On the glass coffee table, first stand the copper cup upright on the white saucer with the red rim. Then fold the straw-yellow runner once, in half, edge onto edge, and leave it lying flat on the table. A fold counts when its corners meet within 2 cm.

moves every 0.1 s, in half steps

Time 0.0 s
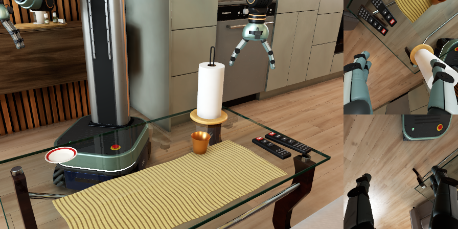C524 R336563562500600500598500482126t500425646i512574647m488574647e350530636 L574576543500600500402500518126t500575645i512426647m488426647e543462591

R499498502 L499496502t500499500i500501500m500501500
L490498498501498503500t500491500i500509500m500509500
L475502488506496507500t500488500i500512500m500512500
L456506475503492508500t500489500i500511500m500511500
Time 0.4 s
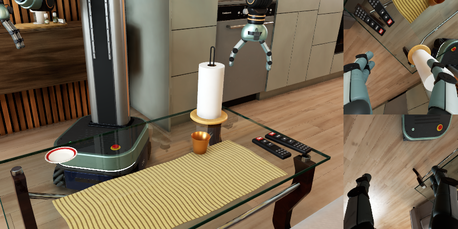C524 R336563562500600500598500482126t500425646i512574647m488574647e350530636 L571576541497600502401496516113t500566646i512436647m488436647e543466593

L444510465497490505500t500491500i500511500m500511500
R497500501 L434512462490488502500t500493500i500511500m500511500
L428512460484488501500t500494500i500504500m500504500
L428512460480488500500t500494500i500504500m500504500
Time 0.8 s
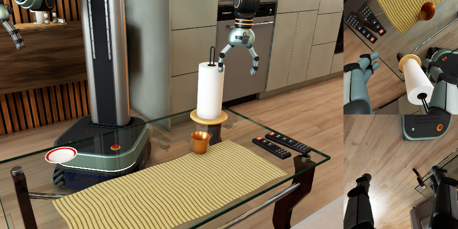C524 R336563562500600500598500482126t500425646i512574647m488574647e349530636 L557579532495600494400496508095t500557646i512445647m488445647e542471595

L428512460477486498500t500502500i500502500m500502500
L426514459472486498500t500491501i500512500m500512500
L426514461470486499500t500498500i500502500m500502500
L426514461468486498500t500497500i500502500m500502500
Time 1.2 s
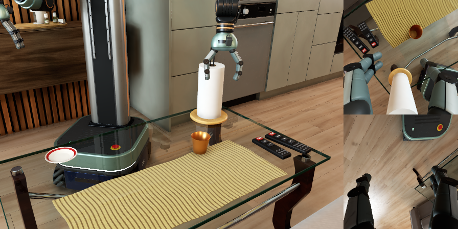C524 R336563562500600500598500482126t500425646i512574647m488574647e350530636 L542583523498597475400498499084t500552647i512451647m488451647e541474598

L426514461467486495500t500501499i500496500m500496500
L430512461465486495500
L435512465466488497500
L444510469469490496500
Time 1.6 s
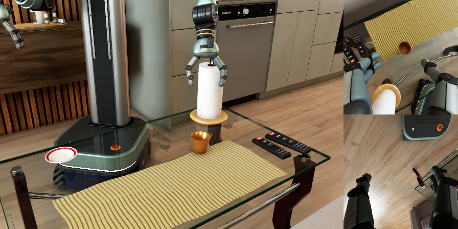C524 R336563562500600500598500482126t500425646i512574647m488574647e350530636 L528586514504588453400499490087t500553646i512448647m488448647e536487606

L457508478473492496500
L472504485479494497500
L487500494
L496498500496500498500
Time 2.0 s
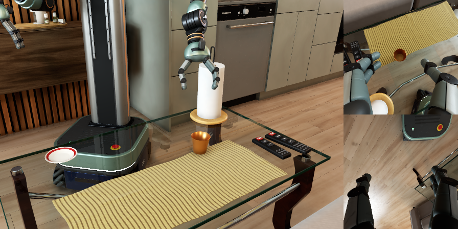C524 R336563562500600500598500482126t500425646i512574647m488574647e350530636 L523586511507582443401500487088t500553646i512448647m488448647e530496611

hold
hold
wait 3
L501496503
L501494503
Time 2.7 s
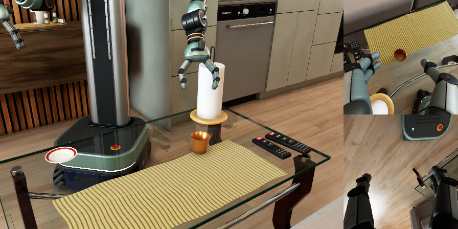C524 R336563562500600500598500482126t500425646i512574647m488574647e350530636 L524587511508582443401500487088t500553646i512448647m488448647e530496611

hold
hold
hold
R499502502 L497502501
R499514502e500514500 L497512501e499516502
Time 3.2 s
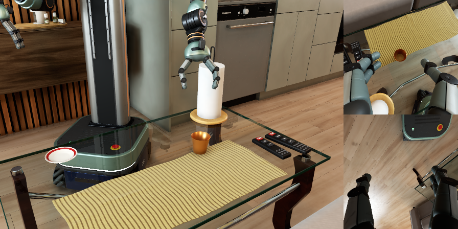C524 R336564562500600500598500482126t500425646i512574647m488574647e350530636 L524586511507582443401500487088t500553646i512448647m488448647e530496611

R499528502e500530500 L499526502e502530501
R499542502e499542502 L499540502e500542500
R499550502e500542504 L499550502e493554501
R499552502e500542504 L499550502e492554503
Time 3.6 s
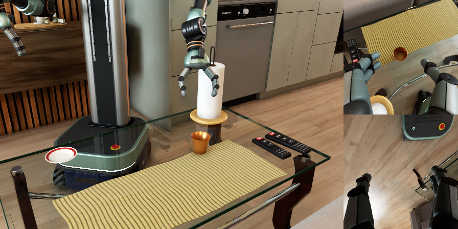C524 R336572562500600500598500482126t500425646i512574647m488574647e350537636 L524595512507582443401500487088t500553646i512448647m488448647e529505611

R499544502e499542502 L499542502e497546501
R499538502e500542500 L499538502e500540500
R499538502e500542500 L499538502e503540499
R499540502e500542500 L500538500e501542498
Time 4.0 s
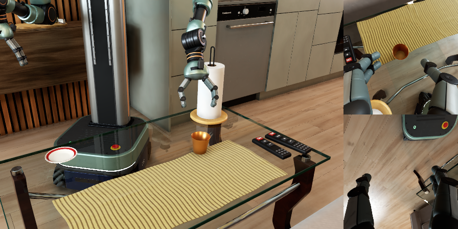C524 R336581562500600500598500482126t500425646i512574647m488574647e350546637 L524604512507582443401500487088t500553646i512448647m488448647e529514611

R499540502e498542499 L500538500e501542498
R499540502e498542499 L499538502e500542500
R497538501e498542499 L499536502e502540501
R497532501e499544497 L497530501e507532499
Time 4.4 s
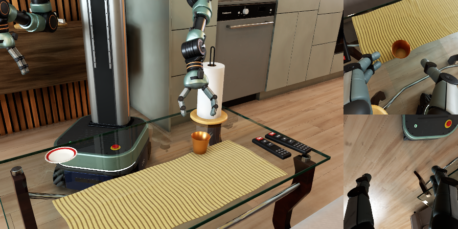C524 R336590562500600500598500482126t500425646i512574647m488574647e350554637 L524613512508582443401500487088t500553646i512448647m488448647e529522611

R500516500e500530496 L497514501e510516498
L499502502
hold
hold
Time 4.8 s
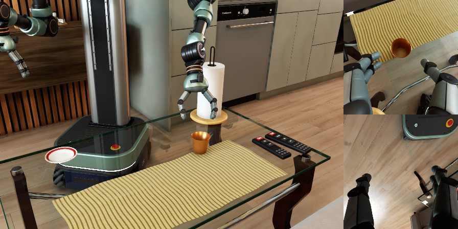C524 R336592562500600500598500482126t500425646i512574647m488574647e350558636 L524615512508582443401500487088t500553646i512448647m488448647e530524611

hold
L502518486
L506538472
L505550465
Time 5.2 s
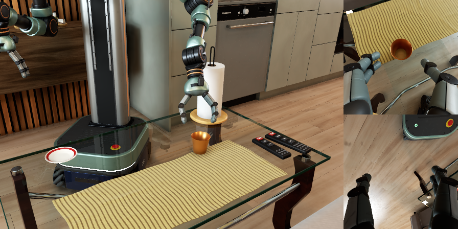C524 R336592562500600500598500482126t500425646i512574647m488574647e350558636 L524619509507582443401500487088t500553646i512448647m488448647e526530610

L505552465
L504550469
L502546472
L502538477
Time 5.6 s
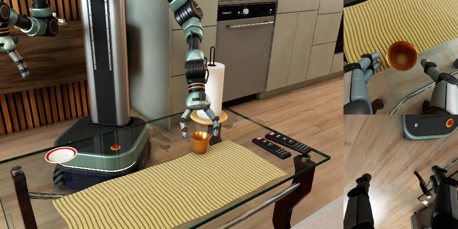C524 R336592562500600500598500482126t500425646i512574647m488574647e350558636 L525630502507582443401500487088t500553646i512448647m488448647e515541603

L502532481
L501518489
hold
hold
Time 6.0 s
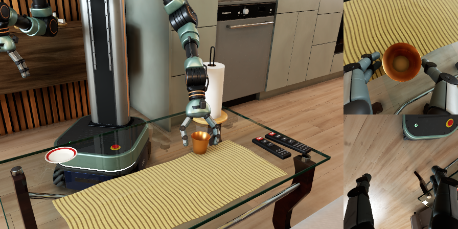C524 R336592562500600500598500482126t500425646i512574647m488574647e350558636 L526634499507582443401500487088t500553646i512448647m488448647e511544599

hold
Lt500490500i500507500m500507500
Lt500486500i500511500m500511500
Li500511500m500511500
Li500511500m500511500
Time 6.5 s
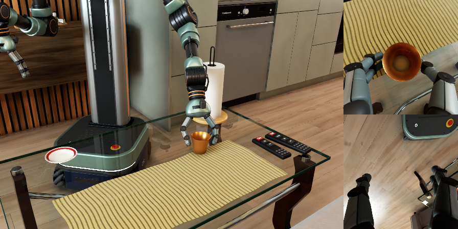C524 R336592562500600500598500482126t500425646i512574647m488574647e350558636 L526634499508582443401500487068t500542646i512457647m488457647e511544599

Li500512500m500512500
Lt500498500i500510500m500510500
Lt500496500i500505500m500505500
Lt500495500i500503500m500503500
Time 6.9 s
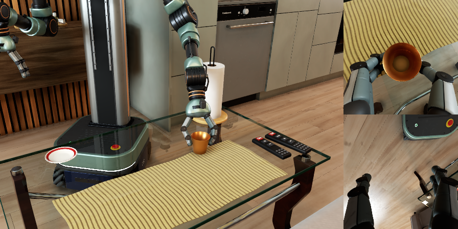C524 R336592562500600500598500482126t500425646i512574647m488574647e350558636 L526634499508582443401500487054t500539646i512467647m488468647e511544599

Lt500495500
Lt500497499i500505499m500504499
Lt500494498i500508498m500507498
Lt500490498i500511498m500510498
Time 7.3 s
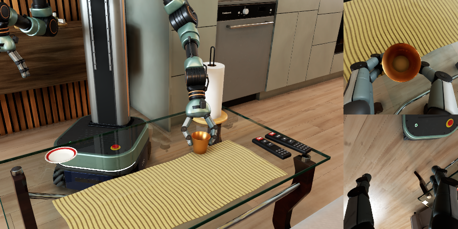C524 R336592562500600500598500482126t500425646i512574647m488574647e350558636 L526634499508582443401500487051t500536645i512468647m488469647e511544599

Lm500508498
Lt500489498i500510498m500509498
hold
hold
L497472501
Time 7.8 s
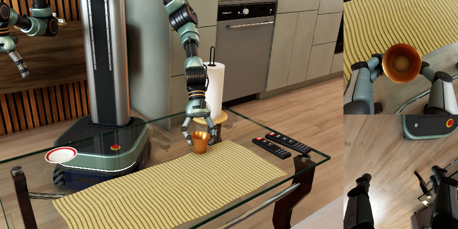C524 R336592562500600500598500482126t500425646i512574647m488574647e350558636 L526634499508582443401500487049t500536645i512470647m488470646e511544599

L493446501500502500500
L471432500500510500500
L444436496500518500500
L417458492500526500500
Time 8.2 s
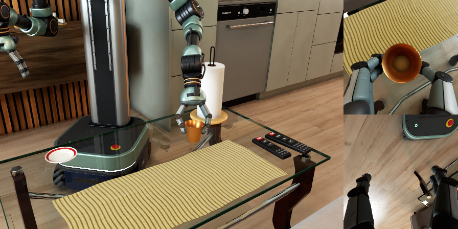C524 R336592562500600500598500482126t500425646i512574647m488574647e350558636 L518622498503582443400500495049t500536645i512470647m488470646e517539603

L403480490500532500500
L393494487500534500500
L395496488500534500500
L393496487499536502500
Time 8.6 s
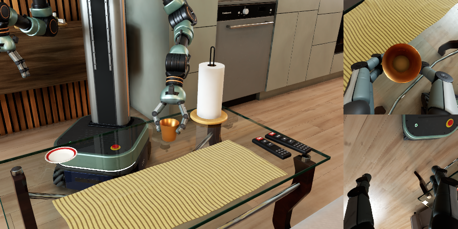C524 R336592562500600500598500482126t500425646i512574647m488574647e350558636 L496621496489582444402500520049t500536645i512470646m488470646e510545603

L394498490499536502500
L395498488500534500500
L395496488500534500500
L393496487500534500500
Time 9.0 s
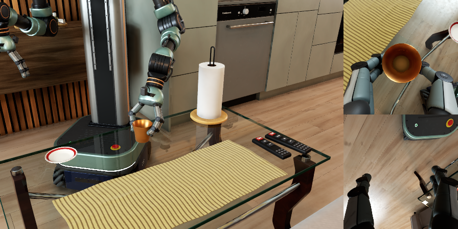C524 R336592562500600500598500482126t500425646i512574647m488574647e350558636 L473621493475582449410500544049t500536645i512470646m488470646e498551600

L397498489500534500500
L394498490500534500500
L394498490499534502500
L395498488499534502500
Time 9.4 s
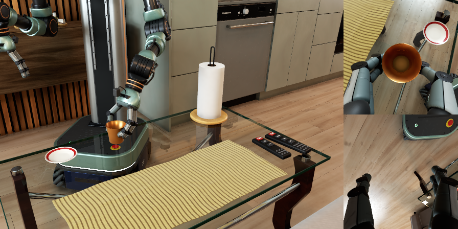C524 R336592562500600500598500482126t500425646i512574647m488574647e350558636 L451621491463582456423500564049t500536645i512470646m488470646e485556594

L393496487500536500500
L395496488500534500500
L393496487500534500500
L393498487500534500500
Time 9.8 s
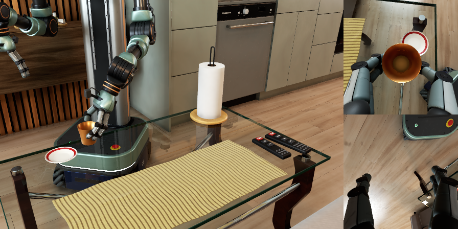C524 R336592562500600500598500482126t500425646i512574647m488574647e350558636 L428621488454582466442500581048t500536645i512470646m488470646e469557586

L398498487500534500500
L401506489500532500500
L414516491500528500500
L443530495500518500500
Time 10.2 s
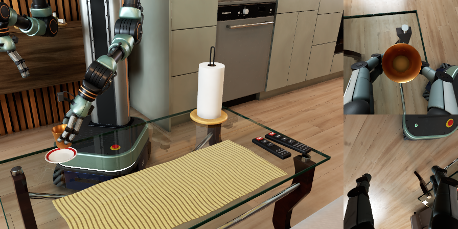C524 R336592562500600500598500482126t500425646i512574647m488574647e350558636 L409624486447582477461500592048t500536645i512470646m488470646e456553575

L472536498500510500500
L493526501
hold
hold
hold
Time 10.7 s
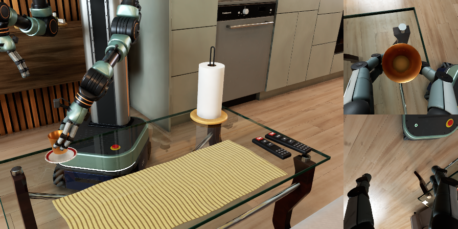C524 R336592562500600500598500482126t500425646i512574647m488574647e350558636 L407628486447582479463500593048t500536645i512470646m488470646e454551570

hold
hold
R499498502 L500498500
L501498498
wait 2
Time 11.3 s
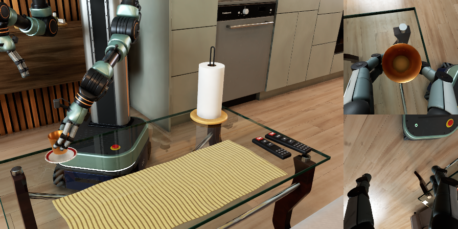C524 R336592562500600500598500482126t500425646i512574647m488574647e350558636 L407628485447582479463500593048t500536645i512470646m488470646e454551570

hold
L501512503
L500524504
L498526504
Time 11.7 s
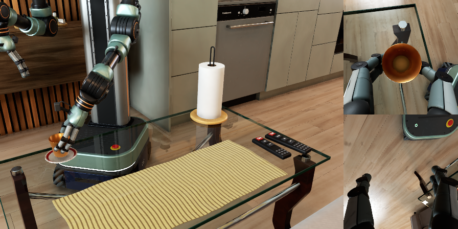C524 R336592562500600500598500482126t500425646i512574647m488574647e350558636 L407632486447582479463500593048t500536645i512470646m488470646e454550569

L499516502
L500508500
hold
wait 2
Lt500494499i500505499m500504499
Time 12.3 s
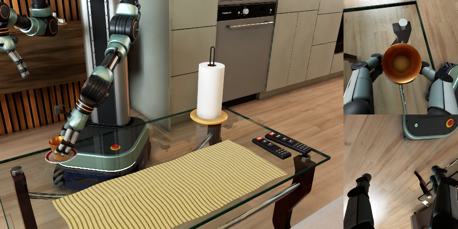C524 R336592562500600500598500482126t500425646i512574647m488574647e350558636 L407634486447582479463500593050t500536645i512469647m488470646e454549567

Lt500501500i500501500m500501500
Lt500502500i500498500m500498500
Lt500503500i500497500m500497500
Lt500503500i500496500m500496500
Lt500507500i500490500m500490500
Lt500515500i500483500m500482500
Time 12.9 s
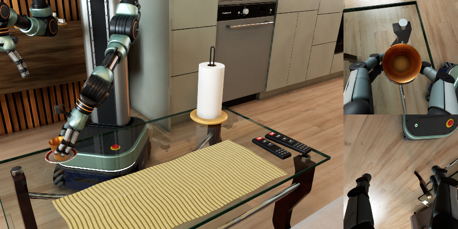C524 R336592562500600500598500482126t500425646i512574647m488574647e350558636 L407634486447582479463500593058t500540645i512465647m488466646e454549567

Lt500516500i500481500m500481500
Lt500511500
hold
Lm500497500
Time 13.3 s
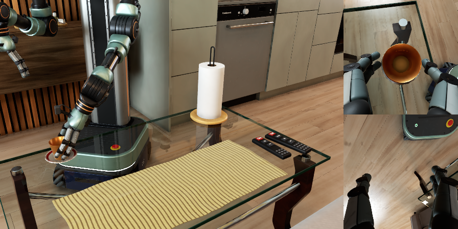C524 R336592562500600500598500482126t500425646i512574647m488574647e350558636 L407634486447582479463500593091t500555645i512447647m488447646e454549567

hold
hold
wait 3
L503472504t500489500i500508500m500508500
L505444503t500486500i500512500m500512500
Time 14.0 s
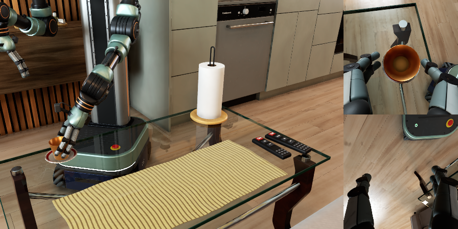C524 R336592562500600500598500482126t500425646i512574647m488574647e350558636 L407630486447582479463500593084t500551645i512449647m488449647e454550568

L508420502496502498500i500512500m500512500
L511406496495508496500i500512500m500512500
L512410484492516489500t500497500i500512500m500512500
L514422471487524485500t500497500i500511500m500511500
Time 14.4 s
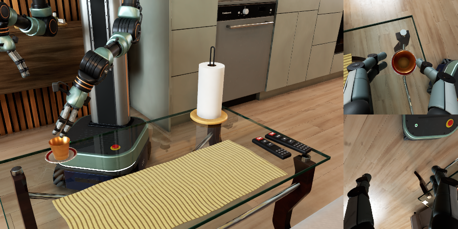C524 R336592562500600500598500482126t500425646i512574647m488574647e350558636 L409613484450584479470506595060t500541645i512464647m488464647e455553574

L513442467486528482500t500494500i500505500m500505500
L513456464486530482500t500494500i500501500m500501500
L513466464484530482500t500491499i500506499m500506499
L513470464484528482500t500497500i500503500m500503500
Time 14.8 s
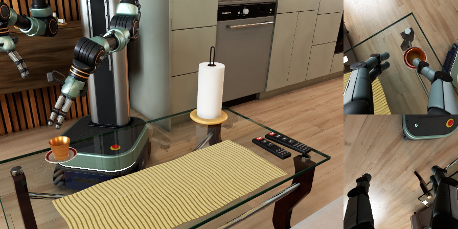C524 R336592562500600500598500482126t500425646i512574647m488574647e350558636 L412604476456588480493519598047t500534645i512469646m488469646e454549566

L512472466485528480500t500498500i500502500m500502500
L510470465485528480500t500487497i500510498m500510498
L511470463484530482500t500498500i500499500m500499500
L510472465484530482500t500494499i500504499m500504499
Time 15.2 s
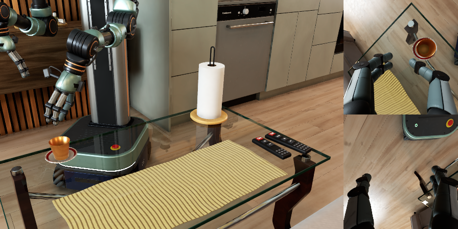C524 R336592562500600500598500482126t500425646i512574647m488574647e350558636 L415599468464591478516529594036t500527644i512474646m488474646e452545560

L513470464484530482500t500505502i500495501m500495501
L512470466484528482500
L512470466484528482500
L509472467484528482500
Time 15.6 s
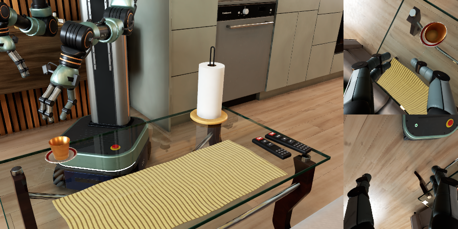C524 R336592562500600500598500482126t500425646i512574647m488574647e350558636 L417593460472593475540535585043t500531646i512471647m488471646e451540554

L510472465484528482500
L512472466485530480500
L512470466484528482500
L512470466484528482500
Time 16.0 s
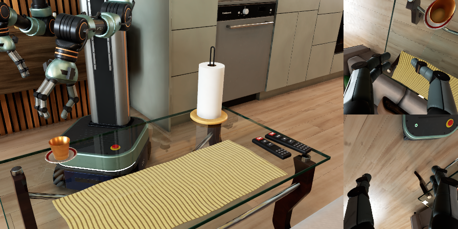C524 R336592562500600500598500482126t500425646i512574647m488574647e350558636 L420588453478593470561537570044t500531646i512470647m488470646e450535549

L512472466484528482500
L512472466484530482500
L512472466484528482500
L512470466483528481500
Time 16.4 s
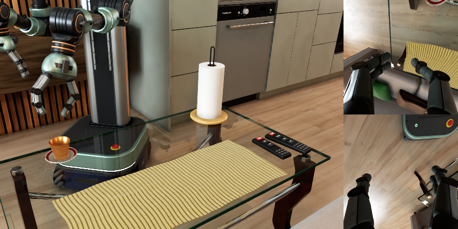C524 R336592562500600500598500482126t500425646i512574647m488574647e350558636 L422582445484592464579534551044t500531646i512470647m488470646e449531544

L512472466483528481500
L512470466484530482500
L513470467485530480500
L512470466484528482500
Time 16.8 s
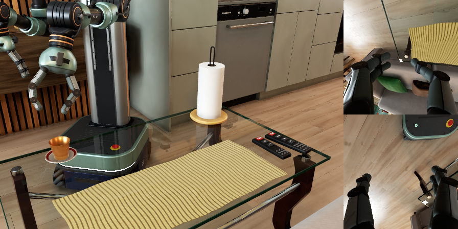C524 R336592562500600500598500482126t500425646i512574647m488574647e350558636 L425577437488589456592527529044t500531646i512470647m488470646e449527541

L512472466484528482500
L513472467484528482500
L513474468484528482500
L512474470485526484500
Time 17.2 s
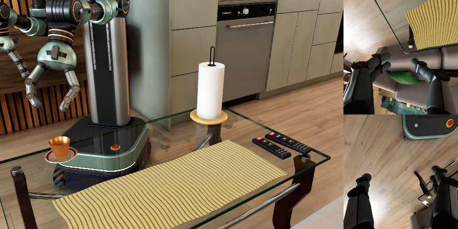C524 R336592562500600500598500482126t500425646i512574647m488574647e350558636 L427571430490585449598516507044t500531646i512470647m488470646e449523538

L508480477490520489500
L506486487493512492500
L503492495
hold
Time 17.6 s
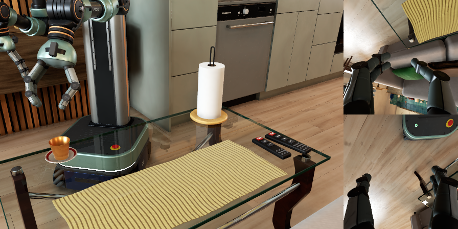C524 R336592562500600500598500482126t500425646i512574647m488574647e350558636 L428569427490584446599511499044t500531646i512470647m488470646e450520536

L501496503500500500500
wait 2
L499498502
hold
R500502500 L499500502
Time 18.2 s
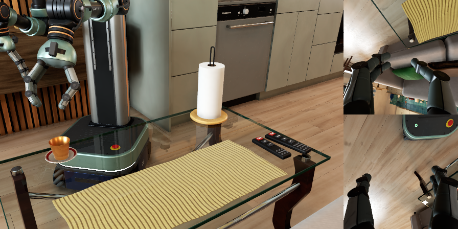C524 R336592562500600500598500482126t500425646i512574647m488574647e350558636 L428569427490584446599511499044t500531646i512470647m488470646e450520536

R502508501e499510497 L501506503e498508499
R501518503e499522497 L501516503e500520500
R501526503e499532497 L501526503e498530499
R500534500e499538497 L499534502e499534497
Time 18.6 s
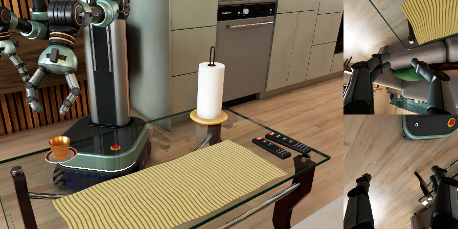C524 R336597562500600500598500482126t500425646i512574647m488574647e350562636 L428574427490584446599511499044t500531646i512470647m488470646e450524536

R500546500e498542499 L499544502e499540497
R499554502e499544502 L501552503e499542497
R501550503e499542502 L501548503e501540498
R501544503e500542500 L501544503e501540498
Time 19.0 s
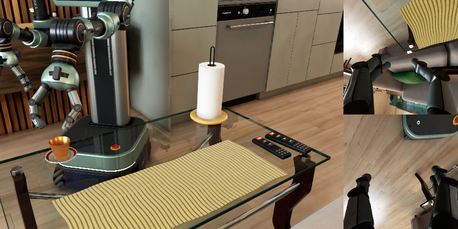C524 R336608562500600500598500482126t500425646i512574647m488574647e350571637 L428585427490584446599511499044t500531646i512470647m488470646e450533536

R500540500e499542497 L500538500e499538497
R500542500e499544497 L501540503e499540497
R500538500e499542497 L501538503e500540500
R501538503e499542497 L501538503e500540500
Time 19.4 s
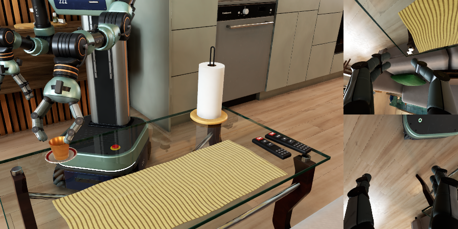C524 R336616562500600500598500482126t500425646i512574647m488574647e350580637 L428593427490584446599511499044t500531646i512470647m488470646e450542536

R501540503e498544499 L500538500e499540497
R501544503e498546499 L500542500e499542497
R500544500e499546497 L501544503e498544499
R500540500e499544497 L501540503e500542500
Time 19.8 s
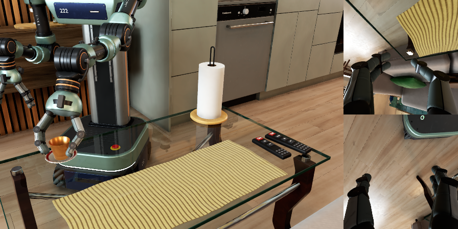C524 R336626562500600500598500482126t500425646i512574647m488574647e350589637 L428603427490584446599511499044t500531646i512470647m488470646e450551536

R500540500e499542497 L501540503e500540500
R501540503e499542497 L499538502e499540497
R501540503e499542497 L499538502e498540499
R500542500e500542500 L499540502e498540499
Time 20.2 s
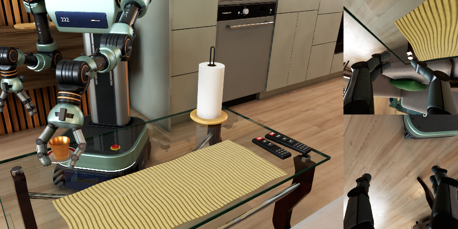C524 R336635562500600500598500482126t500425646i512574647m488574647e350598637 L428611427490584446599511499044t500531646i512470647m488470646e450560536

R500542500e499542497 L501540503e501540498
R500540500e499544497 L501540503e501540498
R500540500e499542497 L502538501e501540498
R499540502e500542500 L500540500e499540497
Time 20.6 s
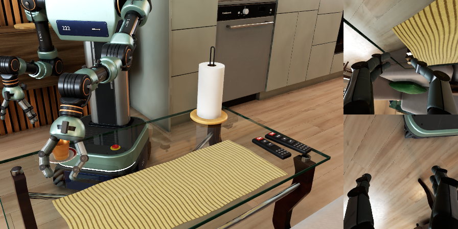C524 R336644562500600500598500482126t500425646i512574647m488574647e350607637 L428620427490584446599511499044t500531646i512470647m488470646e450569536

R501540503e500544500 L499538502e498540499
R501538503e499544497 L499538502e498542499
R500532500e498544495 L501530503e500542500
R500522500e498536495 L501522503e500534500
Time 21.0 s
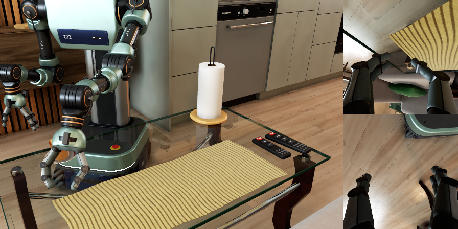C524 R336652562500600500598500482126t500425646i512574647m488574647e350616636 L428628427490584446599511499044t500531646i512470647m488470646e450578536

R500510500e500520496 L502510501e501516498
hold
hold
hold
hold
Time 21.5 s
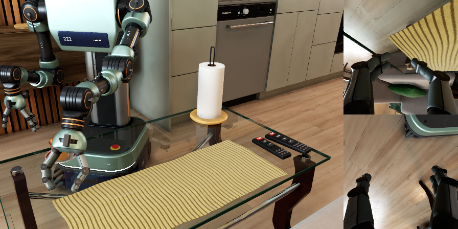C524 R336652562500600500598500482126t500425646i512574647m488574647e350619636 L428629427490584446599511499044t500531646i512470647m488470646e450580536

L498518504503500499500
L497536505505502498500
L496544505505502498500
L498540504504500500500
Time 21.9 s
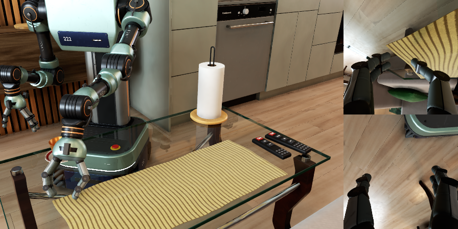C524 R336652562500600500598500482126t500425646i512574647m488574647e350619636 L428636427490586449599510499044t500531646i512470647m488470646e450578535

L498532504
L501526503
L499514502
hold
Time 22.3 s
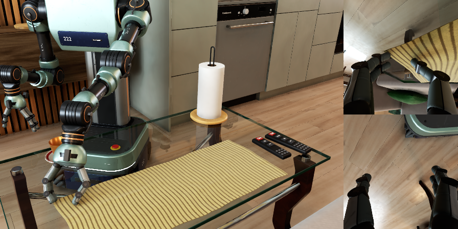C524 R336652562500600500598500482126t500425646i512574647m488574647e350618636 L428640427491586449599510499043t500531645i512470647m488470646e449574533

L500506504
hold
Lt500496500i500504500m500504500
Lt500495500i500505500m500505500
hold
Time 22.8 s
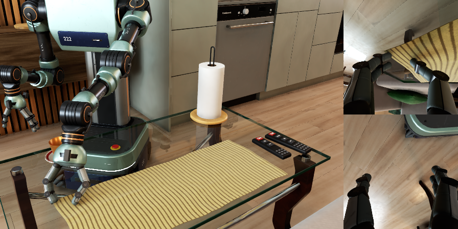C524 R336652562500600500598500482126t500425646i512574647m488574647e350619636 L428640427491586449599510499037t500528645i512473647m488473646e449574533

L500506504501498503500t500495500i500505500m500505500
L500506504503496504500t500495500i500505500m500505500
L502506505503494504500i500505500
L502506505503494504500t500496500i500505500m500505500
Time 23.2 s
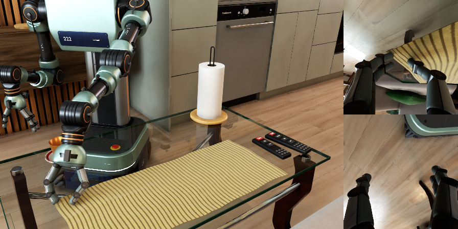C524 R336652562500600500598500482126t500425646i512574647m488574647e350619636 L428640427491586450599512502028t500523645i512477647m488478646e449574533

L502506505502494505500t500496500i500505500m500505500
L501506507502494505500t500496500i500505500
L501506507502492505500t500496500i500505500m500505500
L500506504502490505500t500496500i500505500m500505500
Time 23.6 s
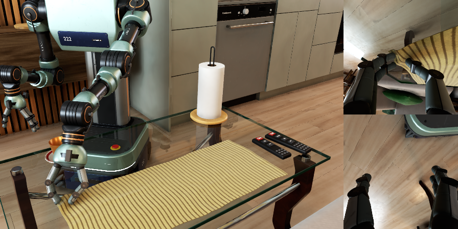C524 R336652562500600500598500482126t500425646i512574647m488574647e350619636 L428640427490586450599516507018t500518645i512481647m488484646e449575533

L500506504502490505500t500496501i500505500
L502506505502488505500t500497501i500505500m500505500
L502506505503486508500t500496501i500505500m500505500
L502508505504484511500t500496500i500505500m500505500
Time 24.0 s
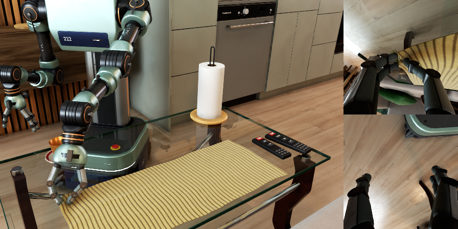C524 R336652562500600500598500482126t500425646i512574647m488574647e350619636 L428640427491586449597520516008t500513645i512486647m488489647e449574533

L502508505503480512500t500496500i500506500m500505500
L501508507503478512500t500496500i500506500m500505500
L501508507504480511500t500496501i500506500m500505500
L504508506505486509500t500496501i500506500m500505500
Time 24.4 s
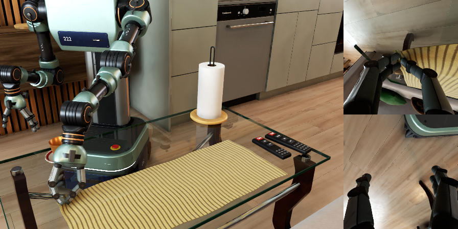C524 R336652562500600500598500482126t500425646i512574647m488574647e350619636 L428640427490586449591528530000t500508645i512490647m488494647e449575533

L504508506503492504500t500496500i500506499m500505500
Lt500495500i500507499m500505500
Lt500495500i500507499
Li500507499
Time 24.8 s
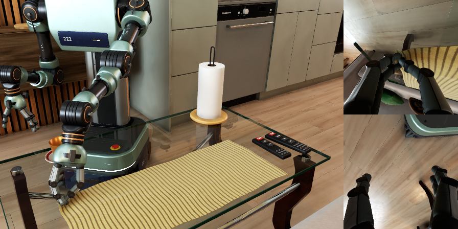C524 R336652562500600500598500482126t500425646i512574647m488574647e350619636 L428640427490586449590529532000t500505647i512492648m488496648e449575533

Li500508499
L506508505t500495498i500505498m500506498
L513504500498504495500t500491495i500508496m500509496
L524496491493508490500t500487493i500511494m500512494
L534484485487512485500t500487493i500510495m500512494
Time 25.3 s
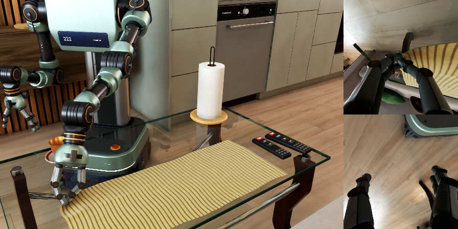C524 R336652562500600500598500482126t500425646i512574647m488574647e350619636 L430640426491585448592527529000t500502646i512496646m488497648e450575533

L541474479482516483500
L542468476482516483500t500491496i500506498m500509496
L540470477483514483500t500490496
L531474481486512487500t500489495i500507497m500510495
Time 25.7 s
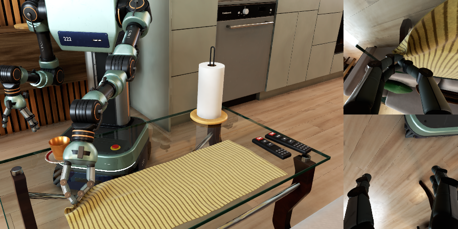C524 R336652562500600500598500482126t500425646i512574647m488574647e350619636 L438634421495579439597518516000t500502646i512496646m488497648e454579535

L523484489489508490500t500488494i500508496m500511495
L511490494494504495500
hold
Lt500501500i500499500m500500499
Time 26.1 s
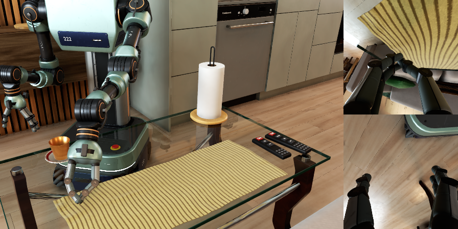C524 R336652562500600500598500482126t500425646i512574647m488574647e350619636 L441633419496576435598514511000t500502646i512497646m488497648e455580535

Lt500504499m500498499
hold
Lt500502499
Lt500499499i500501500m500502499
L498498504t500497499i500502499
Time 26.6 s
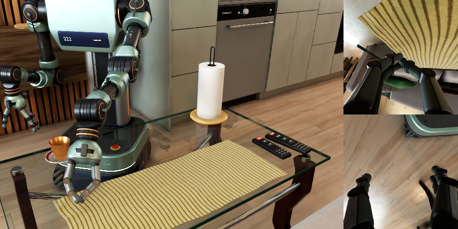C524 R336652562500600500598500482126t500425646i512574647m488574647e350619636 L441633419496576435598515511000t500505645i512496646m488496647e455580535

Lm500503499
hold
Lm500502499
hold
Li500501500
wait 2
R502494501 L502492501
R502482501e500484500 L502480501e501480498
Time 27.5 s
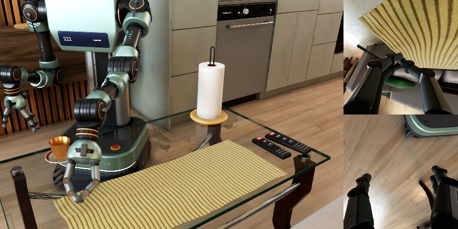C524 R336652562500600500598500482126t500425646i512574647m488574647e350619636 L441632419496576435598515511000t500504645i512496646m488496646e455581535

R499466502e497466501 L499464502e499462497
R499452502e496454498 L499448502e498452499
R499446502e498456495 L500442504e500456500
R500446500e500456496 L501446503e500454500
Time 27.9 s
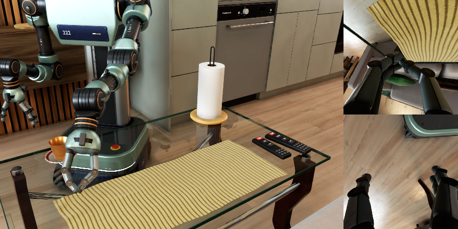C524 R336643562500600500598500482126t500425646i512574647m488574647e350611636 L441623419496576435598515511000t500504645i512496646m488496646e455573535

R500452500e499456497 L501452503e501452498
R502456501e500456500 L499456502e499452497
R502460501e500456500 L499458502e499452497
R499472502e500458504 L499470502e499454497
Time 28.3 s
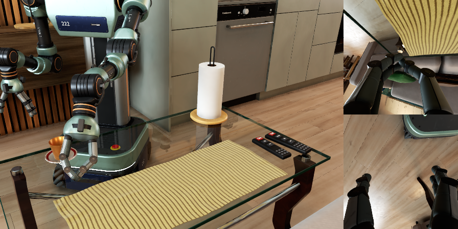C524 R336634562500600500598500482126t500425646i512574647m488574647e350601636 L441614419496576435598515511000t500504645i512496646m488496646e455563535

R499488502
hold
hold
hold
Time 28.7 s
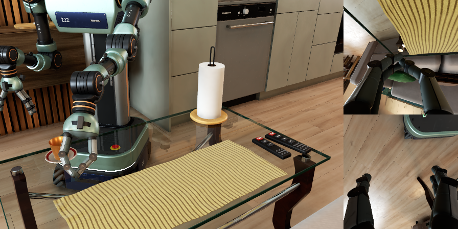C524 R336632562500600500598500482126t500425646i512574647m488574647e350598636 L441613419496576435598515511000t500504645i512496646m488496646e455560535

hold
L501496503
hold
hold
hold
hold
hold
Li500502499
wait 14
L486492511505506498500
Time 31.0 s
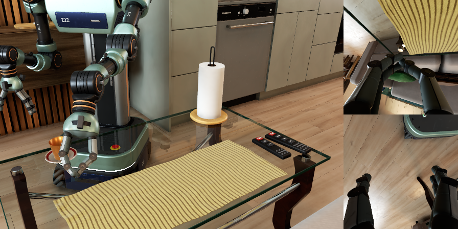C524 R336632562500600500598500482126t500425646i512574647m488574647e350598636 L441613419496576435598515511000t500504645i512497646m488496646e455560535

L470488521512510497500t500502500i500498500m500498500
L454484532517514497500t500513501i500486501m500487501
L449482534517516497500t500522501i500478501m500482500
L454484532517516497500t500524500i500476500m500476500
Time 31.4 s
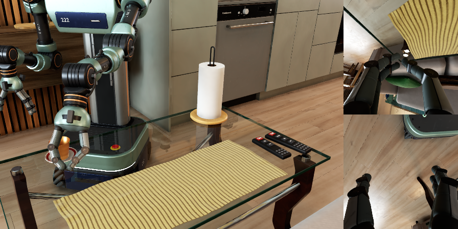C524 R336632562500600500598500482126t500425646i512574647m488574647e350598636 L432610425492583444599512503010t500514646i512487647m488488647e451560536

L467488524512512497500t500517500i500483500
L482494514507506499500
hold
hold
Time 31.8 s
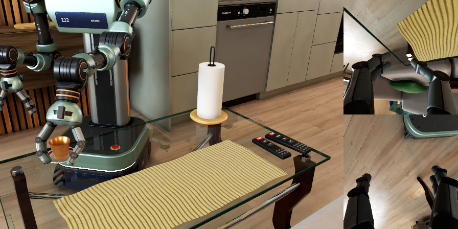C524 R336632562500600500598500482126t500425646i512574647m488574647e350598636 L428609428490586450599510499043t500531646i512471647m488471646e449558535

hold
R501500503
R501508503e500510500 L501506503e499504497
R500524500e498526499 L501522503e499520497
R500540500e498538499 L501538503e499534497
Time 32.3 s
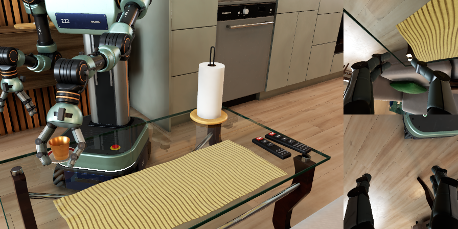C524 R336635562500600500598500482126t500425646i512574647m488574647e350600636 L428611428490586450599510499044t500531646i512470647m488470646e449560535

R500550500e499542502 L502550501e499538497
R499546502e499540502 L502546501500500500500e499536497
R501540503e500542500 L501540503e499538497
R502538501e501544498 L499536502e499538497
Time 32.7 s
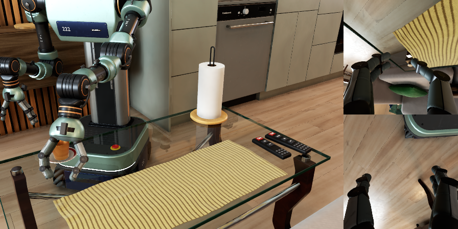C524 R336645562500600500598500482126t500425646i512574647m488574647e350609637 L428622428490586450599510499044t500531646i512470647m488470646e450569535

R500540500e501544498 L499538502e499540497
R500536500e497544496 L499534502e499540497
R499524502e498540495 L499522502e499536497
hold
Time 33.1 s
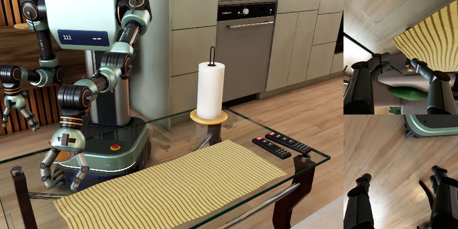C524 R336652562500600500598500482126t500425646i512574647m488574647e350618636 L428629428490586450599510499044t500531646i512470647m488470646e449577535

hold
hold
L501500503
hold
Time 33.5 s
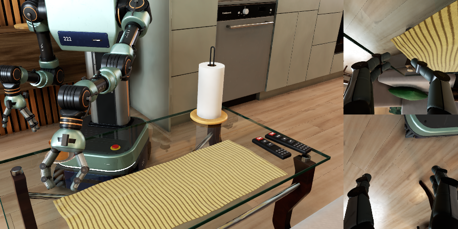C524 R336652562500600500598500482126t500425646i512574647m488574647e350618636 L427629428490586450599510499044t500531646i512470647m488470646e449578535

L502506501
L505524498496500503500
L505540498494498504500
L505548498495498502500
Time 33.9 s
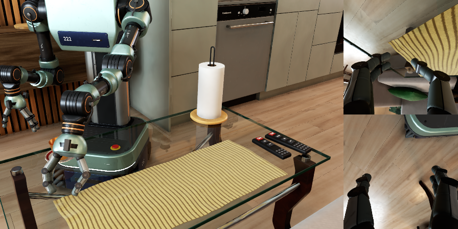C524 R336652562500600500598500482126t500425646i512574647m488574647e350618636 L428634427489585448599512499044t500531646i512470647m488470646e450579535

L504542500496500500500
L504532502497500501500
L501522503
hold
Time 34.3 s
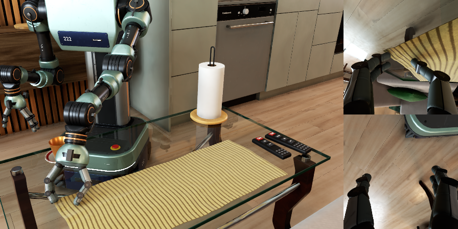C524 R336652562500600500598500482126t500425646i512574647m488574647e350618636 L429640427489583446599512499043t500530645i512470647m488470646e450579535

hold
L501510503t500498500i500502500m500502500
L503510504501498503500t500496500i500505500m500505500
L505510503
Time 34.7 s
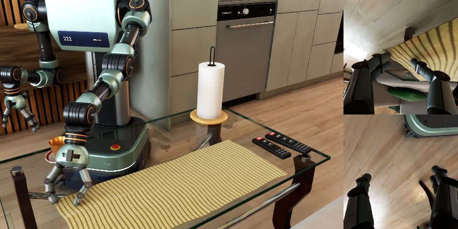C524 R336652562500600500598500482126t500425646i512574647m488574647e350618636 L429640426490583446599512500040t500529645i512472647m488472646e450578535

L505510503502496505500t500496501i500505500m500505500
L505510503504496506500t500497501i500505500m500505500
L507510503504494506500t500497501i500505500m500505500
L506510505502494505500t500497501i500505500m500505500
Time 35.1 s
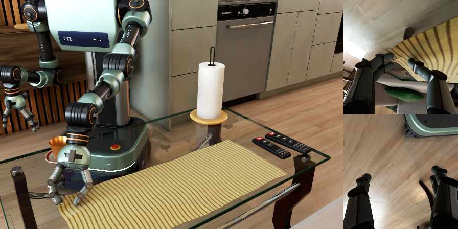C524 R336652562500600500598500482126t500425646i512574647m488574647e350618636 L430640426490583446599514503029t500523645i512478647m488477646e451578534

L506510505502494505500t500497501i500505500m500505500
L506510505503492508500t500497501i500505500m500505500
L505510504505490509500t500497501i500505500m500505500
L505510504505490509500t500497501i500505500m500505500
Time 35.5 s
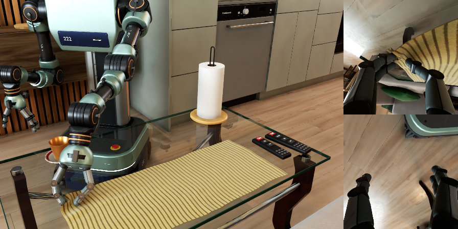C524 R336652562500600500598500482126t500425646i512574647m488574647e350618636 L432640426490583446598518509018t500518645i512483647m488483646e452578535

L505510504504488511500t500497501i500505500m500505500
L505512504504484511500t500497501i500505500m500505500
L505512504503482512500t500497501i500505500m500505500
L505512504504480515500t500497501i500505500m500505500
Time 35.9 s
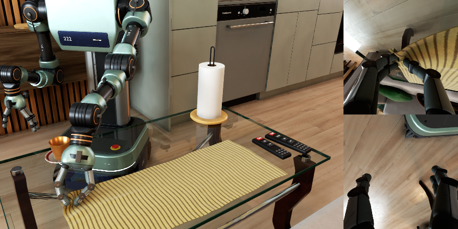C524 R336652562500600500598500482126t500425646i512574647m488574647e350618636 L433640426490583446595524519007t500512645i512488647m488488647e453578534

L508512506506478516500t500497501i500505500m500505500
L508510506504484511500t500497501i500506500m500505500
L507510508t500497501m500505500
Lt500497501i500507499m500505500
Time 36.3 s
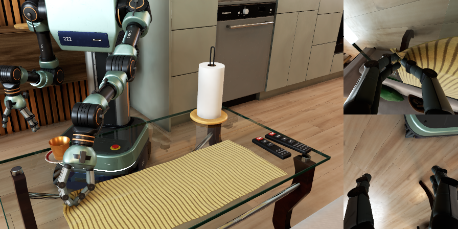C524 R336652562500600500598500482126t500425646i512574647m488574647e350618636 L434640426489583445590531529000t500508645i512489648m488494647e453580535

Lt500496500i500508499m500505500
Lt500495500m500505500
Lt500495500i500509499
Lt500498499i500505498m500502499
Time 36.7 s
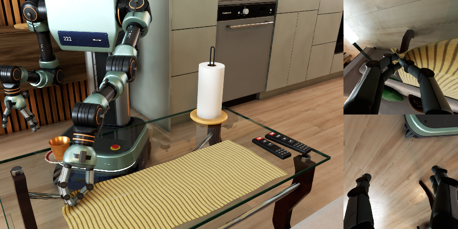C524 R336652562500600500598500482126t500425646i512574647m488574647e350618636 L434640426488583445590532529000t500505646i512491649m488496648e454580535

Lt500494497i500510496m500507497
Lt500489494i500513494m500510495
Lt500487494i500515494m500512495
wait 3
L511506501499504493500
L517498497496508489500
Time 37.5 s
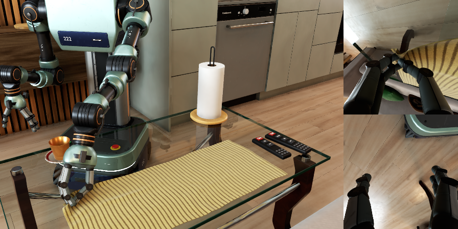C524 R336652562500600500598500482126t500425646i512574647m488574647e350618636 L434640425489583445591531528000t500503645i512491648m488498647e454580535

L523486489492510483500
L526474483487514481500
L525464481485514480500t500490495i500512495m500509496
L525466485486514482500t500494497i500510496m500507497
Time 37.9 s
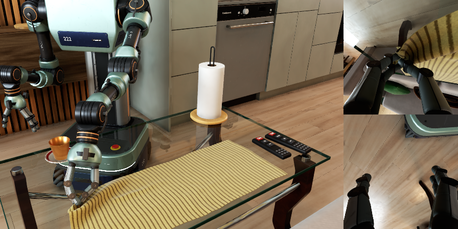C524 R336652562500600500598500482126t500425646i512574647m488574647e350618636 L440636422494580440596521518000t500503646i512492648m488498647e455581536

L519474487489510486500i500509497m500506498
L513484491492508489500m500506497
L506490496t500494497
hold
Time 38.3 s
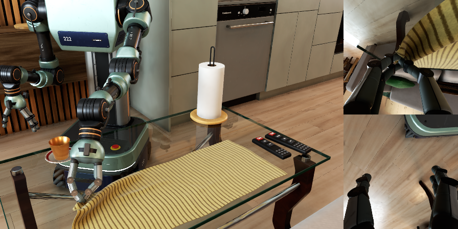C524 R336652562500600500598500482126t500425646i512574647m488574647e350618636 L442632420496576435598514511000t500504646i512493648m488498648e456582536

L501498503
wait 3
L499496502
R500490500e501492498 L499488502e499486497
R500474500e501476498 L499472502e499472497
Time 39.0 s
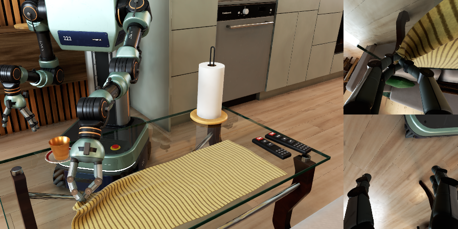C524 R336651562500600500598500482126t500425646i512574647m488574647e350618636 L442631420496576435598515511000t500504646i512493648m488498647e456581536

R500456500e501462498 L502456501e499458497
R502446501e500456496 L501444503e501454498
R502442501e500456496 L501442503e501452498
R499450502e499456497 L499448502e499452497
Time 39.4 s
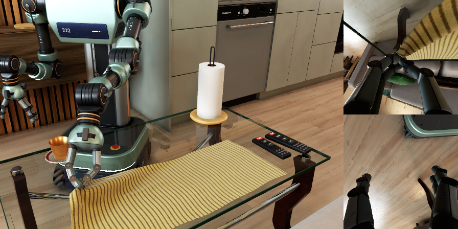C524 R336640562500600500598500482126t500425646i512574647m488574647e350609635 L443620420496576435598515511000t500504646i512493648m488498647e456573536

R499456502e498456499 L499456502e499452497
R499458502e500456500 L499456502e499452497
R502464501e501456503 L501462503e499452497
R502482501e501470503 L501480503e499466497
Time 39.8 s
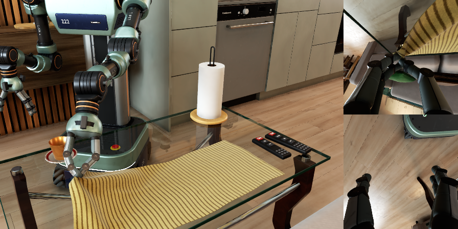C524 R336632562500600500598500482126t500425646i512574647m488574647e350600636 L442612420496576435598515511000t500504646i512493648m488498647e456564536

hold
hold
hold
hold
R499496502
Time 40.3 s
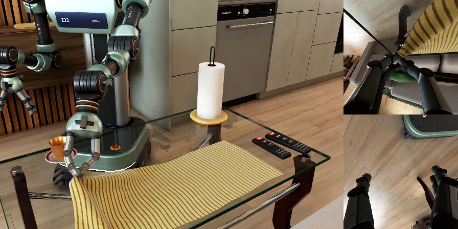C524 R336633562500600500598500482126t500425646i512574647m488574647e350598636 L443613420496576435598515511000t500504646i512493648m488498647e456562536

hold
L502496501
L517494501501494503500
L541490502502488505500
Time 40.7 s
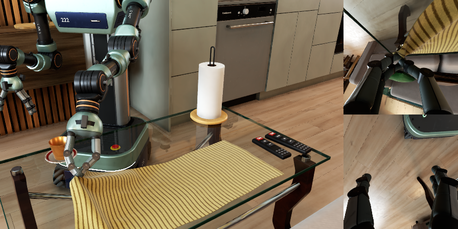C524 R336632562500600500598500482126t500425646i512574647m488574647e350598636 L444612420497576435598515513000t500504646i512493648m488498647e456562536

L564488499503482508500
L579486497505476509500
L587486499506472511500
L587486499504474511500
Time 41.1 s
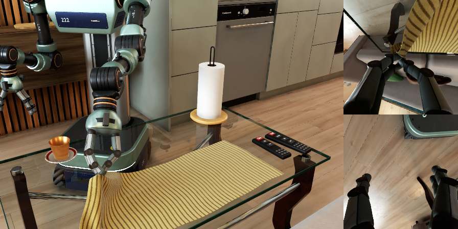C524 R336632562500600500598500482126t500425646i512574647m488574647e350598636 L459610419502578438593521529000t500504646i512493648m488498647e463561535

L586486501504474511500
L588486501504474511500
L589488504503474512500
L587490508503474512500
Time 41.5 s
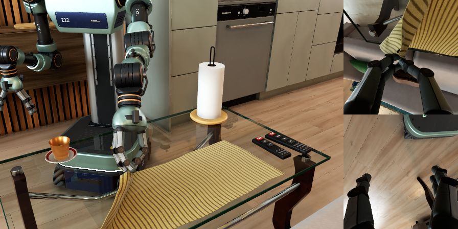C524 R336632562500600500598500482126t500425646i512574647m488574647e350598636 L478608419506580441585527546000t500504646i512493648m488498647e472558533

L587492512503474512500
L586494514500476513500
L589496517500476513500
L587498521500476513500
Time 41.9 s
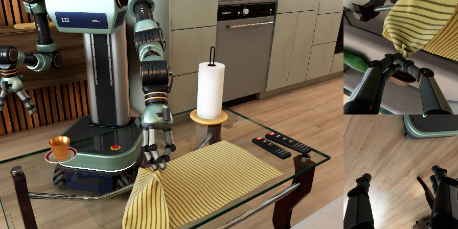C524 R336632562500600500598500482126t500425646i512574647m488574647e350598636 L496608422509582443572534561000t500504646i512493648m488498647e480556534

L585498522498478514500
L584500524498478514500
L583500526498478514500
L581500525498480514500
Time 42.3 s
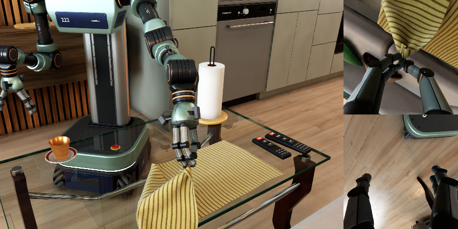C524 R336632562500600500598500482126t500425646i512574647m488574647e350598636 L514608426510582444557542571000t500504646i512493648m488498647e490555537

L573500523497482512500
L555500519498486510500
L533498513499490506500
L513496506
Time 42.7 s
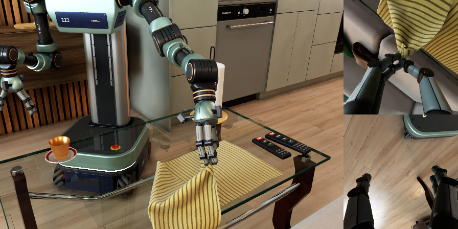C524 R336632562500600500598500482126t500425646i512574647m488574647e350598636 L526609430509582443546547576000t500504646i512493648m488498647e496554538

hold
hold
hold
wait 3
L497496501
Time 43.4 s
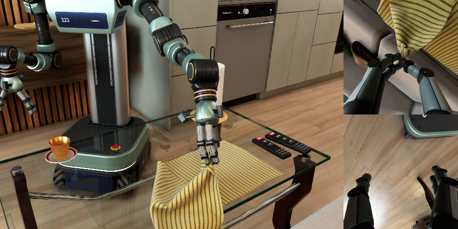C524 R336632562500600500598500482126t500425646i512574647m488574647e350598636 L527609430510582444546547576000t500504646i512493648m488498647e496554538

hold
hold
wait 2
L512508512500494500500
L525520523502486501500
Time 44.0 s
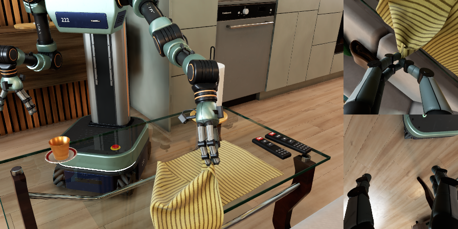C524 R336632562500600500598500482126t500425646i512574647m488574647e350598636 L528610431511582444543546577000t500504646i512493648m488498647e496554539

L537532530504480500500
L542534533504476500500
L544536538506478501500
L545534541507480499500
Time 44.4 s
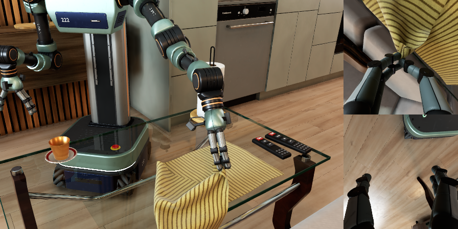C524 R336632562500600500598500482126t500425646i512574647m488574647e350598636 L537618438519584450531543585000t500504646i512493648m488498647e498556541

L542532542509482500500
L540530543509484500500
L541526544509486500500
L542526546509488500500
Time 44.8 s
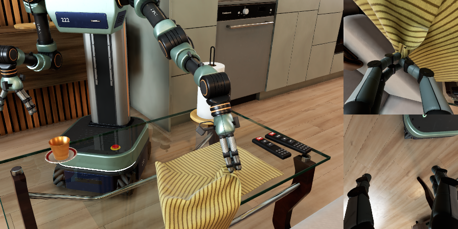C524 R336632562500600500598500482126t500425646i512574647m488574647e350598636 L546625447524587458521538590000t500504646i512493648m488498647e501557543

L534522540509492500500
L526516534509494500500
L513504519
L505498509
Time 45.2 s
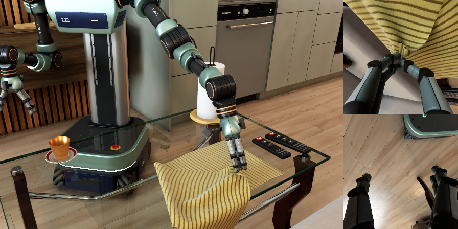C524 R336632562500600500598500482126t500425646i512574647m488574647e350598636 L551628452526589463518533593000t500504646i512493648m488498647e503557544

hold
hold
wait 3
L500498518505496503500
L505498537513490506500
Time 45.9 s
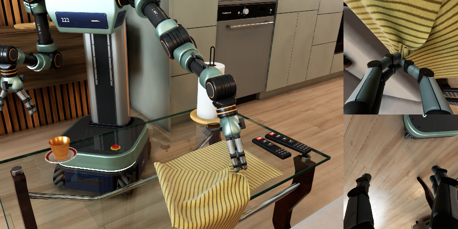C524 R336632562500600500598500482126t500425646i512574647m488574647e350598636 L551628453525590464516532593000t500504646i512493648m488498647e504558545

L508498554520486509500
L508500563525484512500
L505500569527486513500
L500500571525488512500
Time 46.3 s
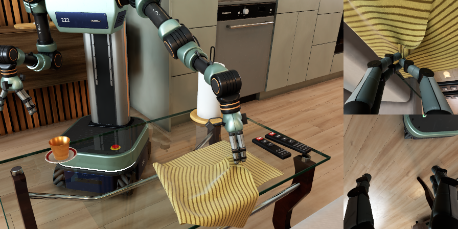C524 R336632562500600500598500482126t500425646i512574647m488574647e350598636 L552629466521596482504517598000t500504646i512493648m488498647e507558547

L498500570524490509500
L497500572527492508500
L492502569525494507500
L490502568525496507500
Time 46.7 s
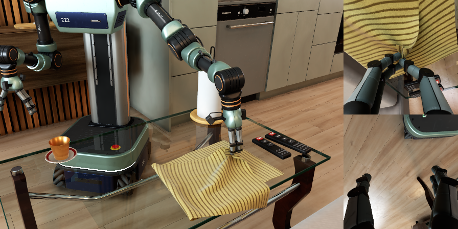C524 R336632562500600500598500482126t500425646i512574647m488574647e350598636 L552630481516599501498499600000t500504646i512493648m488498647e510560552

L492502560521496508500
L491500551517498506500
L494500532512500503500
hold
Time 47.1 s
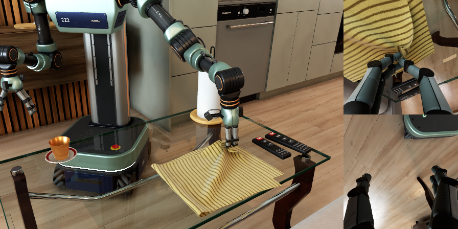C524 R336632562500600500598500482126t500425646i512574647m488574647e350598636 L550631491512598514497487599000t500504646i512493648m488498647e512563556

hold
hold
L499496502
hold
L500500509502502501500
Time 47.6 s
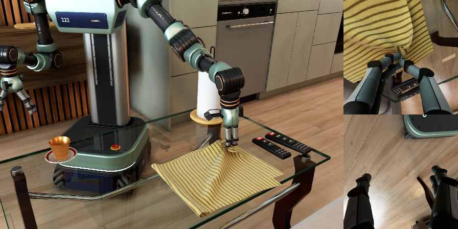C524 R336632562500600500598500482126t500425646i512574647m488574647e350598636 L550631491511598514497486599000t500504646i512493648m488498647e512562555

L499508522506506501500
L498514532512508499500
L498516537513510500500
L498516537513512500500
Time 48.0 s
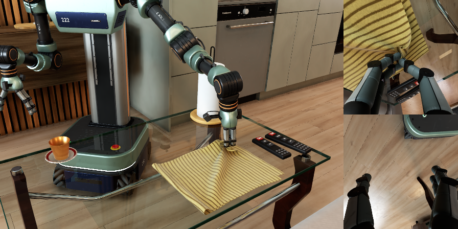C524 R336632562500600500598500482126t500425646i512574647m488574647e350598636 L550634498512597521503478598000t500504646i512493648m488498647e512564557

L499514535511512501500
L499510526509508500500
hold
hold
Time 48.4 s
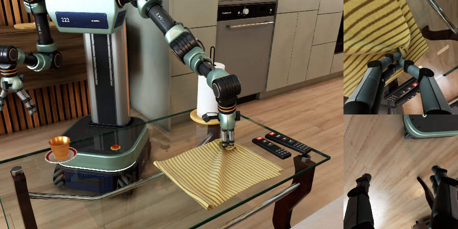C524 R336632562500600500598500482126t500425646i512574647m488574647e350598636 L550636502514596526508473596000t500504646i512493648m488498647e513566559

L497498501
hold
L498486504
L501468507
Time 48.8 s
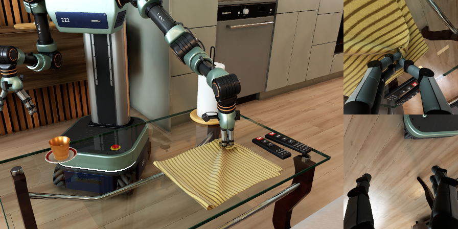C524 R336632562500600500598500482126t500425646i512574647m488574647e350598636 L550635502514596525508473596000t500504646i512493648m488498647e513566560

L505460522501500503500
L510470540502498510500
L509482542502498510500
hold
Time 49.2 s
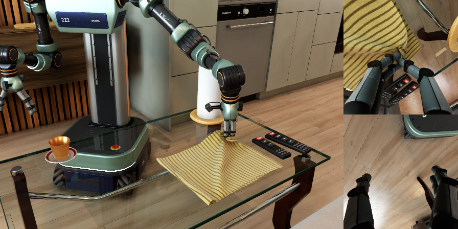C524 R336632562500600500598500482126t500425646i512574647m488574647e350598636 L551630509509596527509473596000t500504646i512493648m488498647e520564567

L499496506
hold
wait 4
L501498503
hold
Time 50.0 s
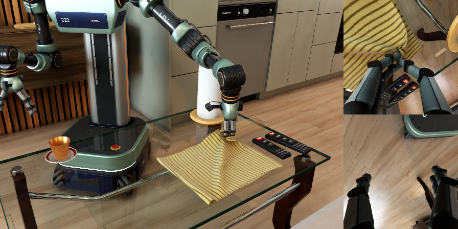C524 R336632562500600500598500482126t500425646i512574647m488574647e350598636 L551630509509596527509473596000t500504646i512493648m488498647e521564568

hold
hold
hold
R500494500 L499492502
R500482500e500482500 L499478502e500482500
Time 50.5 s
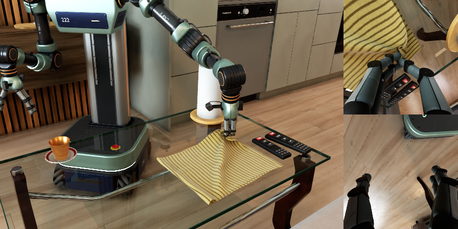C524 R336632562500600500598500482126t500425646i512574647m488574647e350599636 L552629509509596527508473596000t500504646i512493648m488498647e521564568

R499466502e499464502 L499464502e499464497
R499458502e499454502 L499456502e497456496
R499466502e500462500 L497464501e497464496
R499476502e500476500 L498474499e499476497
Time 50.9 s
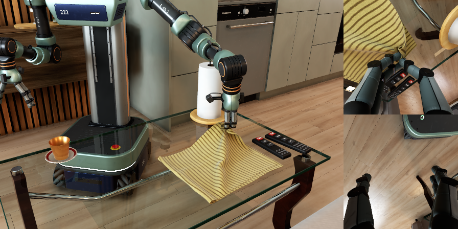C524 R336624562500600500598500482126t500425646i512574647m488574647e350591636 L552621509509596527509473596000t500504646i512493648m488498647e521556568

hold
hold
hold
R498498499
hold
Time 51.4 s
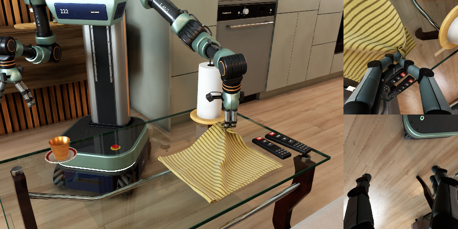C524 R336623562500600500598500482126t500425646i512574647m488574647e350590636 L552621509509596527509473596000t500504646i512493648m488498647e521555568

hold
L499500502
L500514504501500503500
L504528506502500505500
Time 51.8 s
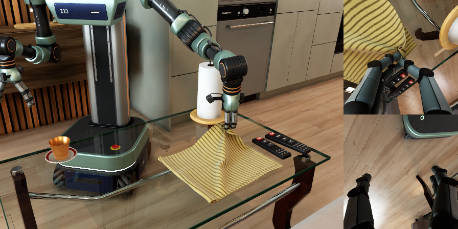C524 R336623562500600500598500482126t500425646i512574647m488574647e350590636 L552623509507596527509472596000t500504646i512493648m488498647e520556567

L504534506504498506500
L504536506504498506500
L504536506502500505500
L506538505500500504500
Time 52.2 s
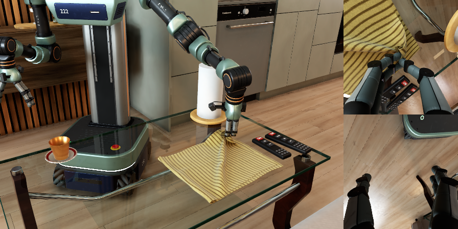C524 R336623562500600500598500482126t500425646i512574647m488574647e350590636 L553631510503595530509470595000t500504646i512493648m488498647e516556562

L505536504500500504500
L502530505500500504500
R499500502 L500518504
hold
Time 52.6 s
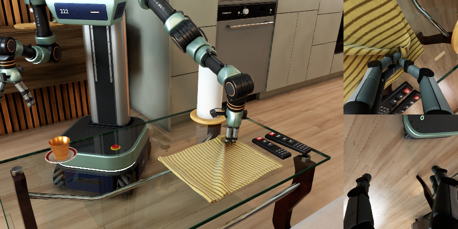C524 R336624562500600500598500482126t500425646i512574647m488574647e350590636 L553637511500595530510470595000t500504646i512493648m488498647e513554556

hold
hold
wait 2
L500494504t500500499i500501498m500499499
L499494506503500499500t500513500i500490499m500486500
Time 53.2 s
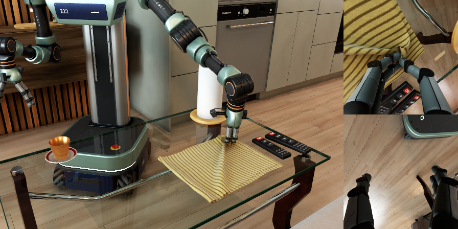C524 R336624562500600500598500482126t500425646i512574647m488574647e350590636 L554637511500595530510470595000t500505646i512493648m488497647e513554557

L501494507t500520500i500483498m500485499
L497496505502500501500t500521500i500482499m500480500
L499496506502500501500t500513500m500485500
L499496506502500501500i500494500
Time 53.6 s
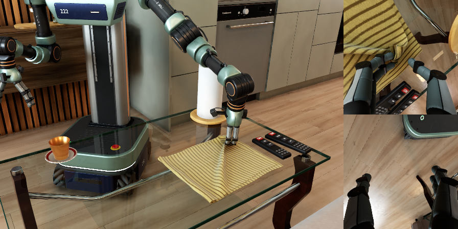C524 R336624562500600500598500482126t500425646i512574647m488574647e350590636 L554637512500595532510468594031t500525646i512476647m488478647e513554556

L499494506502500501500
L499494506
L499494506503500499500
L498494508
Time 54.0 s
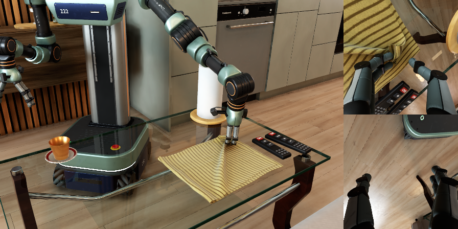C524 R336624562500600500598500482126t500425646i512574647m488574647e350590636 L554636513500594533510467594034t500526646i512475647m488475647e513554557

L499494506502500501500
L501496507502500501500
L498496504502500501500
L497496505
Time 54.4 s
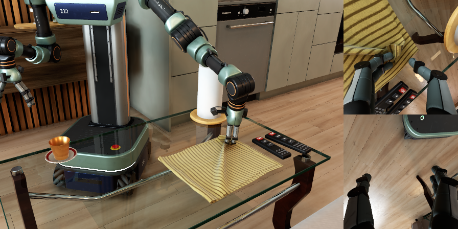C524 R336624562500600500598500482126t500425646i512574647m488574647e350590636 L554636514499594535510466593034t500526646i512475647m488475647e513554557

hold
hold
hold
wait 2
R499494502 L499492502
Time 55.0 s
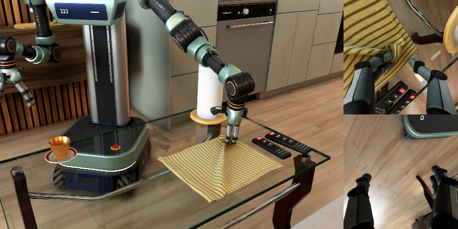C524 R336624562500600500598500482126t500425646i512574647m488574647e350590636 L554636514499594535510466593034t500526646i512475647m488475647e513554557

R499482502e500484500 L499480502e496480494
R499464502e500464500 L499462502e495460491
R499452502e501454498 L497448501e499452497
R499446502e500454496 L496444503e504458506
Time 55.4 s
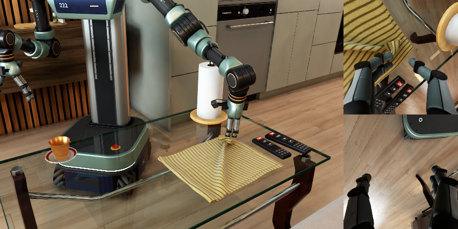C524 R336616562500600500598500482126t500425646i512574647m488574647e350584636 L554628514499594535510465593034t500526646i512475647m488475647e514548557

R500446500e500456496 L498444504e504458506
R500452500e501456498 L499452502e499454497
R499468502e501458503 L499466502e492452485
hold
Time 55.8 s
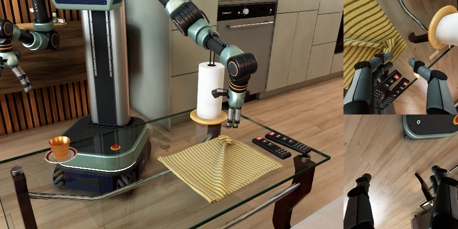C524 R336607562500600500598500482126t500425646i512574647m488574647e350574636 L554619514499594535510466593034t500526646i512475647m488475647e514538557

hold
hold
hold
hold
L496502500498504499500
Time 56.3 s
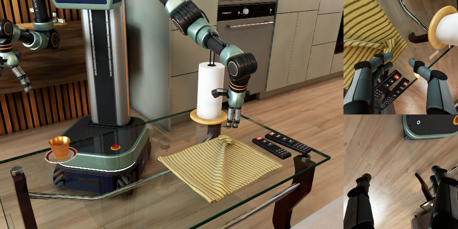C524 R336607562500600500598500482126t500425646i512574647m488574647e350574636 L554620514499594535510466593034t500526646i512475647m488475647e513537557

L492508494496512500500
L485516489490520502500
L483518485488526503500
L481522484488530503500
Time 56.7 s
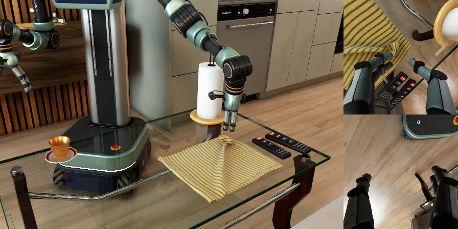C524 R336607562500600500598500482126t500425646i512574647m488574647e350574636 L552623512503595530522471593034t500526646i512475647m488475647e513541560

L480524482486530502500
L482522483486528502500
L484520486488526503500
L487514490490520502500
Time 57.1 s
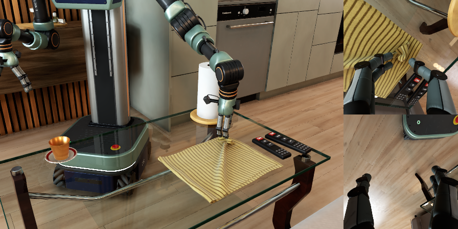C524 R336607562500600500598500482126t500425646i512574647m488574647e350574636 L548628508506598520542480589034t500526646i512475647m488475647e513545564

L492510494494512499500
L496504498497506501500
L498498499
hold
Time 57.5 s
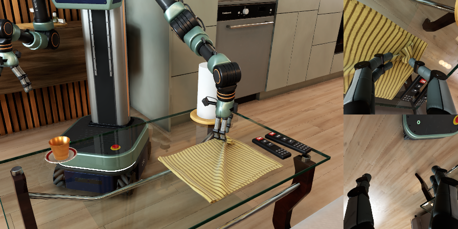C524 R336607562500600500598500482126t500425646i512574647m488574647e350574636 L547630507506598517547482586034t500526646i512475647m488475647e512546565

hold
Lt500511500
Lt500528500
Lt500520502
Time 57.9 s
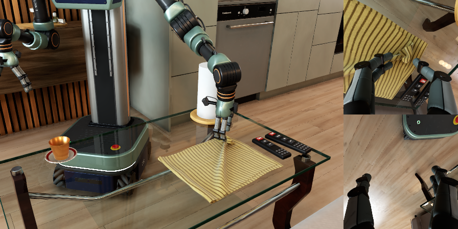C524 R336607562500600500598500482126t500425646i512574647m488574647e350574636 L547630507506598517547482586049t500542647i512475647m488475647e512546565

Lt500514502
Lt500507502
Lt500508501
Lt500509500
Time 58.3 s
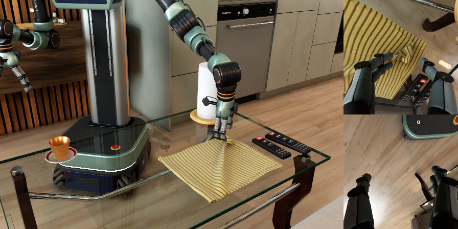C524 R336607562500600500598500482126t500425646i512574647m488574647e350574636 L547630507506598517547482586061t500554648i512475647m488475647e512546565

Lt500509500
Lt500509500
Lt500508500
Lt500509499
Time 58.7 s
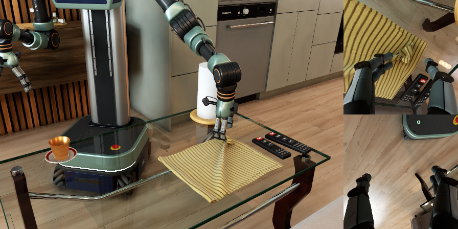C524 R336607562500600500598500482126t500425646i512574647m488574647e350574636 L547630507506598517547482586072t500564648i512475647m488475647e512546565

Lt500509498
L496500503t500510497
L485514508503494499500t500510497
L472528513505490498500t500508497
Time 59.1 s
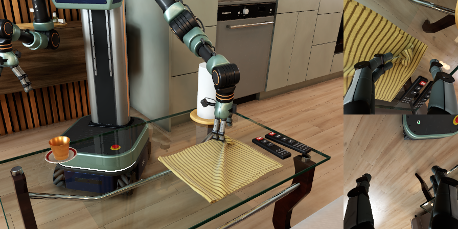C524 R336607562500600500598500482126t500425646i512574647m488574647e350574636 L545632508506598518545481587084t500576645i512475647m488475647e512547565

L476534513505490498500t500506498
L489530515504494500500
L502520523504498500500
L512508532504500497500
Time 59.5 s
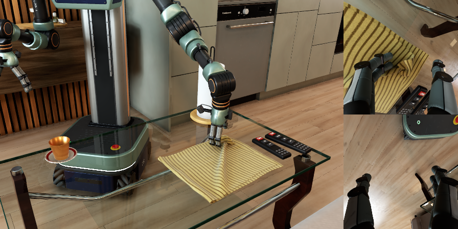C524 R336607562500600500598500482126t500425646i512574647m488574647e350574636 L544638511506597522542478588088t500580644i512475647m488475647e508548563

L518500542504500497500t500499500
L517496543505500498500
L518496542508500497500
L518496542509500495500
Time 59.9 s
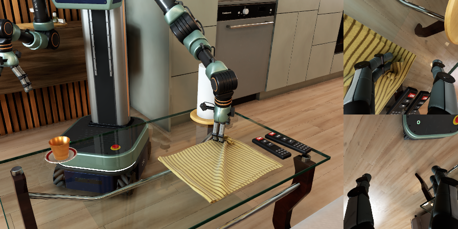C524 R336607562500600500598500482126t500425646i512574647m488574647e350574636 L548638520508596526541473587087t500579644i512475647m488475647e512549570

L518496542511500494500t500501500
L516494541514502493500
L516494541517502492500
L516494541515500492500t500499500
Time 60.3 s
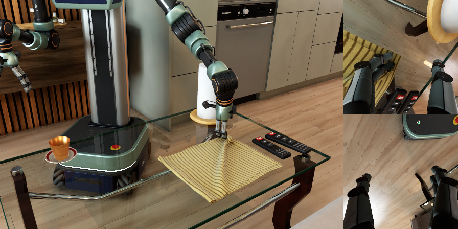C524 R336607562500600500598500482126t500425646i512574647m488574647e350574636 L552637529513592536540462583088t500580644i512475647m488475647e514550573

L516492541514500493500
L518486537512500493500
L510468516
L499450493500500500500t500501500
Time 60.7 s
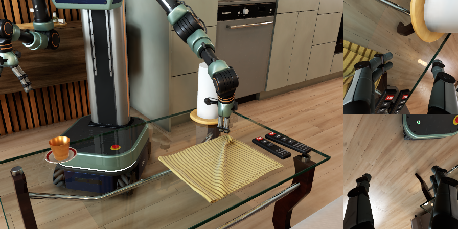C524 R336607562500600500598500482126t500425646i512574647m488574647e350574636 L554633534516589542538455581087t500579644i512475647m488475647e516549576

L487448461493500506500
L482458439484498510500
L477470423481498513500
L477474421479498512500t500499500
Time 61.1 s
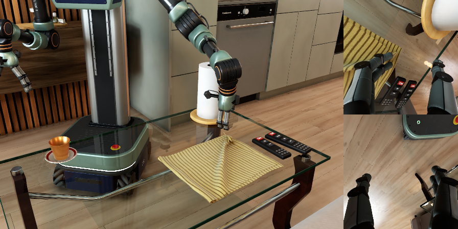C524 R336607562500600500598500482126t500425646i512574647m488574647e350574636 L550626520509594532541467585088t500580644i512475647m488475647e517546573

L479480433481498511500
L485484451485498508500
L490492473
Lt500501500
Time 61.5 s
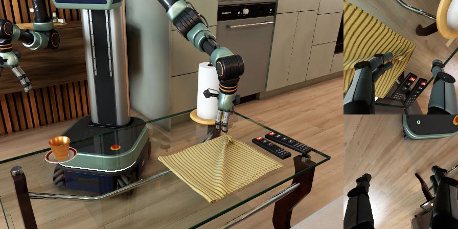C524 R336607562500600500598500482126t500425646i512574647m488574647e350574636 L548623511504597524541476588087t500579644i512475647m488475647e516545567

hold
hold
L501498503498492499500t500487502i500485500m500485500
L504502502495484497500t500483502
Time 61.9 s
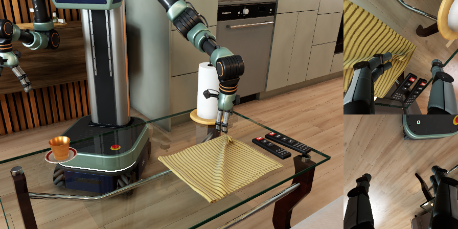C524 R336607562500600500598500482126t500425646i512574647m488574647e350574636 L548624511504597524538477590087t500574646i512470647m488469647e515544567

L506504501493476497500
L506506501492470498500t500487500
L506508501492464498500t500484500
L506508501490462498500t500480500
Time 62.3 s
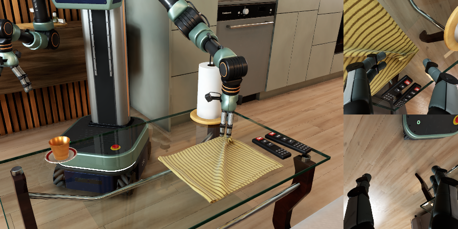C524 R336607562500600500598500482126t500425646i512574647m488574647e350574636 L549626511501598519516482597077t500555646i512461647m488460647e517544568

L507508499491462496500t500490500
L509508500491464496500t500490499i500506499m500506499
L507508499490466498500t500499499i500499500m500499500
L506508501490464498500t500496499i500499500m500499500
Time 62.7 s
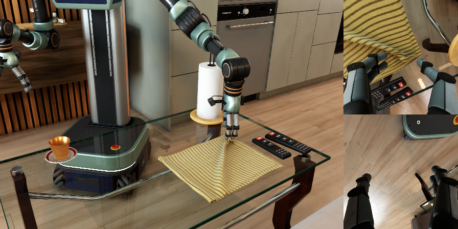C524 R336607562500600500598500482126t500425646i512574647m488574647e350574636 L551628510499599512490488599065t500544645i512463646m488462646e518544570

L506508501491464496500t500497500
L506508501491464496500
L507508499490464498500
L506508501490462498500
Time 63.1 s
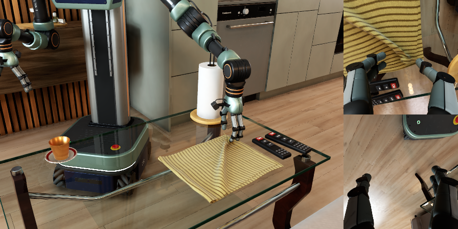C524 R336607562500600500598500482126t500425646i512574647m488574647e350574636 L553630510499600505464495593064t500542646i512461646m488460647e519544573

L506506501491466496500
L506506501491468496500
L504504500494476499500
L502502501496484500500
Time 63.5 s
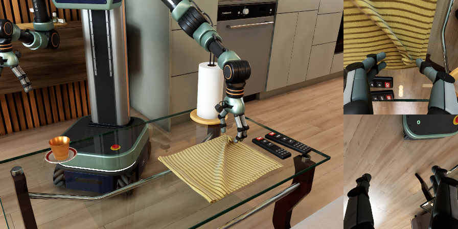C524 R336607562500600500598500482126t500425646i512574647m488574647e350574636 L554632509500600500445500584064t500541646i512461646m488460647e521544576

hold
L499498502498498499500
hold
hold
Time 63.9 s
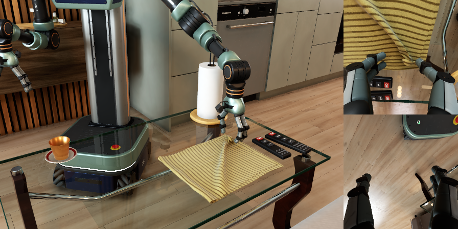C524 R336607562500600500598500482126t500425646i512574647m488574647e350574636 L554632509500600499444501583064t500541646i512461646m488460647e521544576

L499512502
L499526502
L497532501
L500526500
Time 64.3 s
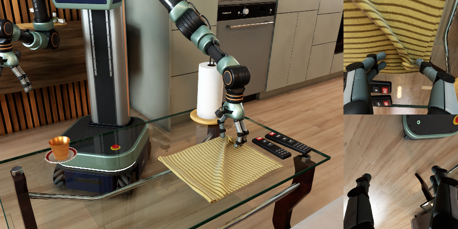C524 R336607562500600500598500482126t500425646i512574647m488574647e350574636 L554638509500600499444501583064t500541646i512461646m488460647e518546573

L500522500
L500516500
L497510501
hold
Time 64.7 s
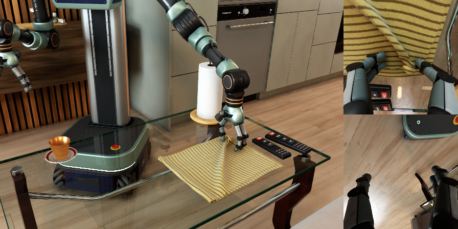C524 R336607562500600500598500482126t500425646i512574647m488574647e350573636 L554641509501600499444501583064t500542645i512461646m488460647e515546569

hold
hold
L497504505t500509500i500490500m500490500
L494504508t500512500i500486500m500487500
L494504508t500514500i500485500m500485500
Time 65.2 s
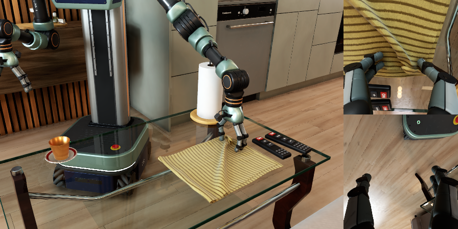C524 R336607562500600500598500482126t500425646i512574647m488574647e350574636 L554641509501600499444502583077t500547646i512452647m488453647e515546570

L495504511t500512499i500488499m500488499
L495504511t500510499m500492499
L493504510
L494502508i500499500m500498500
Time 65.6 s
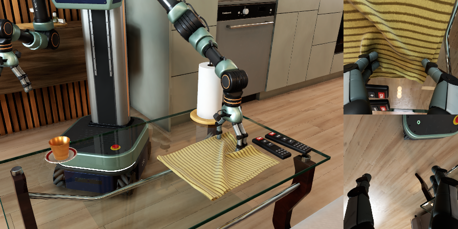C524 R336607562500600500598500482126t500425646i512574647m488574647e350574636 L553641511501600499444501583094t500555645i512444646m488444646e516547573

Lt500494501i500503501m500503501
L497502505t500485500i500510501m500510501
Lt500475499i500517501m500518501
Lt500466495i500525499m500525499
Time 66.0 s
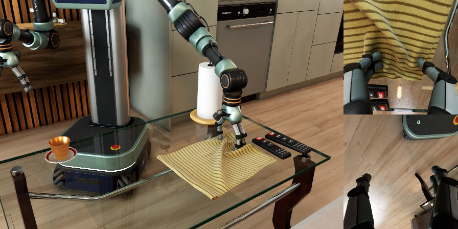C524 R336607562500600500598500482126t500425646i512574647m488574647e350574636 L553641511501600499444501583068t500539645i512454647m488454647e517547574

Li500521499m500521499
Lt500487498i500513499m500513499
Lt500491499i500514498m500513498
Lt500497501i500508499m500508499
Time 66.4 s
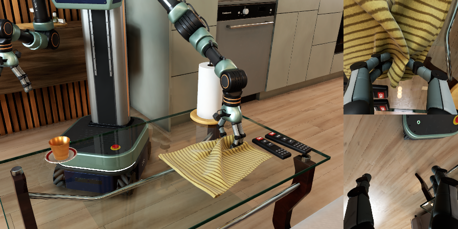C524 R336607562500600500598500482126t500425646i512574647m488574647e350574636 L553641511501600498444502583028t500519642i512473645m488474645e517547574

Lt500499502i500505500m500505500
hold
Lt500502502
Li500500501m500499501
Lt500503501i500499501
L498500504m500499501
L498498504t500503501
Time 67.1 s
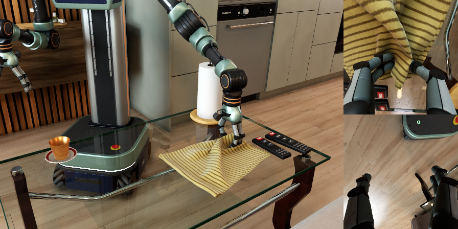C524 R336607562500600500598500482126t500425646i512574647m488574647e350574636 L553641511501600499444502583027t500520644i512475646m488476645e517547574

L498496504m500499501
L499494502t500502501i500499501
L499492502m500499501
L497490501
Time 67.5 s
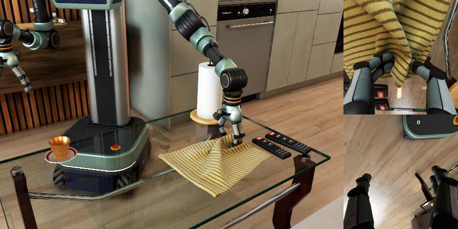C524 R336607562500600500598500482126t500425646i512574647m488574647e350574636 L553640511500600499444501583030t500522645i512474646m488475646e517547575

L499490502
L499490502
L499488502
L499488502
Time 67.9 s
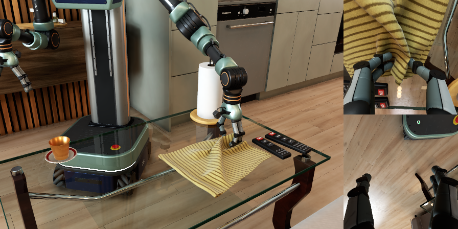C524 R336607562500600500598500482126t500425646i512574647m488574647e350574636 L552638511501600499444501583030t500522645i512474647m488475647e518547576

L499488502
L499488502
L499486502
L499486502
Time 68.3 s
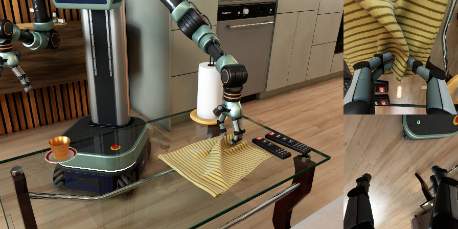C524 R336607562500600500598500482126t500425646i512574647m488574647e350574636 L553636511501600499444501583030t500522645i512474647m488475647e520546577

L500484500t500510501i500495500m500495500
L500484500t500518501i500487500m500486500
L499482502t500526501i500479500m500478500
L497482501t500522500i500480500m500479500
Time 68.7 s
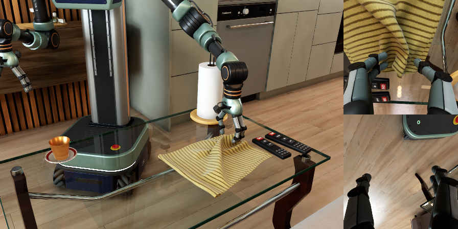C524 R336607562500600500598500482126t500425646i512574647m488574647e350574636 L553633511501600499444501583064t500541646i512460647m488460647e521545579

L499486502
hold
hold
hold
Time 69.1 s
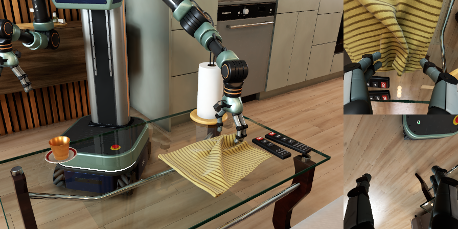C524 R336607562500600500598500482126t500425646i512574647m488574647e350574636 L553632511500600499444501583083t500551646i512451647m488450647e522544580

L499484502498492499500t500503500i500497500m500497500
L500470500496484500500t500511500i500489500m500489500
L501460498490476502500t500518500i500481500m500481500
L498460495487470505500t500522500i500483501m500479500
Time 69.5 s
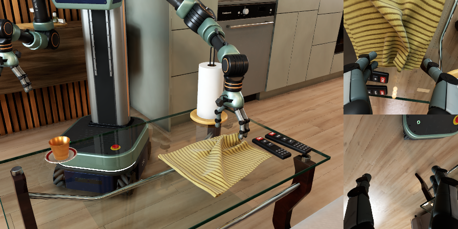C524 R336607562500600500598500482126t500425646i512574647m488574647e350574636 L553627511500600494434505575109t500564646i512437647m488437647e526542583

L496464489487466505500t500515499i500487500
L495472482487466505500i500492499
L493482477485466504500
L493488472485466504500t500501500
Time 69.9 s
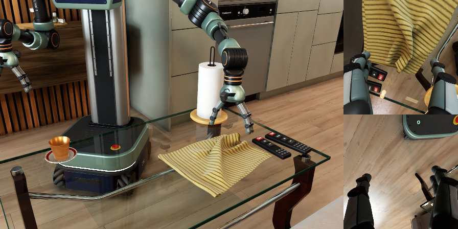C524 R336607562500600500598500482126t500425646i512574647m488574647e350574636 L552622506500599484417509555126t500575645i512427647m488426647e530537587

L494490471485464504500
L495490469485466504500i500499500
L494492471483466503500
L494492471483466503500
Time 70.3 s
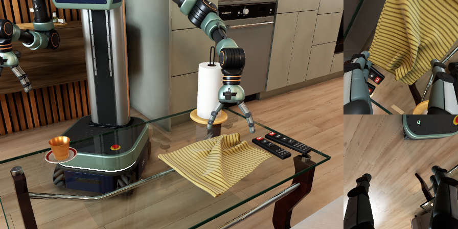C524 R336607562500600500598500482126t500425646i512574647m488574647e350574636 L551621499503596474406511531126t500575645i512426646m488426647e530537587

L493492472485466504500
L492492470485466504500
L492492470483466503500
L492492470483464503500
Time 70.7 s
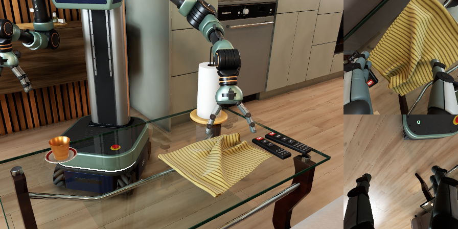C524 R336607562500600500598500482126t500425646i512574647m488574647e350574636 L550620493508593464401511506126t500575645i512426646m488426647e529539587

L494492471485466504500
L492492470485466504500
L492492470483466503500
L492492470483466503500
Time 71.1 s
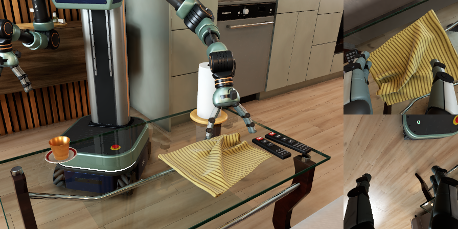C524 R336607562500600500598500482126t500425646i512574647m488574647e350574636 L548619486515589457402507480126t500575646i512426646m488426647e526542586

L495490469483466503500
L494492471485466504500
L492492470482464505500
L492492470482464505500
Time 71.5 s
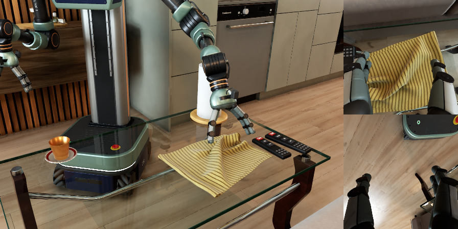C524 R336607562500600500598500482126t500425646i512574647m488574647e350574636 L547617479524584451410500456126t500575646i512426646m488426647e522547584

L491492472485468504500
L494492475488472503500
L494494480488478503500
L495494487490484502500
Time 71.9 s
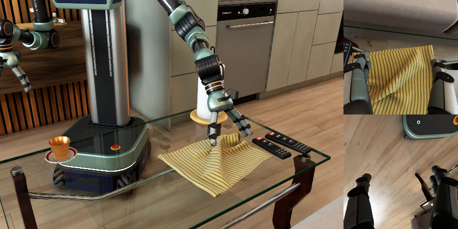C524 R336607562500600500598500482126t500425646i512574647m488574647e350574636 L546616474531580449420493440126t500575646i512426646m488426647e517550580

L498496495
L498496499498496499500
hold
L499496502500500500500
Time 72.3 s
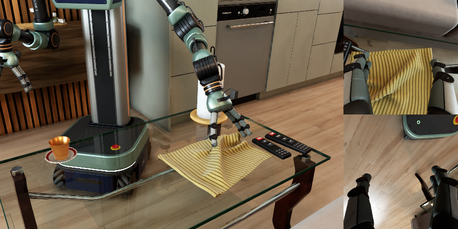C524 R336607562500600500598500482126t500425646i512574647m488574647e350574636 L546616473533580449422492438126t500575646i512426646m488426647e516551580

hold
hold
R499500502 L499500502
R499510502e498510499 L499508502e498512499
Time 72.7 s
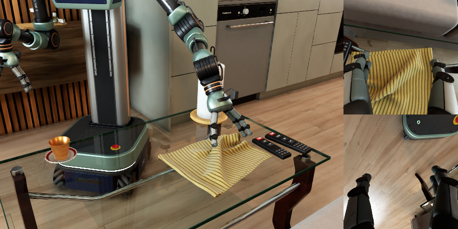C524 R336608562500600500598500482126t500425646i512574647m488574647e350574636 L546616473532580449422492438126t500575646i512426646m488426647e516551580

R499526502e498528499 L497524501e498528499
R499540502e498542499 L497540501e498542499
R500546500e500544500 L500544500e498546499
R499544502e500544500 L500542500e498544499
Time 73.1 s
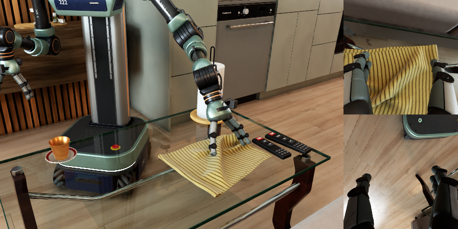C524 R336616562500600500598500482126t500425646i512574647m488574647e350581636 L546625473532580449422492438126t500575646i512426646m488426647e516558579

R499534502e499540497 L499530502e502538501
Re499524497 L499514502e502522501
hold
hold
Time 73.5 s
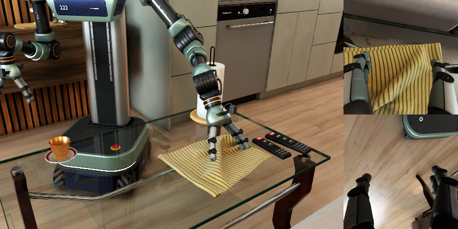C524 R336619562500600500598500482126t500425646i512574647m488574647e350586636 L547628473532580449422492438126t500575646i512426646m488426647e516563580

hold
hold
L500514500
L502528501
L502534501
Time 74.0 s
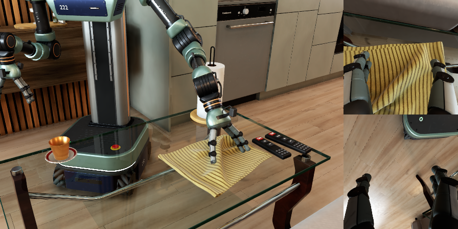C524 R336619562500600500598500482126t500425646i512574647m488574647e350586636 L547632473532580449422492438126t500575646i512426646m488426647e514564579

L502530501
L499524502
L499516502
L499508502
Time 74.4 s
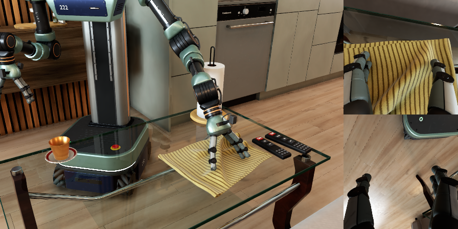C524 R336619562500600500598500482126t500425646i512574647m488574647e350586636 L547637473532580449422492438126t500575646i512426646m488426647e511566577

hold
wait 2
L499500502
L500500500
L503500499m500500499
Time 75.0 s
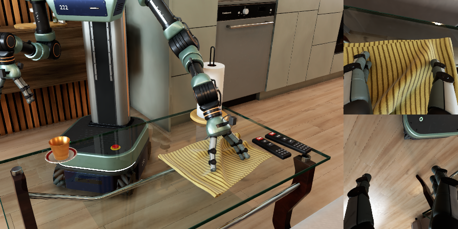C524 R336620562500600500598500482126t500425646i512574647m488574647e350586636 L547638473533580449422492438126t500575646i512426646m488426647e511566576

L506498496496500503500
L509496491496500505500
L510494487495500506500
L514492484494500508500
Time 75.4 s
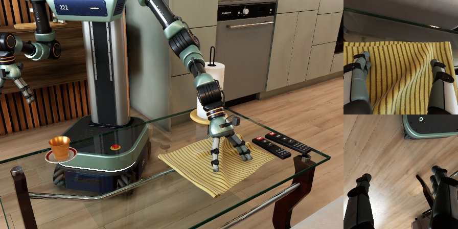C524 R336620562500600500598500482126t500425646i512574647m488574647e350586636 L549638471530579447422489438126t500575645i512426646m488425645e511565574

L514492484494500508500m500501501
L516494481
L513496482496500503500
L513498482m500502501
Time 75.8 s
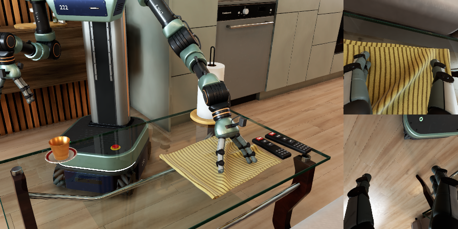C524 R336620562500600500598500482126t500425646i512574647m488574647e350586636 L552637467528579445423484439126t500575645i512426646m488425646e510563570

L511498485
L508498488m500502502
L504498491
L503500495m500503502
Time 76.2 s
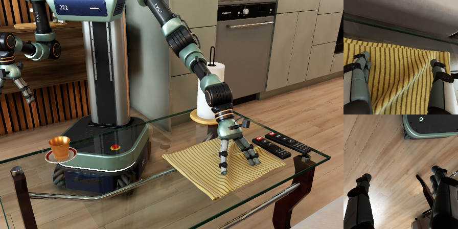C524 R336620562500600500598500482126t500425646i512574647m488574647e350586636 L554637464528579445423484439126t500575645i512426646m488425647e509561565

L501500498
L502500501
Lm500503501
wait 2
R500496500 L499496502m500503500
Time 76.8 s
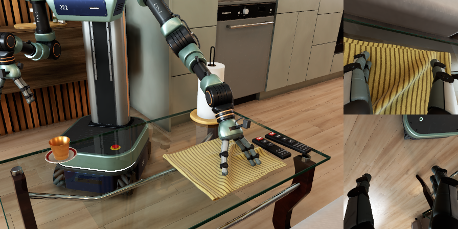C524 R336620562500600500598500482126t500425646i512574647m488574647e350586636 L554637464528579445423485439126t500575645i512426646m488426647e508561564

R500486500e498486499 L497486501e500486500
R499470502e497470501 L499470502e498468499
R499456502e497458501 L499452502m500499500e500456500
R499446502e499456497 L499440502m500498499e506456507
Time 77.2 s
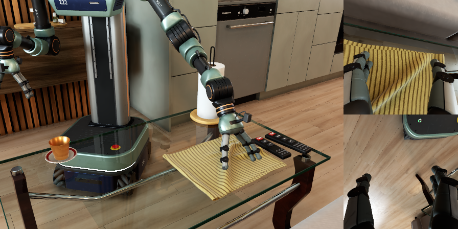C524 R336613562500600500598500482126t500425646i512574647m488574647e350581636 L554630464527579445423484439126t500575645i512426646m488428647e509555564

R499446502e500456496 L499442502m500498499e505456504
R499450502e499456497 L499448502e502456501
R499458502e498458499 L497454501m500499500e499456497
R499456502e498456499 L497452501e498456499
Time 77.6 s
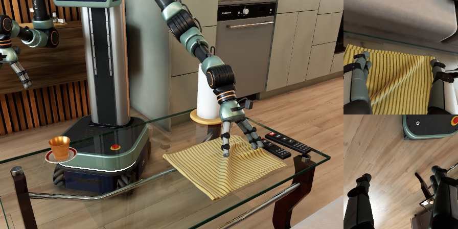C524 R336602562500600500598500482126t500425646i512574647m488574647e350571635 L554620464527579445423484439126t500575646i512426646m488426646e509546565

R499456502e500456500 L499454502e499456497
R499456502e500456500 L499454502e499456497
R499458502e500458500 L499456502e499456497
R499460502e500456500 L499458502e496456494
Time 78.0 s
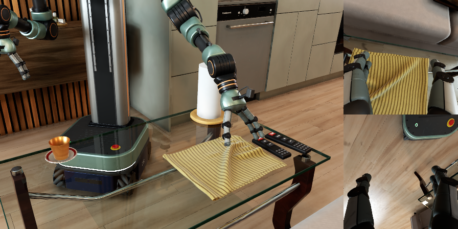C524 R336593562500600500598500482126t500425646i512574647m488574647e350562636 L554611464527579445423484439126t500575646i512426646m488426647e509537565

R499472502e500460504 L499470502e492458489
L497484501
hold
hold
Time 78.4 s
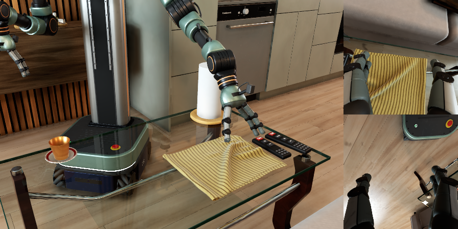C524 R336591562500600500598500482126t500425646i512574647m488574647e350557636 L554609464527579445423484439126t500575646i512426646m488426647e508532564

hold
hold
L501496512503508499500t500496500i500505500m500504500
L501500521508516497500t500488500i500513500m500512500
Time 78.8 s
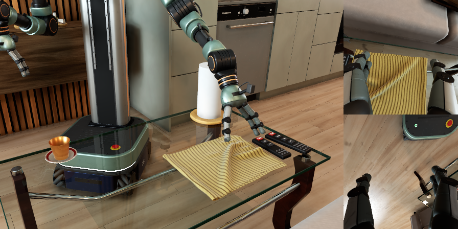C524 R336591562500600500598500482126t500425646i512574647m488574647e350557636 L554609465526580445420485441126t500573646i512428647m488429647e509532564

L504506533511524496500t500488500m500512500
L503508541513530495500t500490500i500511500m500511500
L503508546516532494500t500494500i500504500m500504500
L502508547516534494500t500501500i500501500m500499500
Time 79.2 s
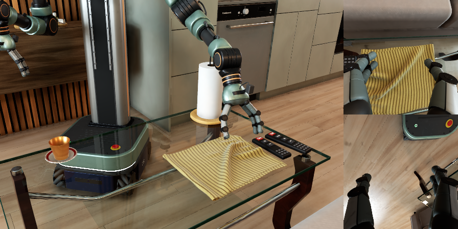C524 R336591562500600500598500482126t500425646i512574647m488574647e350557636 L555611473518584449409493458103t500561646i512440647m488440647e513532570

R497498501 L503510546515534496500t500496502i500507501m500506501
L505510546517534497500t500502500i500502500m500502500
L503510546518534495500t500498500i500502500m500502500
L505510546516534494500t500485500i500511501m500510501
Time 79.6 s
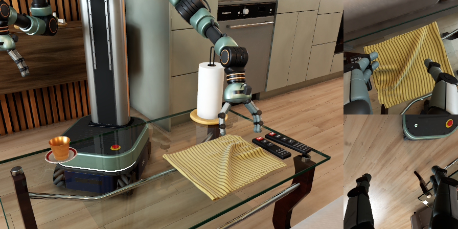C524 R336591562500600500598500482126t500425646i512574647m488574647e350557636 L555614483509590456402500481101t500561647i512443647m488443647e517530574

L503510546516534494500t500498499i500499500m500499500
L505508546516534494500t500493500i500504500m500505500
L502512547518536495500t500507499i500493499m500495499
L503510546517534497500
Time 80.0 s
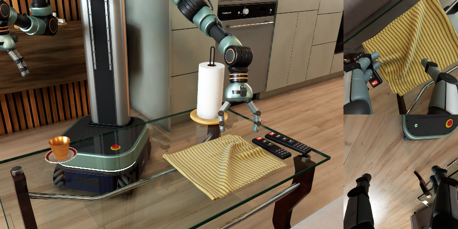C524 R336591562500600500598500482126t500425646i512574647m488574647e350557636 L556617493502594466400505507093t500556646i512445647m488445647e520529576

L504510544515534496500t500505499
L503510546516534494500
L503510546516534494500
L503510546518534495500
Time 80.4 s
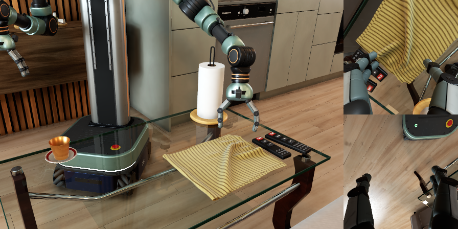C524 R336591562500600500598500482126t500425646i512574647m488574647e350557636 L557620502498597477405506532100t500559646i512442647m488442647e521529577

L503510546518534495500
L501510545516534494500
L502510547516534494500
L501510545516534494500
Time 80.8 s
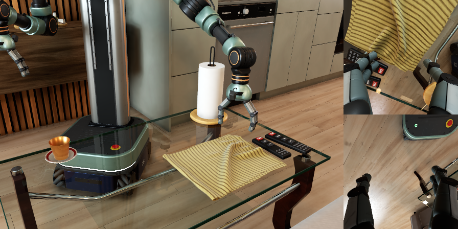C524 R336591562500600500598500482126t500425646i512574647m488574647e350557636 L558623512498599489416504555100t500559646i512442647m488442647e521529578

L502510543516534494500
L501510540515530496500
L501508531512522497500
L499504522508514497500
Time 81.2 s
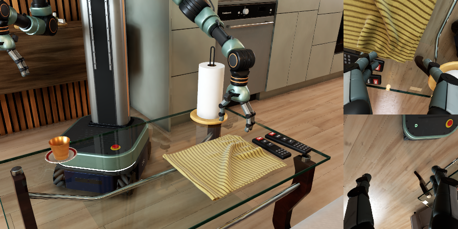C524 R336591562500600500598500482126t500425646i512574647m488574647e350557636 L558625519500600499428500570100t500559646i512442647m488442647e521529579

L498500510503508499500
hold
L501496503
hold
Lt500506500i500509500m500492500
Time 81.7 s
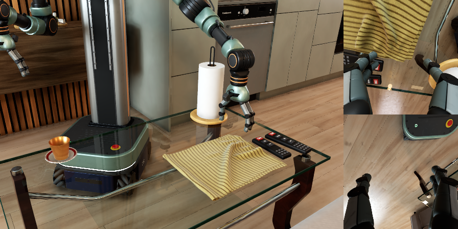C524 R336591562500600500598500482126t500425646i512574647m488574647e350557636 L558625520500600500430500572100t500559646i512442647m488442647e521529580

Lt500500503i500523501m500494501
Li500523501m500494501
Lt500501502i500521500m500494500
Lt500505500i500512499m500493499
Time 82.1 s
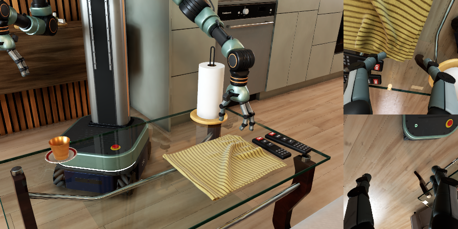C524 R336591562500600500598500482126t500425646i512574647m488574647e350557636 L558625520500600500430500571094t500561648i512464648m488435648e521529580

Lt500508499m500493499
Lt500507498
Lt500507499
Lt500507499
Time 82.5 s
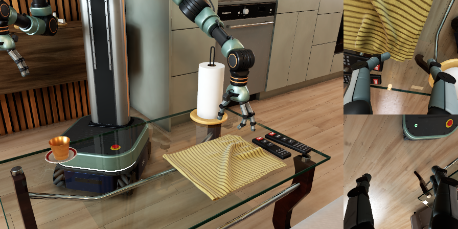C524 R336591562500600500598500482126t500425646i512574647m488574647e350557636 L558625520500600500430500571103t500569647i512470647m488428647e521529580

Lt500505499
Lt500507498
Lt500504498
hold
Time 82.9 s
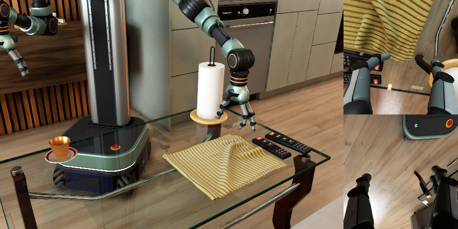C524 R336591562500600500598500482126t500425646i512574647m488574647e350557636 L558625520500600500430500571111t500577645i512470647m488427647e521529580

R499500502 L499498502
R499508502e500508500 L499508502e497510496
R499522502e500522500 L499520502e499524497
R499532502e501534498 L498530499e500534500
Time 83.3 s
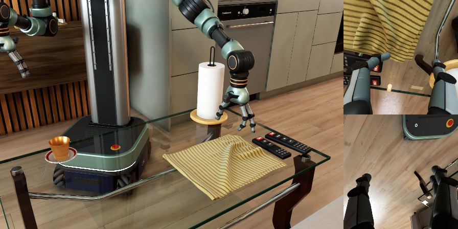C524 R336593562500600500598500482126t500425646i512574647m488574647e350559636 L558628520500600500430500571112t500578644i512470647m488427647e521532579

R499526502e501530498 L500524500e502530501
R500512500e501516498 L500510500e500516500
hold
hold
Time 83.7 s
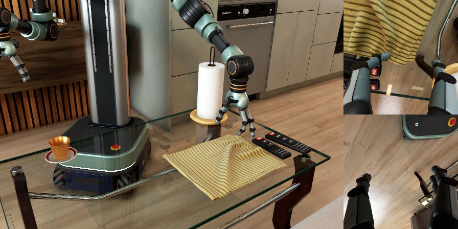C524 R336597562500600500598500482126t500425646i512574647m488574647e350563636 L558631520500600500430500571112t500578644i512470647m488427647e521535580

hold
hold
L500510513496506503500
L503522526495510506500
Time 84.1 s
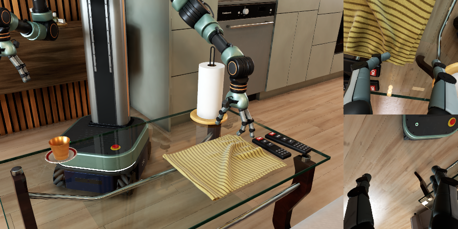C524 R336597562500600500598500482126t500425646i512574647m488574647e350563636 L558633521498600499432500573112t500578644i512470647m488427647e521535580

L503526530494512508500
L503524526495512506500
L501514516
L499502506497502501500
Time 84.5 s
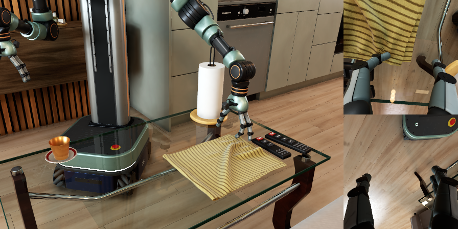C524 R336597562500600500598500482126t500425646i512574647m488574647e350563636 L559637525494600496437499577112t500578644i512470647m488427647e521536581

hold
hold
L500506500
L500514500
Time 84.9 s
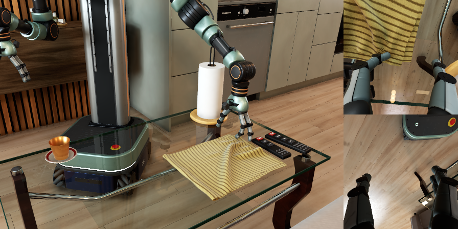C524 R336597562500600500598500482126t500425646i512574647m488574647e350563636 L559638526494600496437500577112t500578644i512470647m488427647e520536580

L497516501
L497512501
L499506502
L499502502
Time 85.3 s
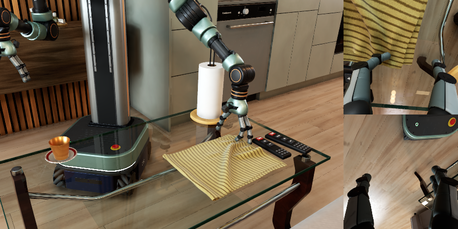C524 R336597562500600500598500482126t500425646i512574647m488574647e350563636 L559641525494600495437500577111t500578644i512471647m488427647e518537576

hold
hold
Li500510500
hold
hold
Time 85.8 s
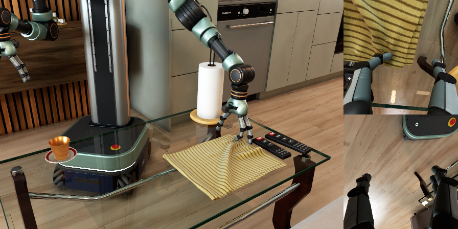C524 R336597562500600500598500482126t500425646i512574647m488574647e350563636 L559641525495600495437500577109t500578644i512476646m488427647e518537576

R499498502
hold
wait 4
Li500515497
hold
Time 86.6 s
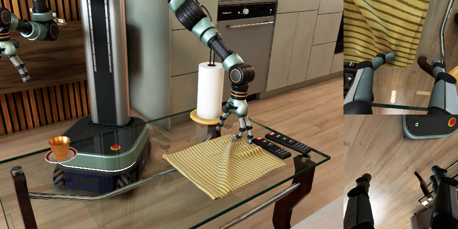C524 R336597562500600500598500482126t500425646i512574647m488574647e350563636 L559641525495600495437500577106t500577644i512481646m488428647e518537576

Li500515497
Li500510498
hold
hold
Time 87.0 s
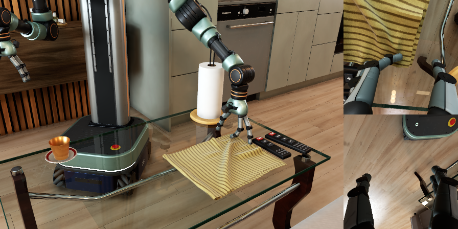C524 R336597562500600500598500482126t500425646i512574647m488574647e350563636 L559641525495600495437500577099t500578644i512496643m488427646e518537576

Li500501500
Lt500501500
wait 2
L499474502505500504500
L500450500508504506500
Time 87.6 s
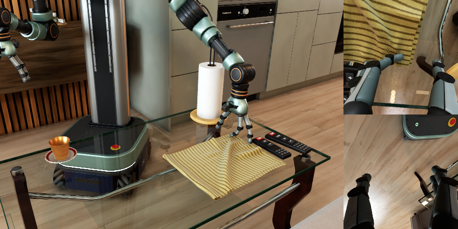C524 R336597562500600500598500482126t500425646i512574647m488574647e350563636 L559638525493600497437498578099t500579644i512497643m488427647e518537577

L504430495506510505500
L502426492502516501500
L502436490496518498500
L502456492493516497500
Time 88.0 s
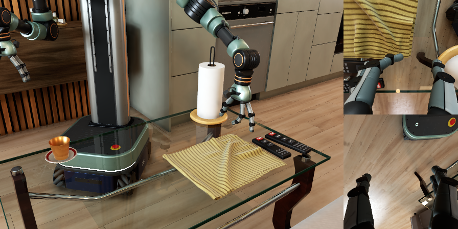C524 R336597562500600500598500482126t500425646i512574647m488574647e350563636 L560625524493600498446498584099t500579644i512497643m488427647e526531584

L502476496
L500488500
hold
hold
Li500488503
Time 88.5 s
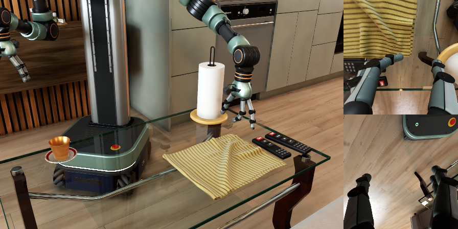C524 R336597562500600500598500482126t500425646i512574647m488574647e350563636 L560623523494600497448499585099t500579644i512497643m488427647e529529587

Li500486502
Li500486502
Li500486501
Li500485501
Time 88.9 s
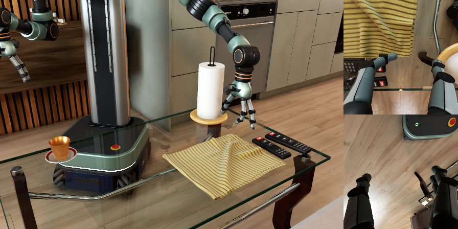C524 R336597562500600500598500482126t500425646i512574647m488574647e350563636 L560623523494600497448499585106t500579644i512483646m488427647e528529587

Li500486501
hold
hold
Lt500499500
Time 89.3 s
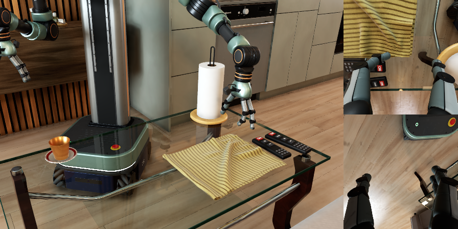C524 R336597562500600500598500482126t500425646i512574647m488574647e350563636 L560623523494600497448499585113t500578644i512470647m488427647e528529587

hold
hold
L500516509500504500500
L501534516500506500500
L503548521500506500500
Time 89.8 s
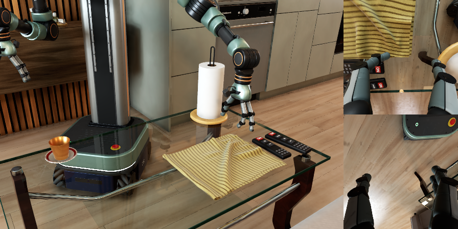C524 R336597562500600500598500482126t500425646i512574647m488574647e350563636 L560627524493600497450499586112t500577644i512469647m488427647e527531586

L505550522501508498500
L501544521501508498500
L501534516
L501520512498502499500
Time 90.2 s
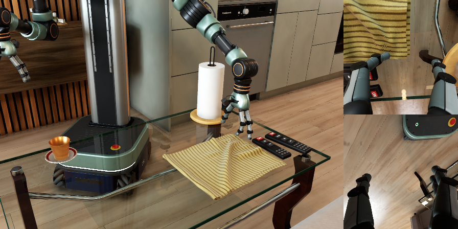C524 R336597562500600500598500482126t500425646i512574647m488574647e350563636 L561636528494600498454499589112t500577644i512469647m488427647e522535581

hold
hold
hold
L500504500
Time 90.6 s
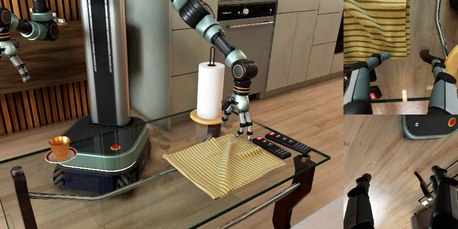C524 R336597562500600500598500482126t500425646i512574647m488574647e350563636 L561637529494600497454500589112t500577644i512469647m488427647e521536581

L500512500
L497516501
L499510502
L499506502
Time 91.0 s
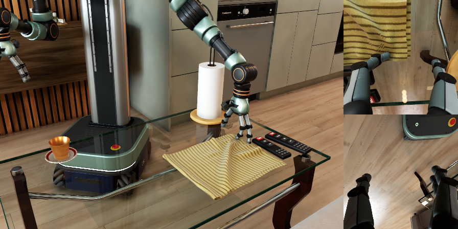C524 R336597562500600500598500482126t500425646i512574647m488574647e350563636 L561640529494600497454500589112t500577644i512469646m488427647e519536576

hold
hold
hold
Li500512501
hold
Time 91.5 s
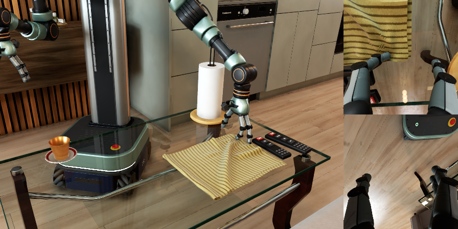C524 R336597562500600500598500482126t500425646i512574647m488574647e350563636 L562641529494600497454500589111t500577644i512471646m488427647e518536575

Li500513500
Li500509500
hold
hold
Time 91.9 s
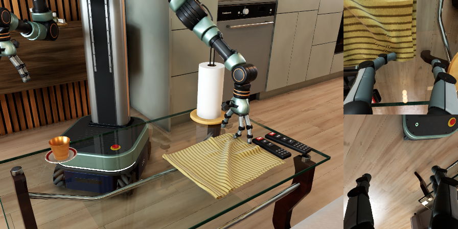C524 R336597562500600500598500482126t500425646i512574647m488574647e350563636 L562641528494600496454500589105t500577644i512483647m488428647e518536575

hold
hold
hold
L498492504
L496484505
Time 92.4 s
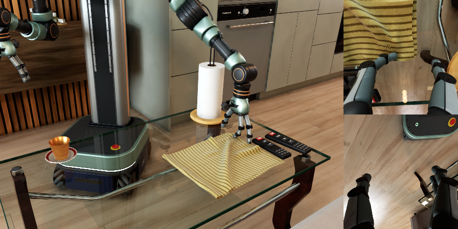C524 R336597562500600500598500482126t500425646i512574647m488574647e350563636 L562640529494600497454500589104t500577644i512485647m488428647e519536576

L491482505504492502500
L485486504503486504500
L488490501503490504500
L495494502501496503500
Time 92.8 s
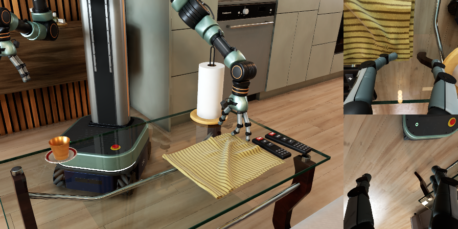C524 R336597562500600500598500482126t500425646i512574647m488574647e350563636 L559638529492600499449497586104t500577644i512485647m488428647e521536581

L500496500
Lt500501500
hold
Li500489500
Li500487500
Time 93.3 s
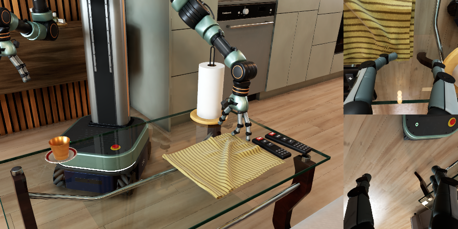C524 R336597562500600500598500482126t500425646i512574647m488574647e350563636 L560638529492600498448497585106t500578644i512484647m488428647e521536580

Li500487500
Li500491500
hold
Lt500499500
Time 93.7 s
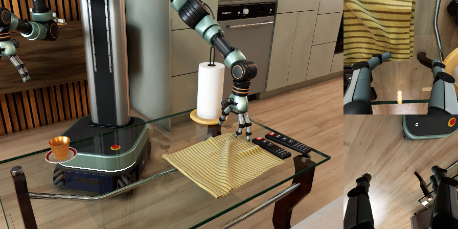C524 R336597562500600500598500482126t500425646i512574647m488574647e350563636 L560638529492600498448497585112t500578644i512470647m488428647e521536580

hold
hold
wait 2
L499504502
L499512502
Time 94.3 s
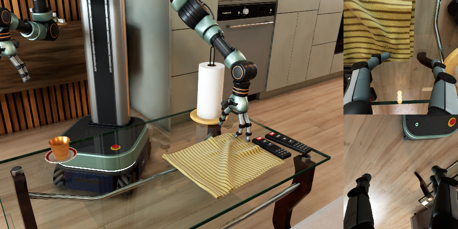C524 R336597562500600500598500482126t500425646i512574647m488574647e350563636 L560639529492600498448497586112t500577644i512470647m488428647e520536580

L497512501
L497508501
hold
L499502502i500499500
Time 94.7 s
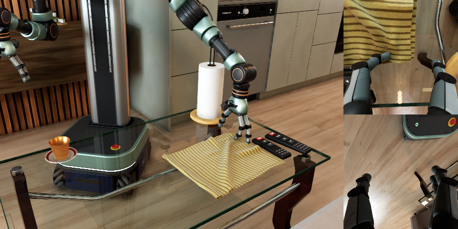C524 R336597562500600500598500482126t500425646i512574647m488574647e350563636 L560640529492600498448498585112t500577644i512470647m488427646e519536577

hold
hold
hold
Li500507500
hold
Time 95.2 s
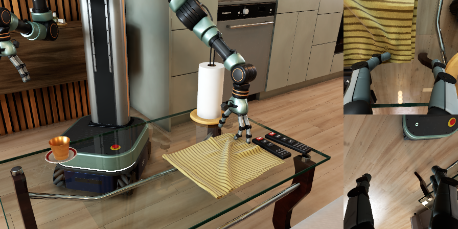C524 R336597562500600500598500482126t500425646i512574647m488574647e350563636 L560640529492600497448498586111t500577644i512472647m488427646e518536576

hold
hold
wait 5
Li500510500
hold
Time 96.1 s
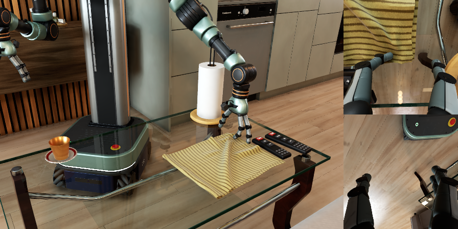C524 R336597562500600500598500482126t500425646i512574647m488574647e350563636 L560640529492600497448498586108t500577644i512476647m488427646e518536576

hold
hold
hold
hold
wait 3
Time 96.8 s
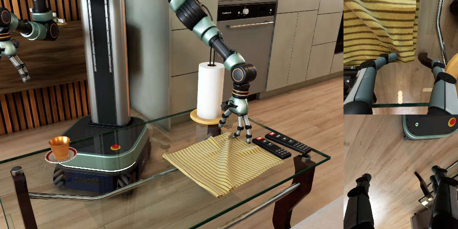C524 R336597562500600500598500482126t500425646i512574647m488574647e350563636 L560640529492600497448498586104t500577644i512485647m488427646e518536576

L496478503506500505500
L498452499510500507500
L501430487
L501426478498500499500
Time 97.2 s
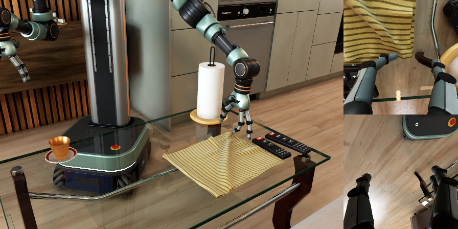C524 R336597562500600500598500482126t500425646i512574647m488574647e350563636 L560633527490599502448493585104t500577644i512485647m488427647e522534579

L499436478494500495500
L499452479492500494500
L498476486493500497500
L500490496496500498500
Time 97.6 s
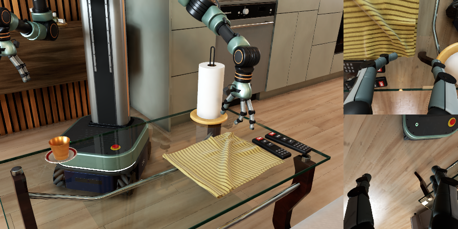C524 R336597562500600500598500482126t500425646i512574647m488574647e350563636 L560623523493600497448499586104t500577644i512485647m488427647e528529586

Lt500501500
L499498502
L496496500t500494501i500475503m500510500
L482482492t500494501i500444500m500502500
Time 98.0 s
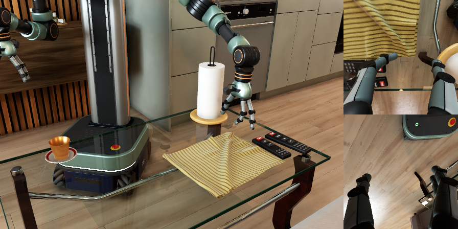C524 R336597562500600500598500482126t500425646i512574647m488574647e350563636 L560623523494600497448500586104t500577645i512482647m488429647e528529587

L467466480t500498501i500444499m500497500
L450448470i500460496
L436440463
L425438463m500499500
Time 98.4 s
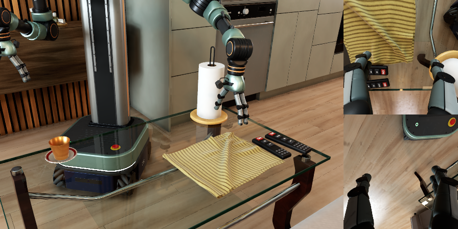C524 R336597562500600500598500482126t500425646i512574647m488574647e350563636 L551614517494600497448500586126t500575646i512428647m488426647e532525589

L419444462
L413448464
L409452464
L408454466
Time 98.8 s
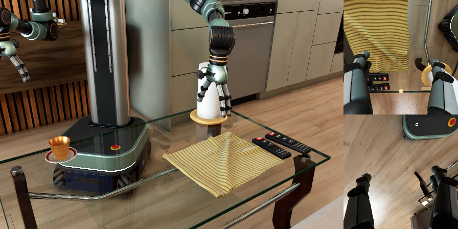C524 R336597562500600500598500482126t500425646i512574647m488574647e350563636 L533604509494600497448500586126t500575646i512426647m488426647e531525588

L408456466
L411456469
L417460470
L432466475
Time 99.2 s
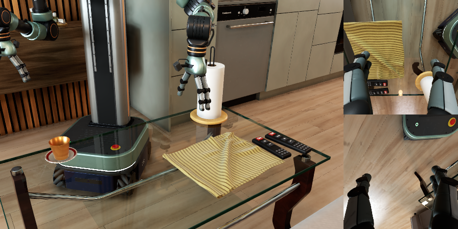C524 R336597562500600500598500482126t500425646i512574647m488574647e350563636 L515595502494600497448500586126t500575646i512426647m488426647e525532583

L452476484
L473486492
hold
hold
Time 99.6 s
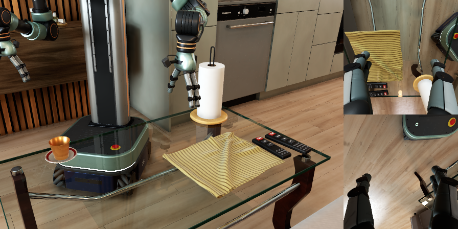C524 R336597562500600500598500482126t500425646i512574647m488574647e350563636 L508592499494600497448500586126t500575646i512426647m488426647e521536580

hold
hold
hold
hold
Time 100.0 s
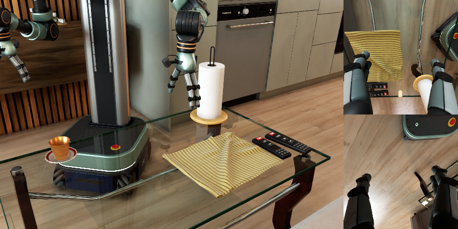C524 R336597562500600500598500482126t500425646i512574647m488574647e350563636 L508592499494600497448500586126t500575646i512426647m488426647e521536580

hold
hold
hold
hold
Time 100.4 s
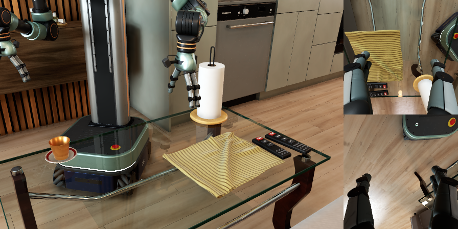C524 R336597562500600500598500482126t500425646i512574647m488574647e350563636 L508592499494600497448500586126t500575646i512426647m488426647e521536580

done
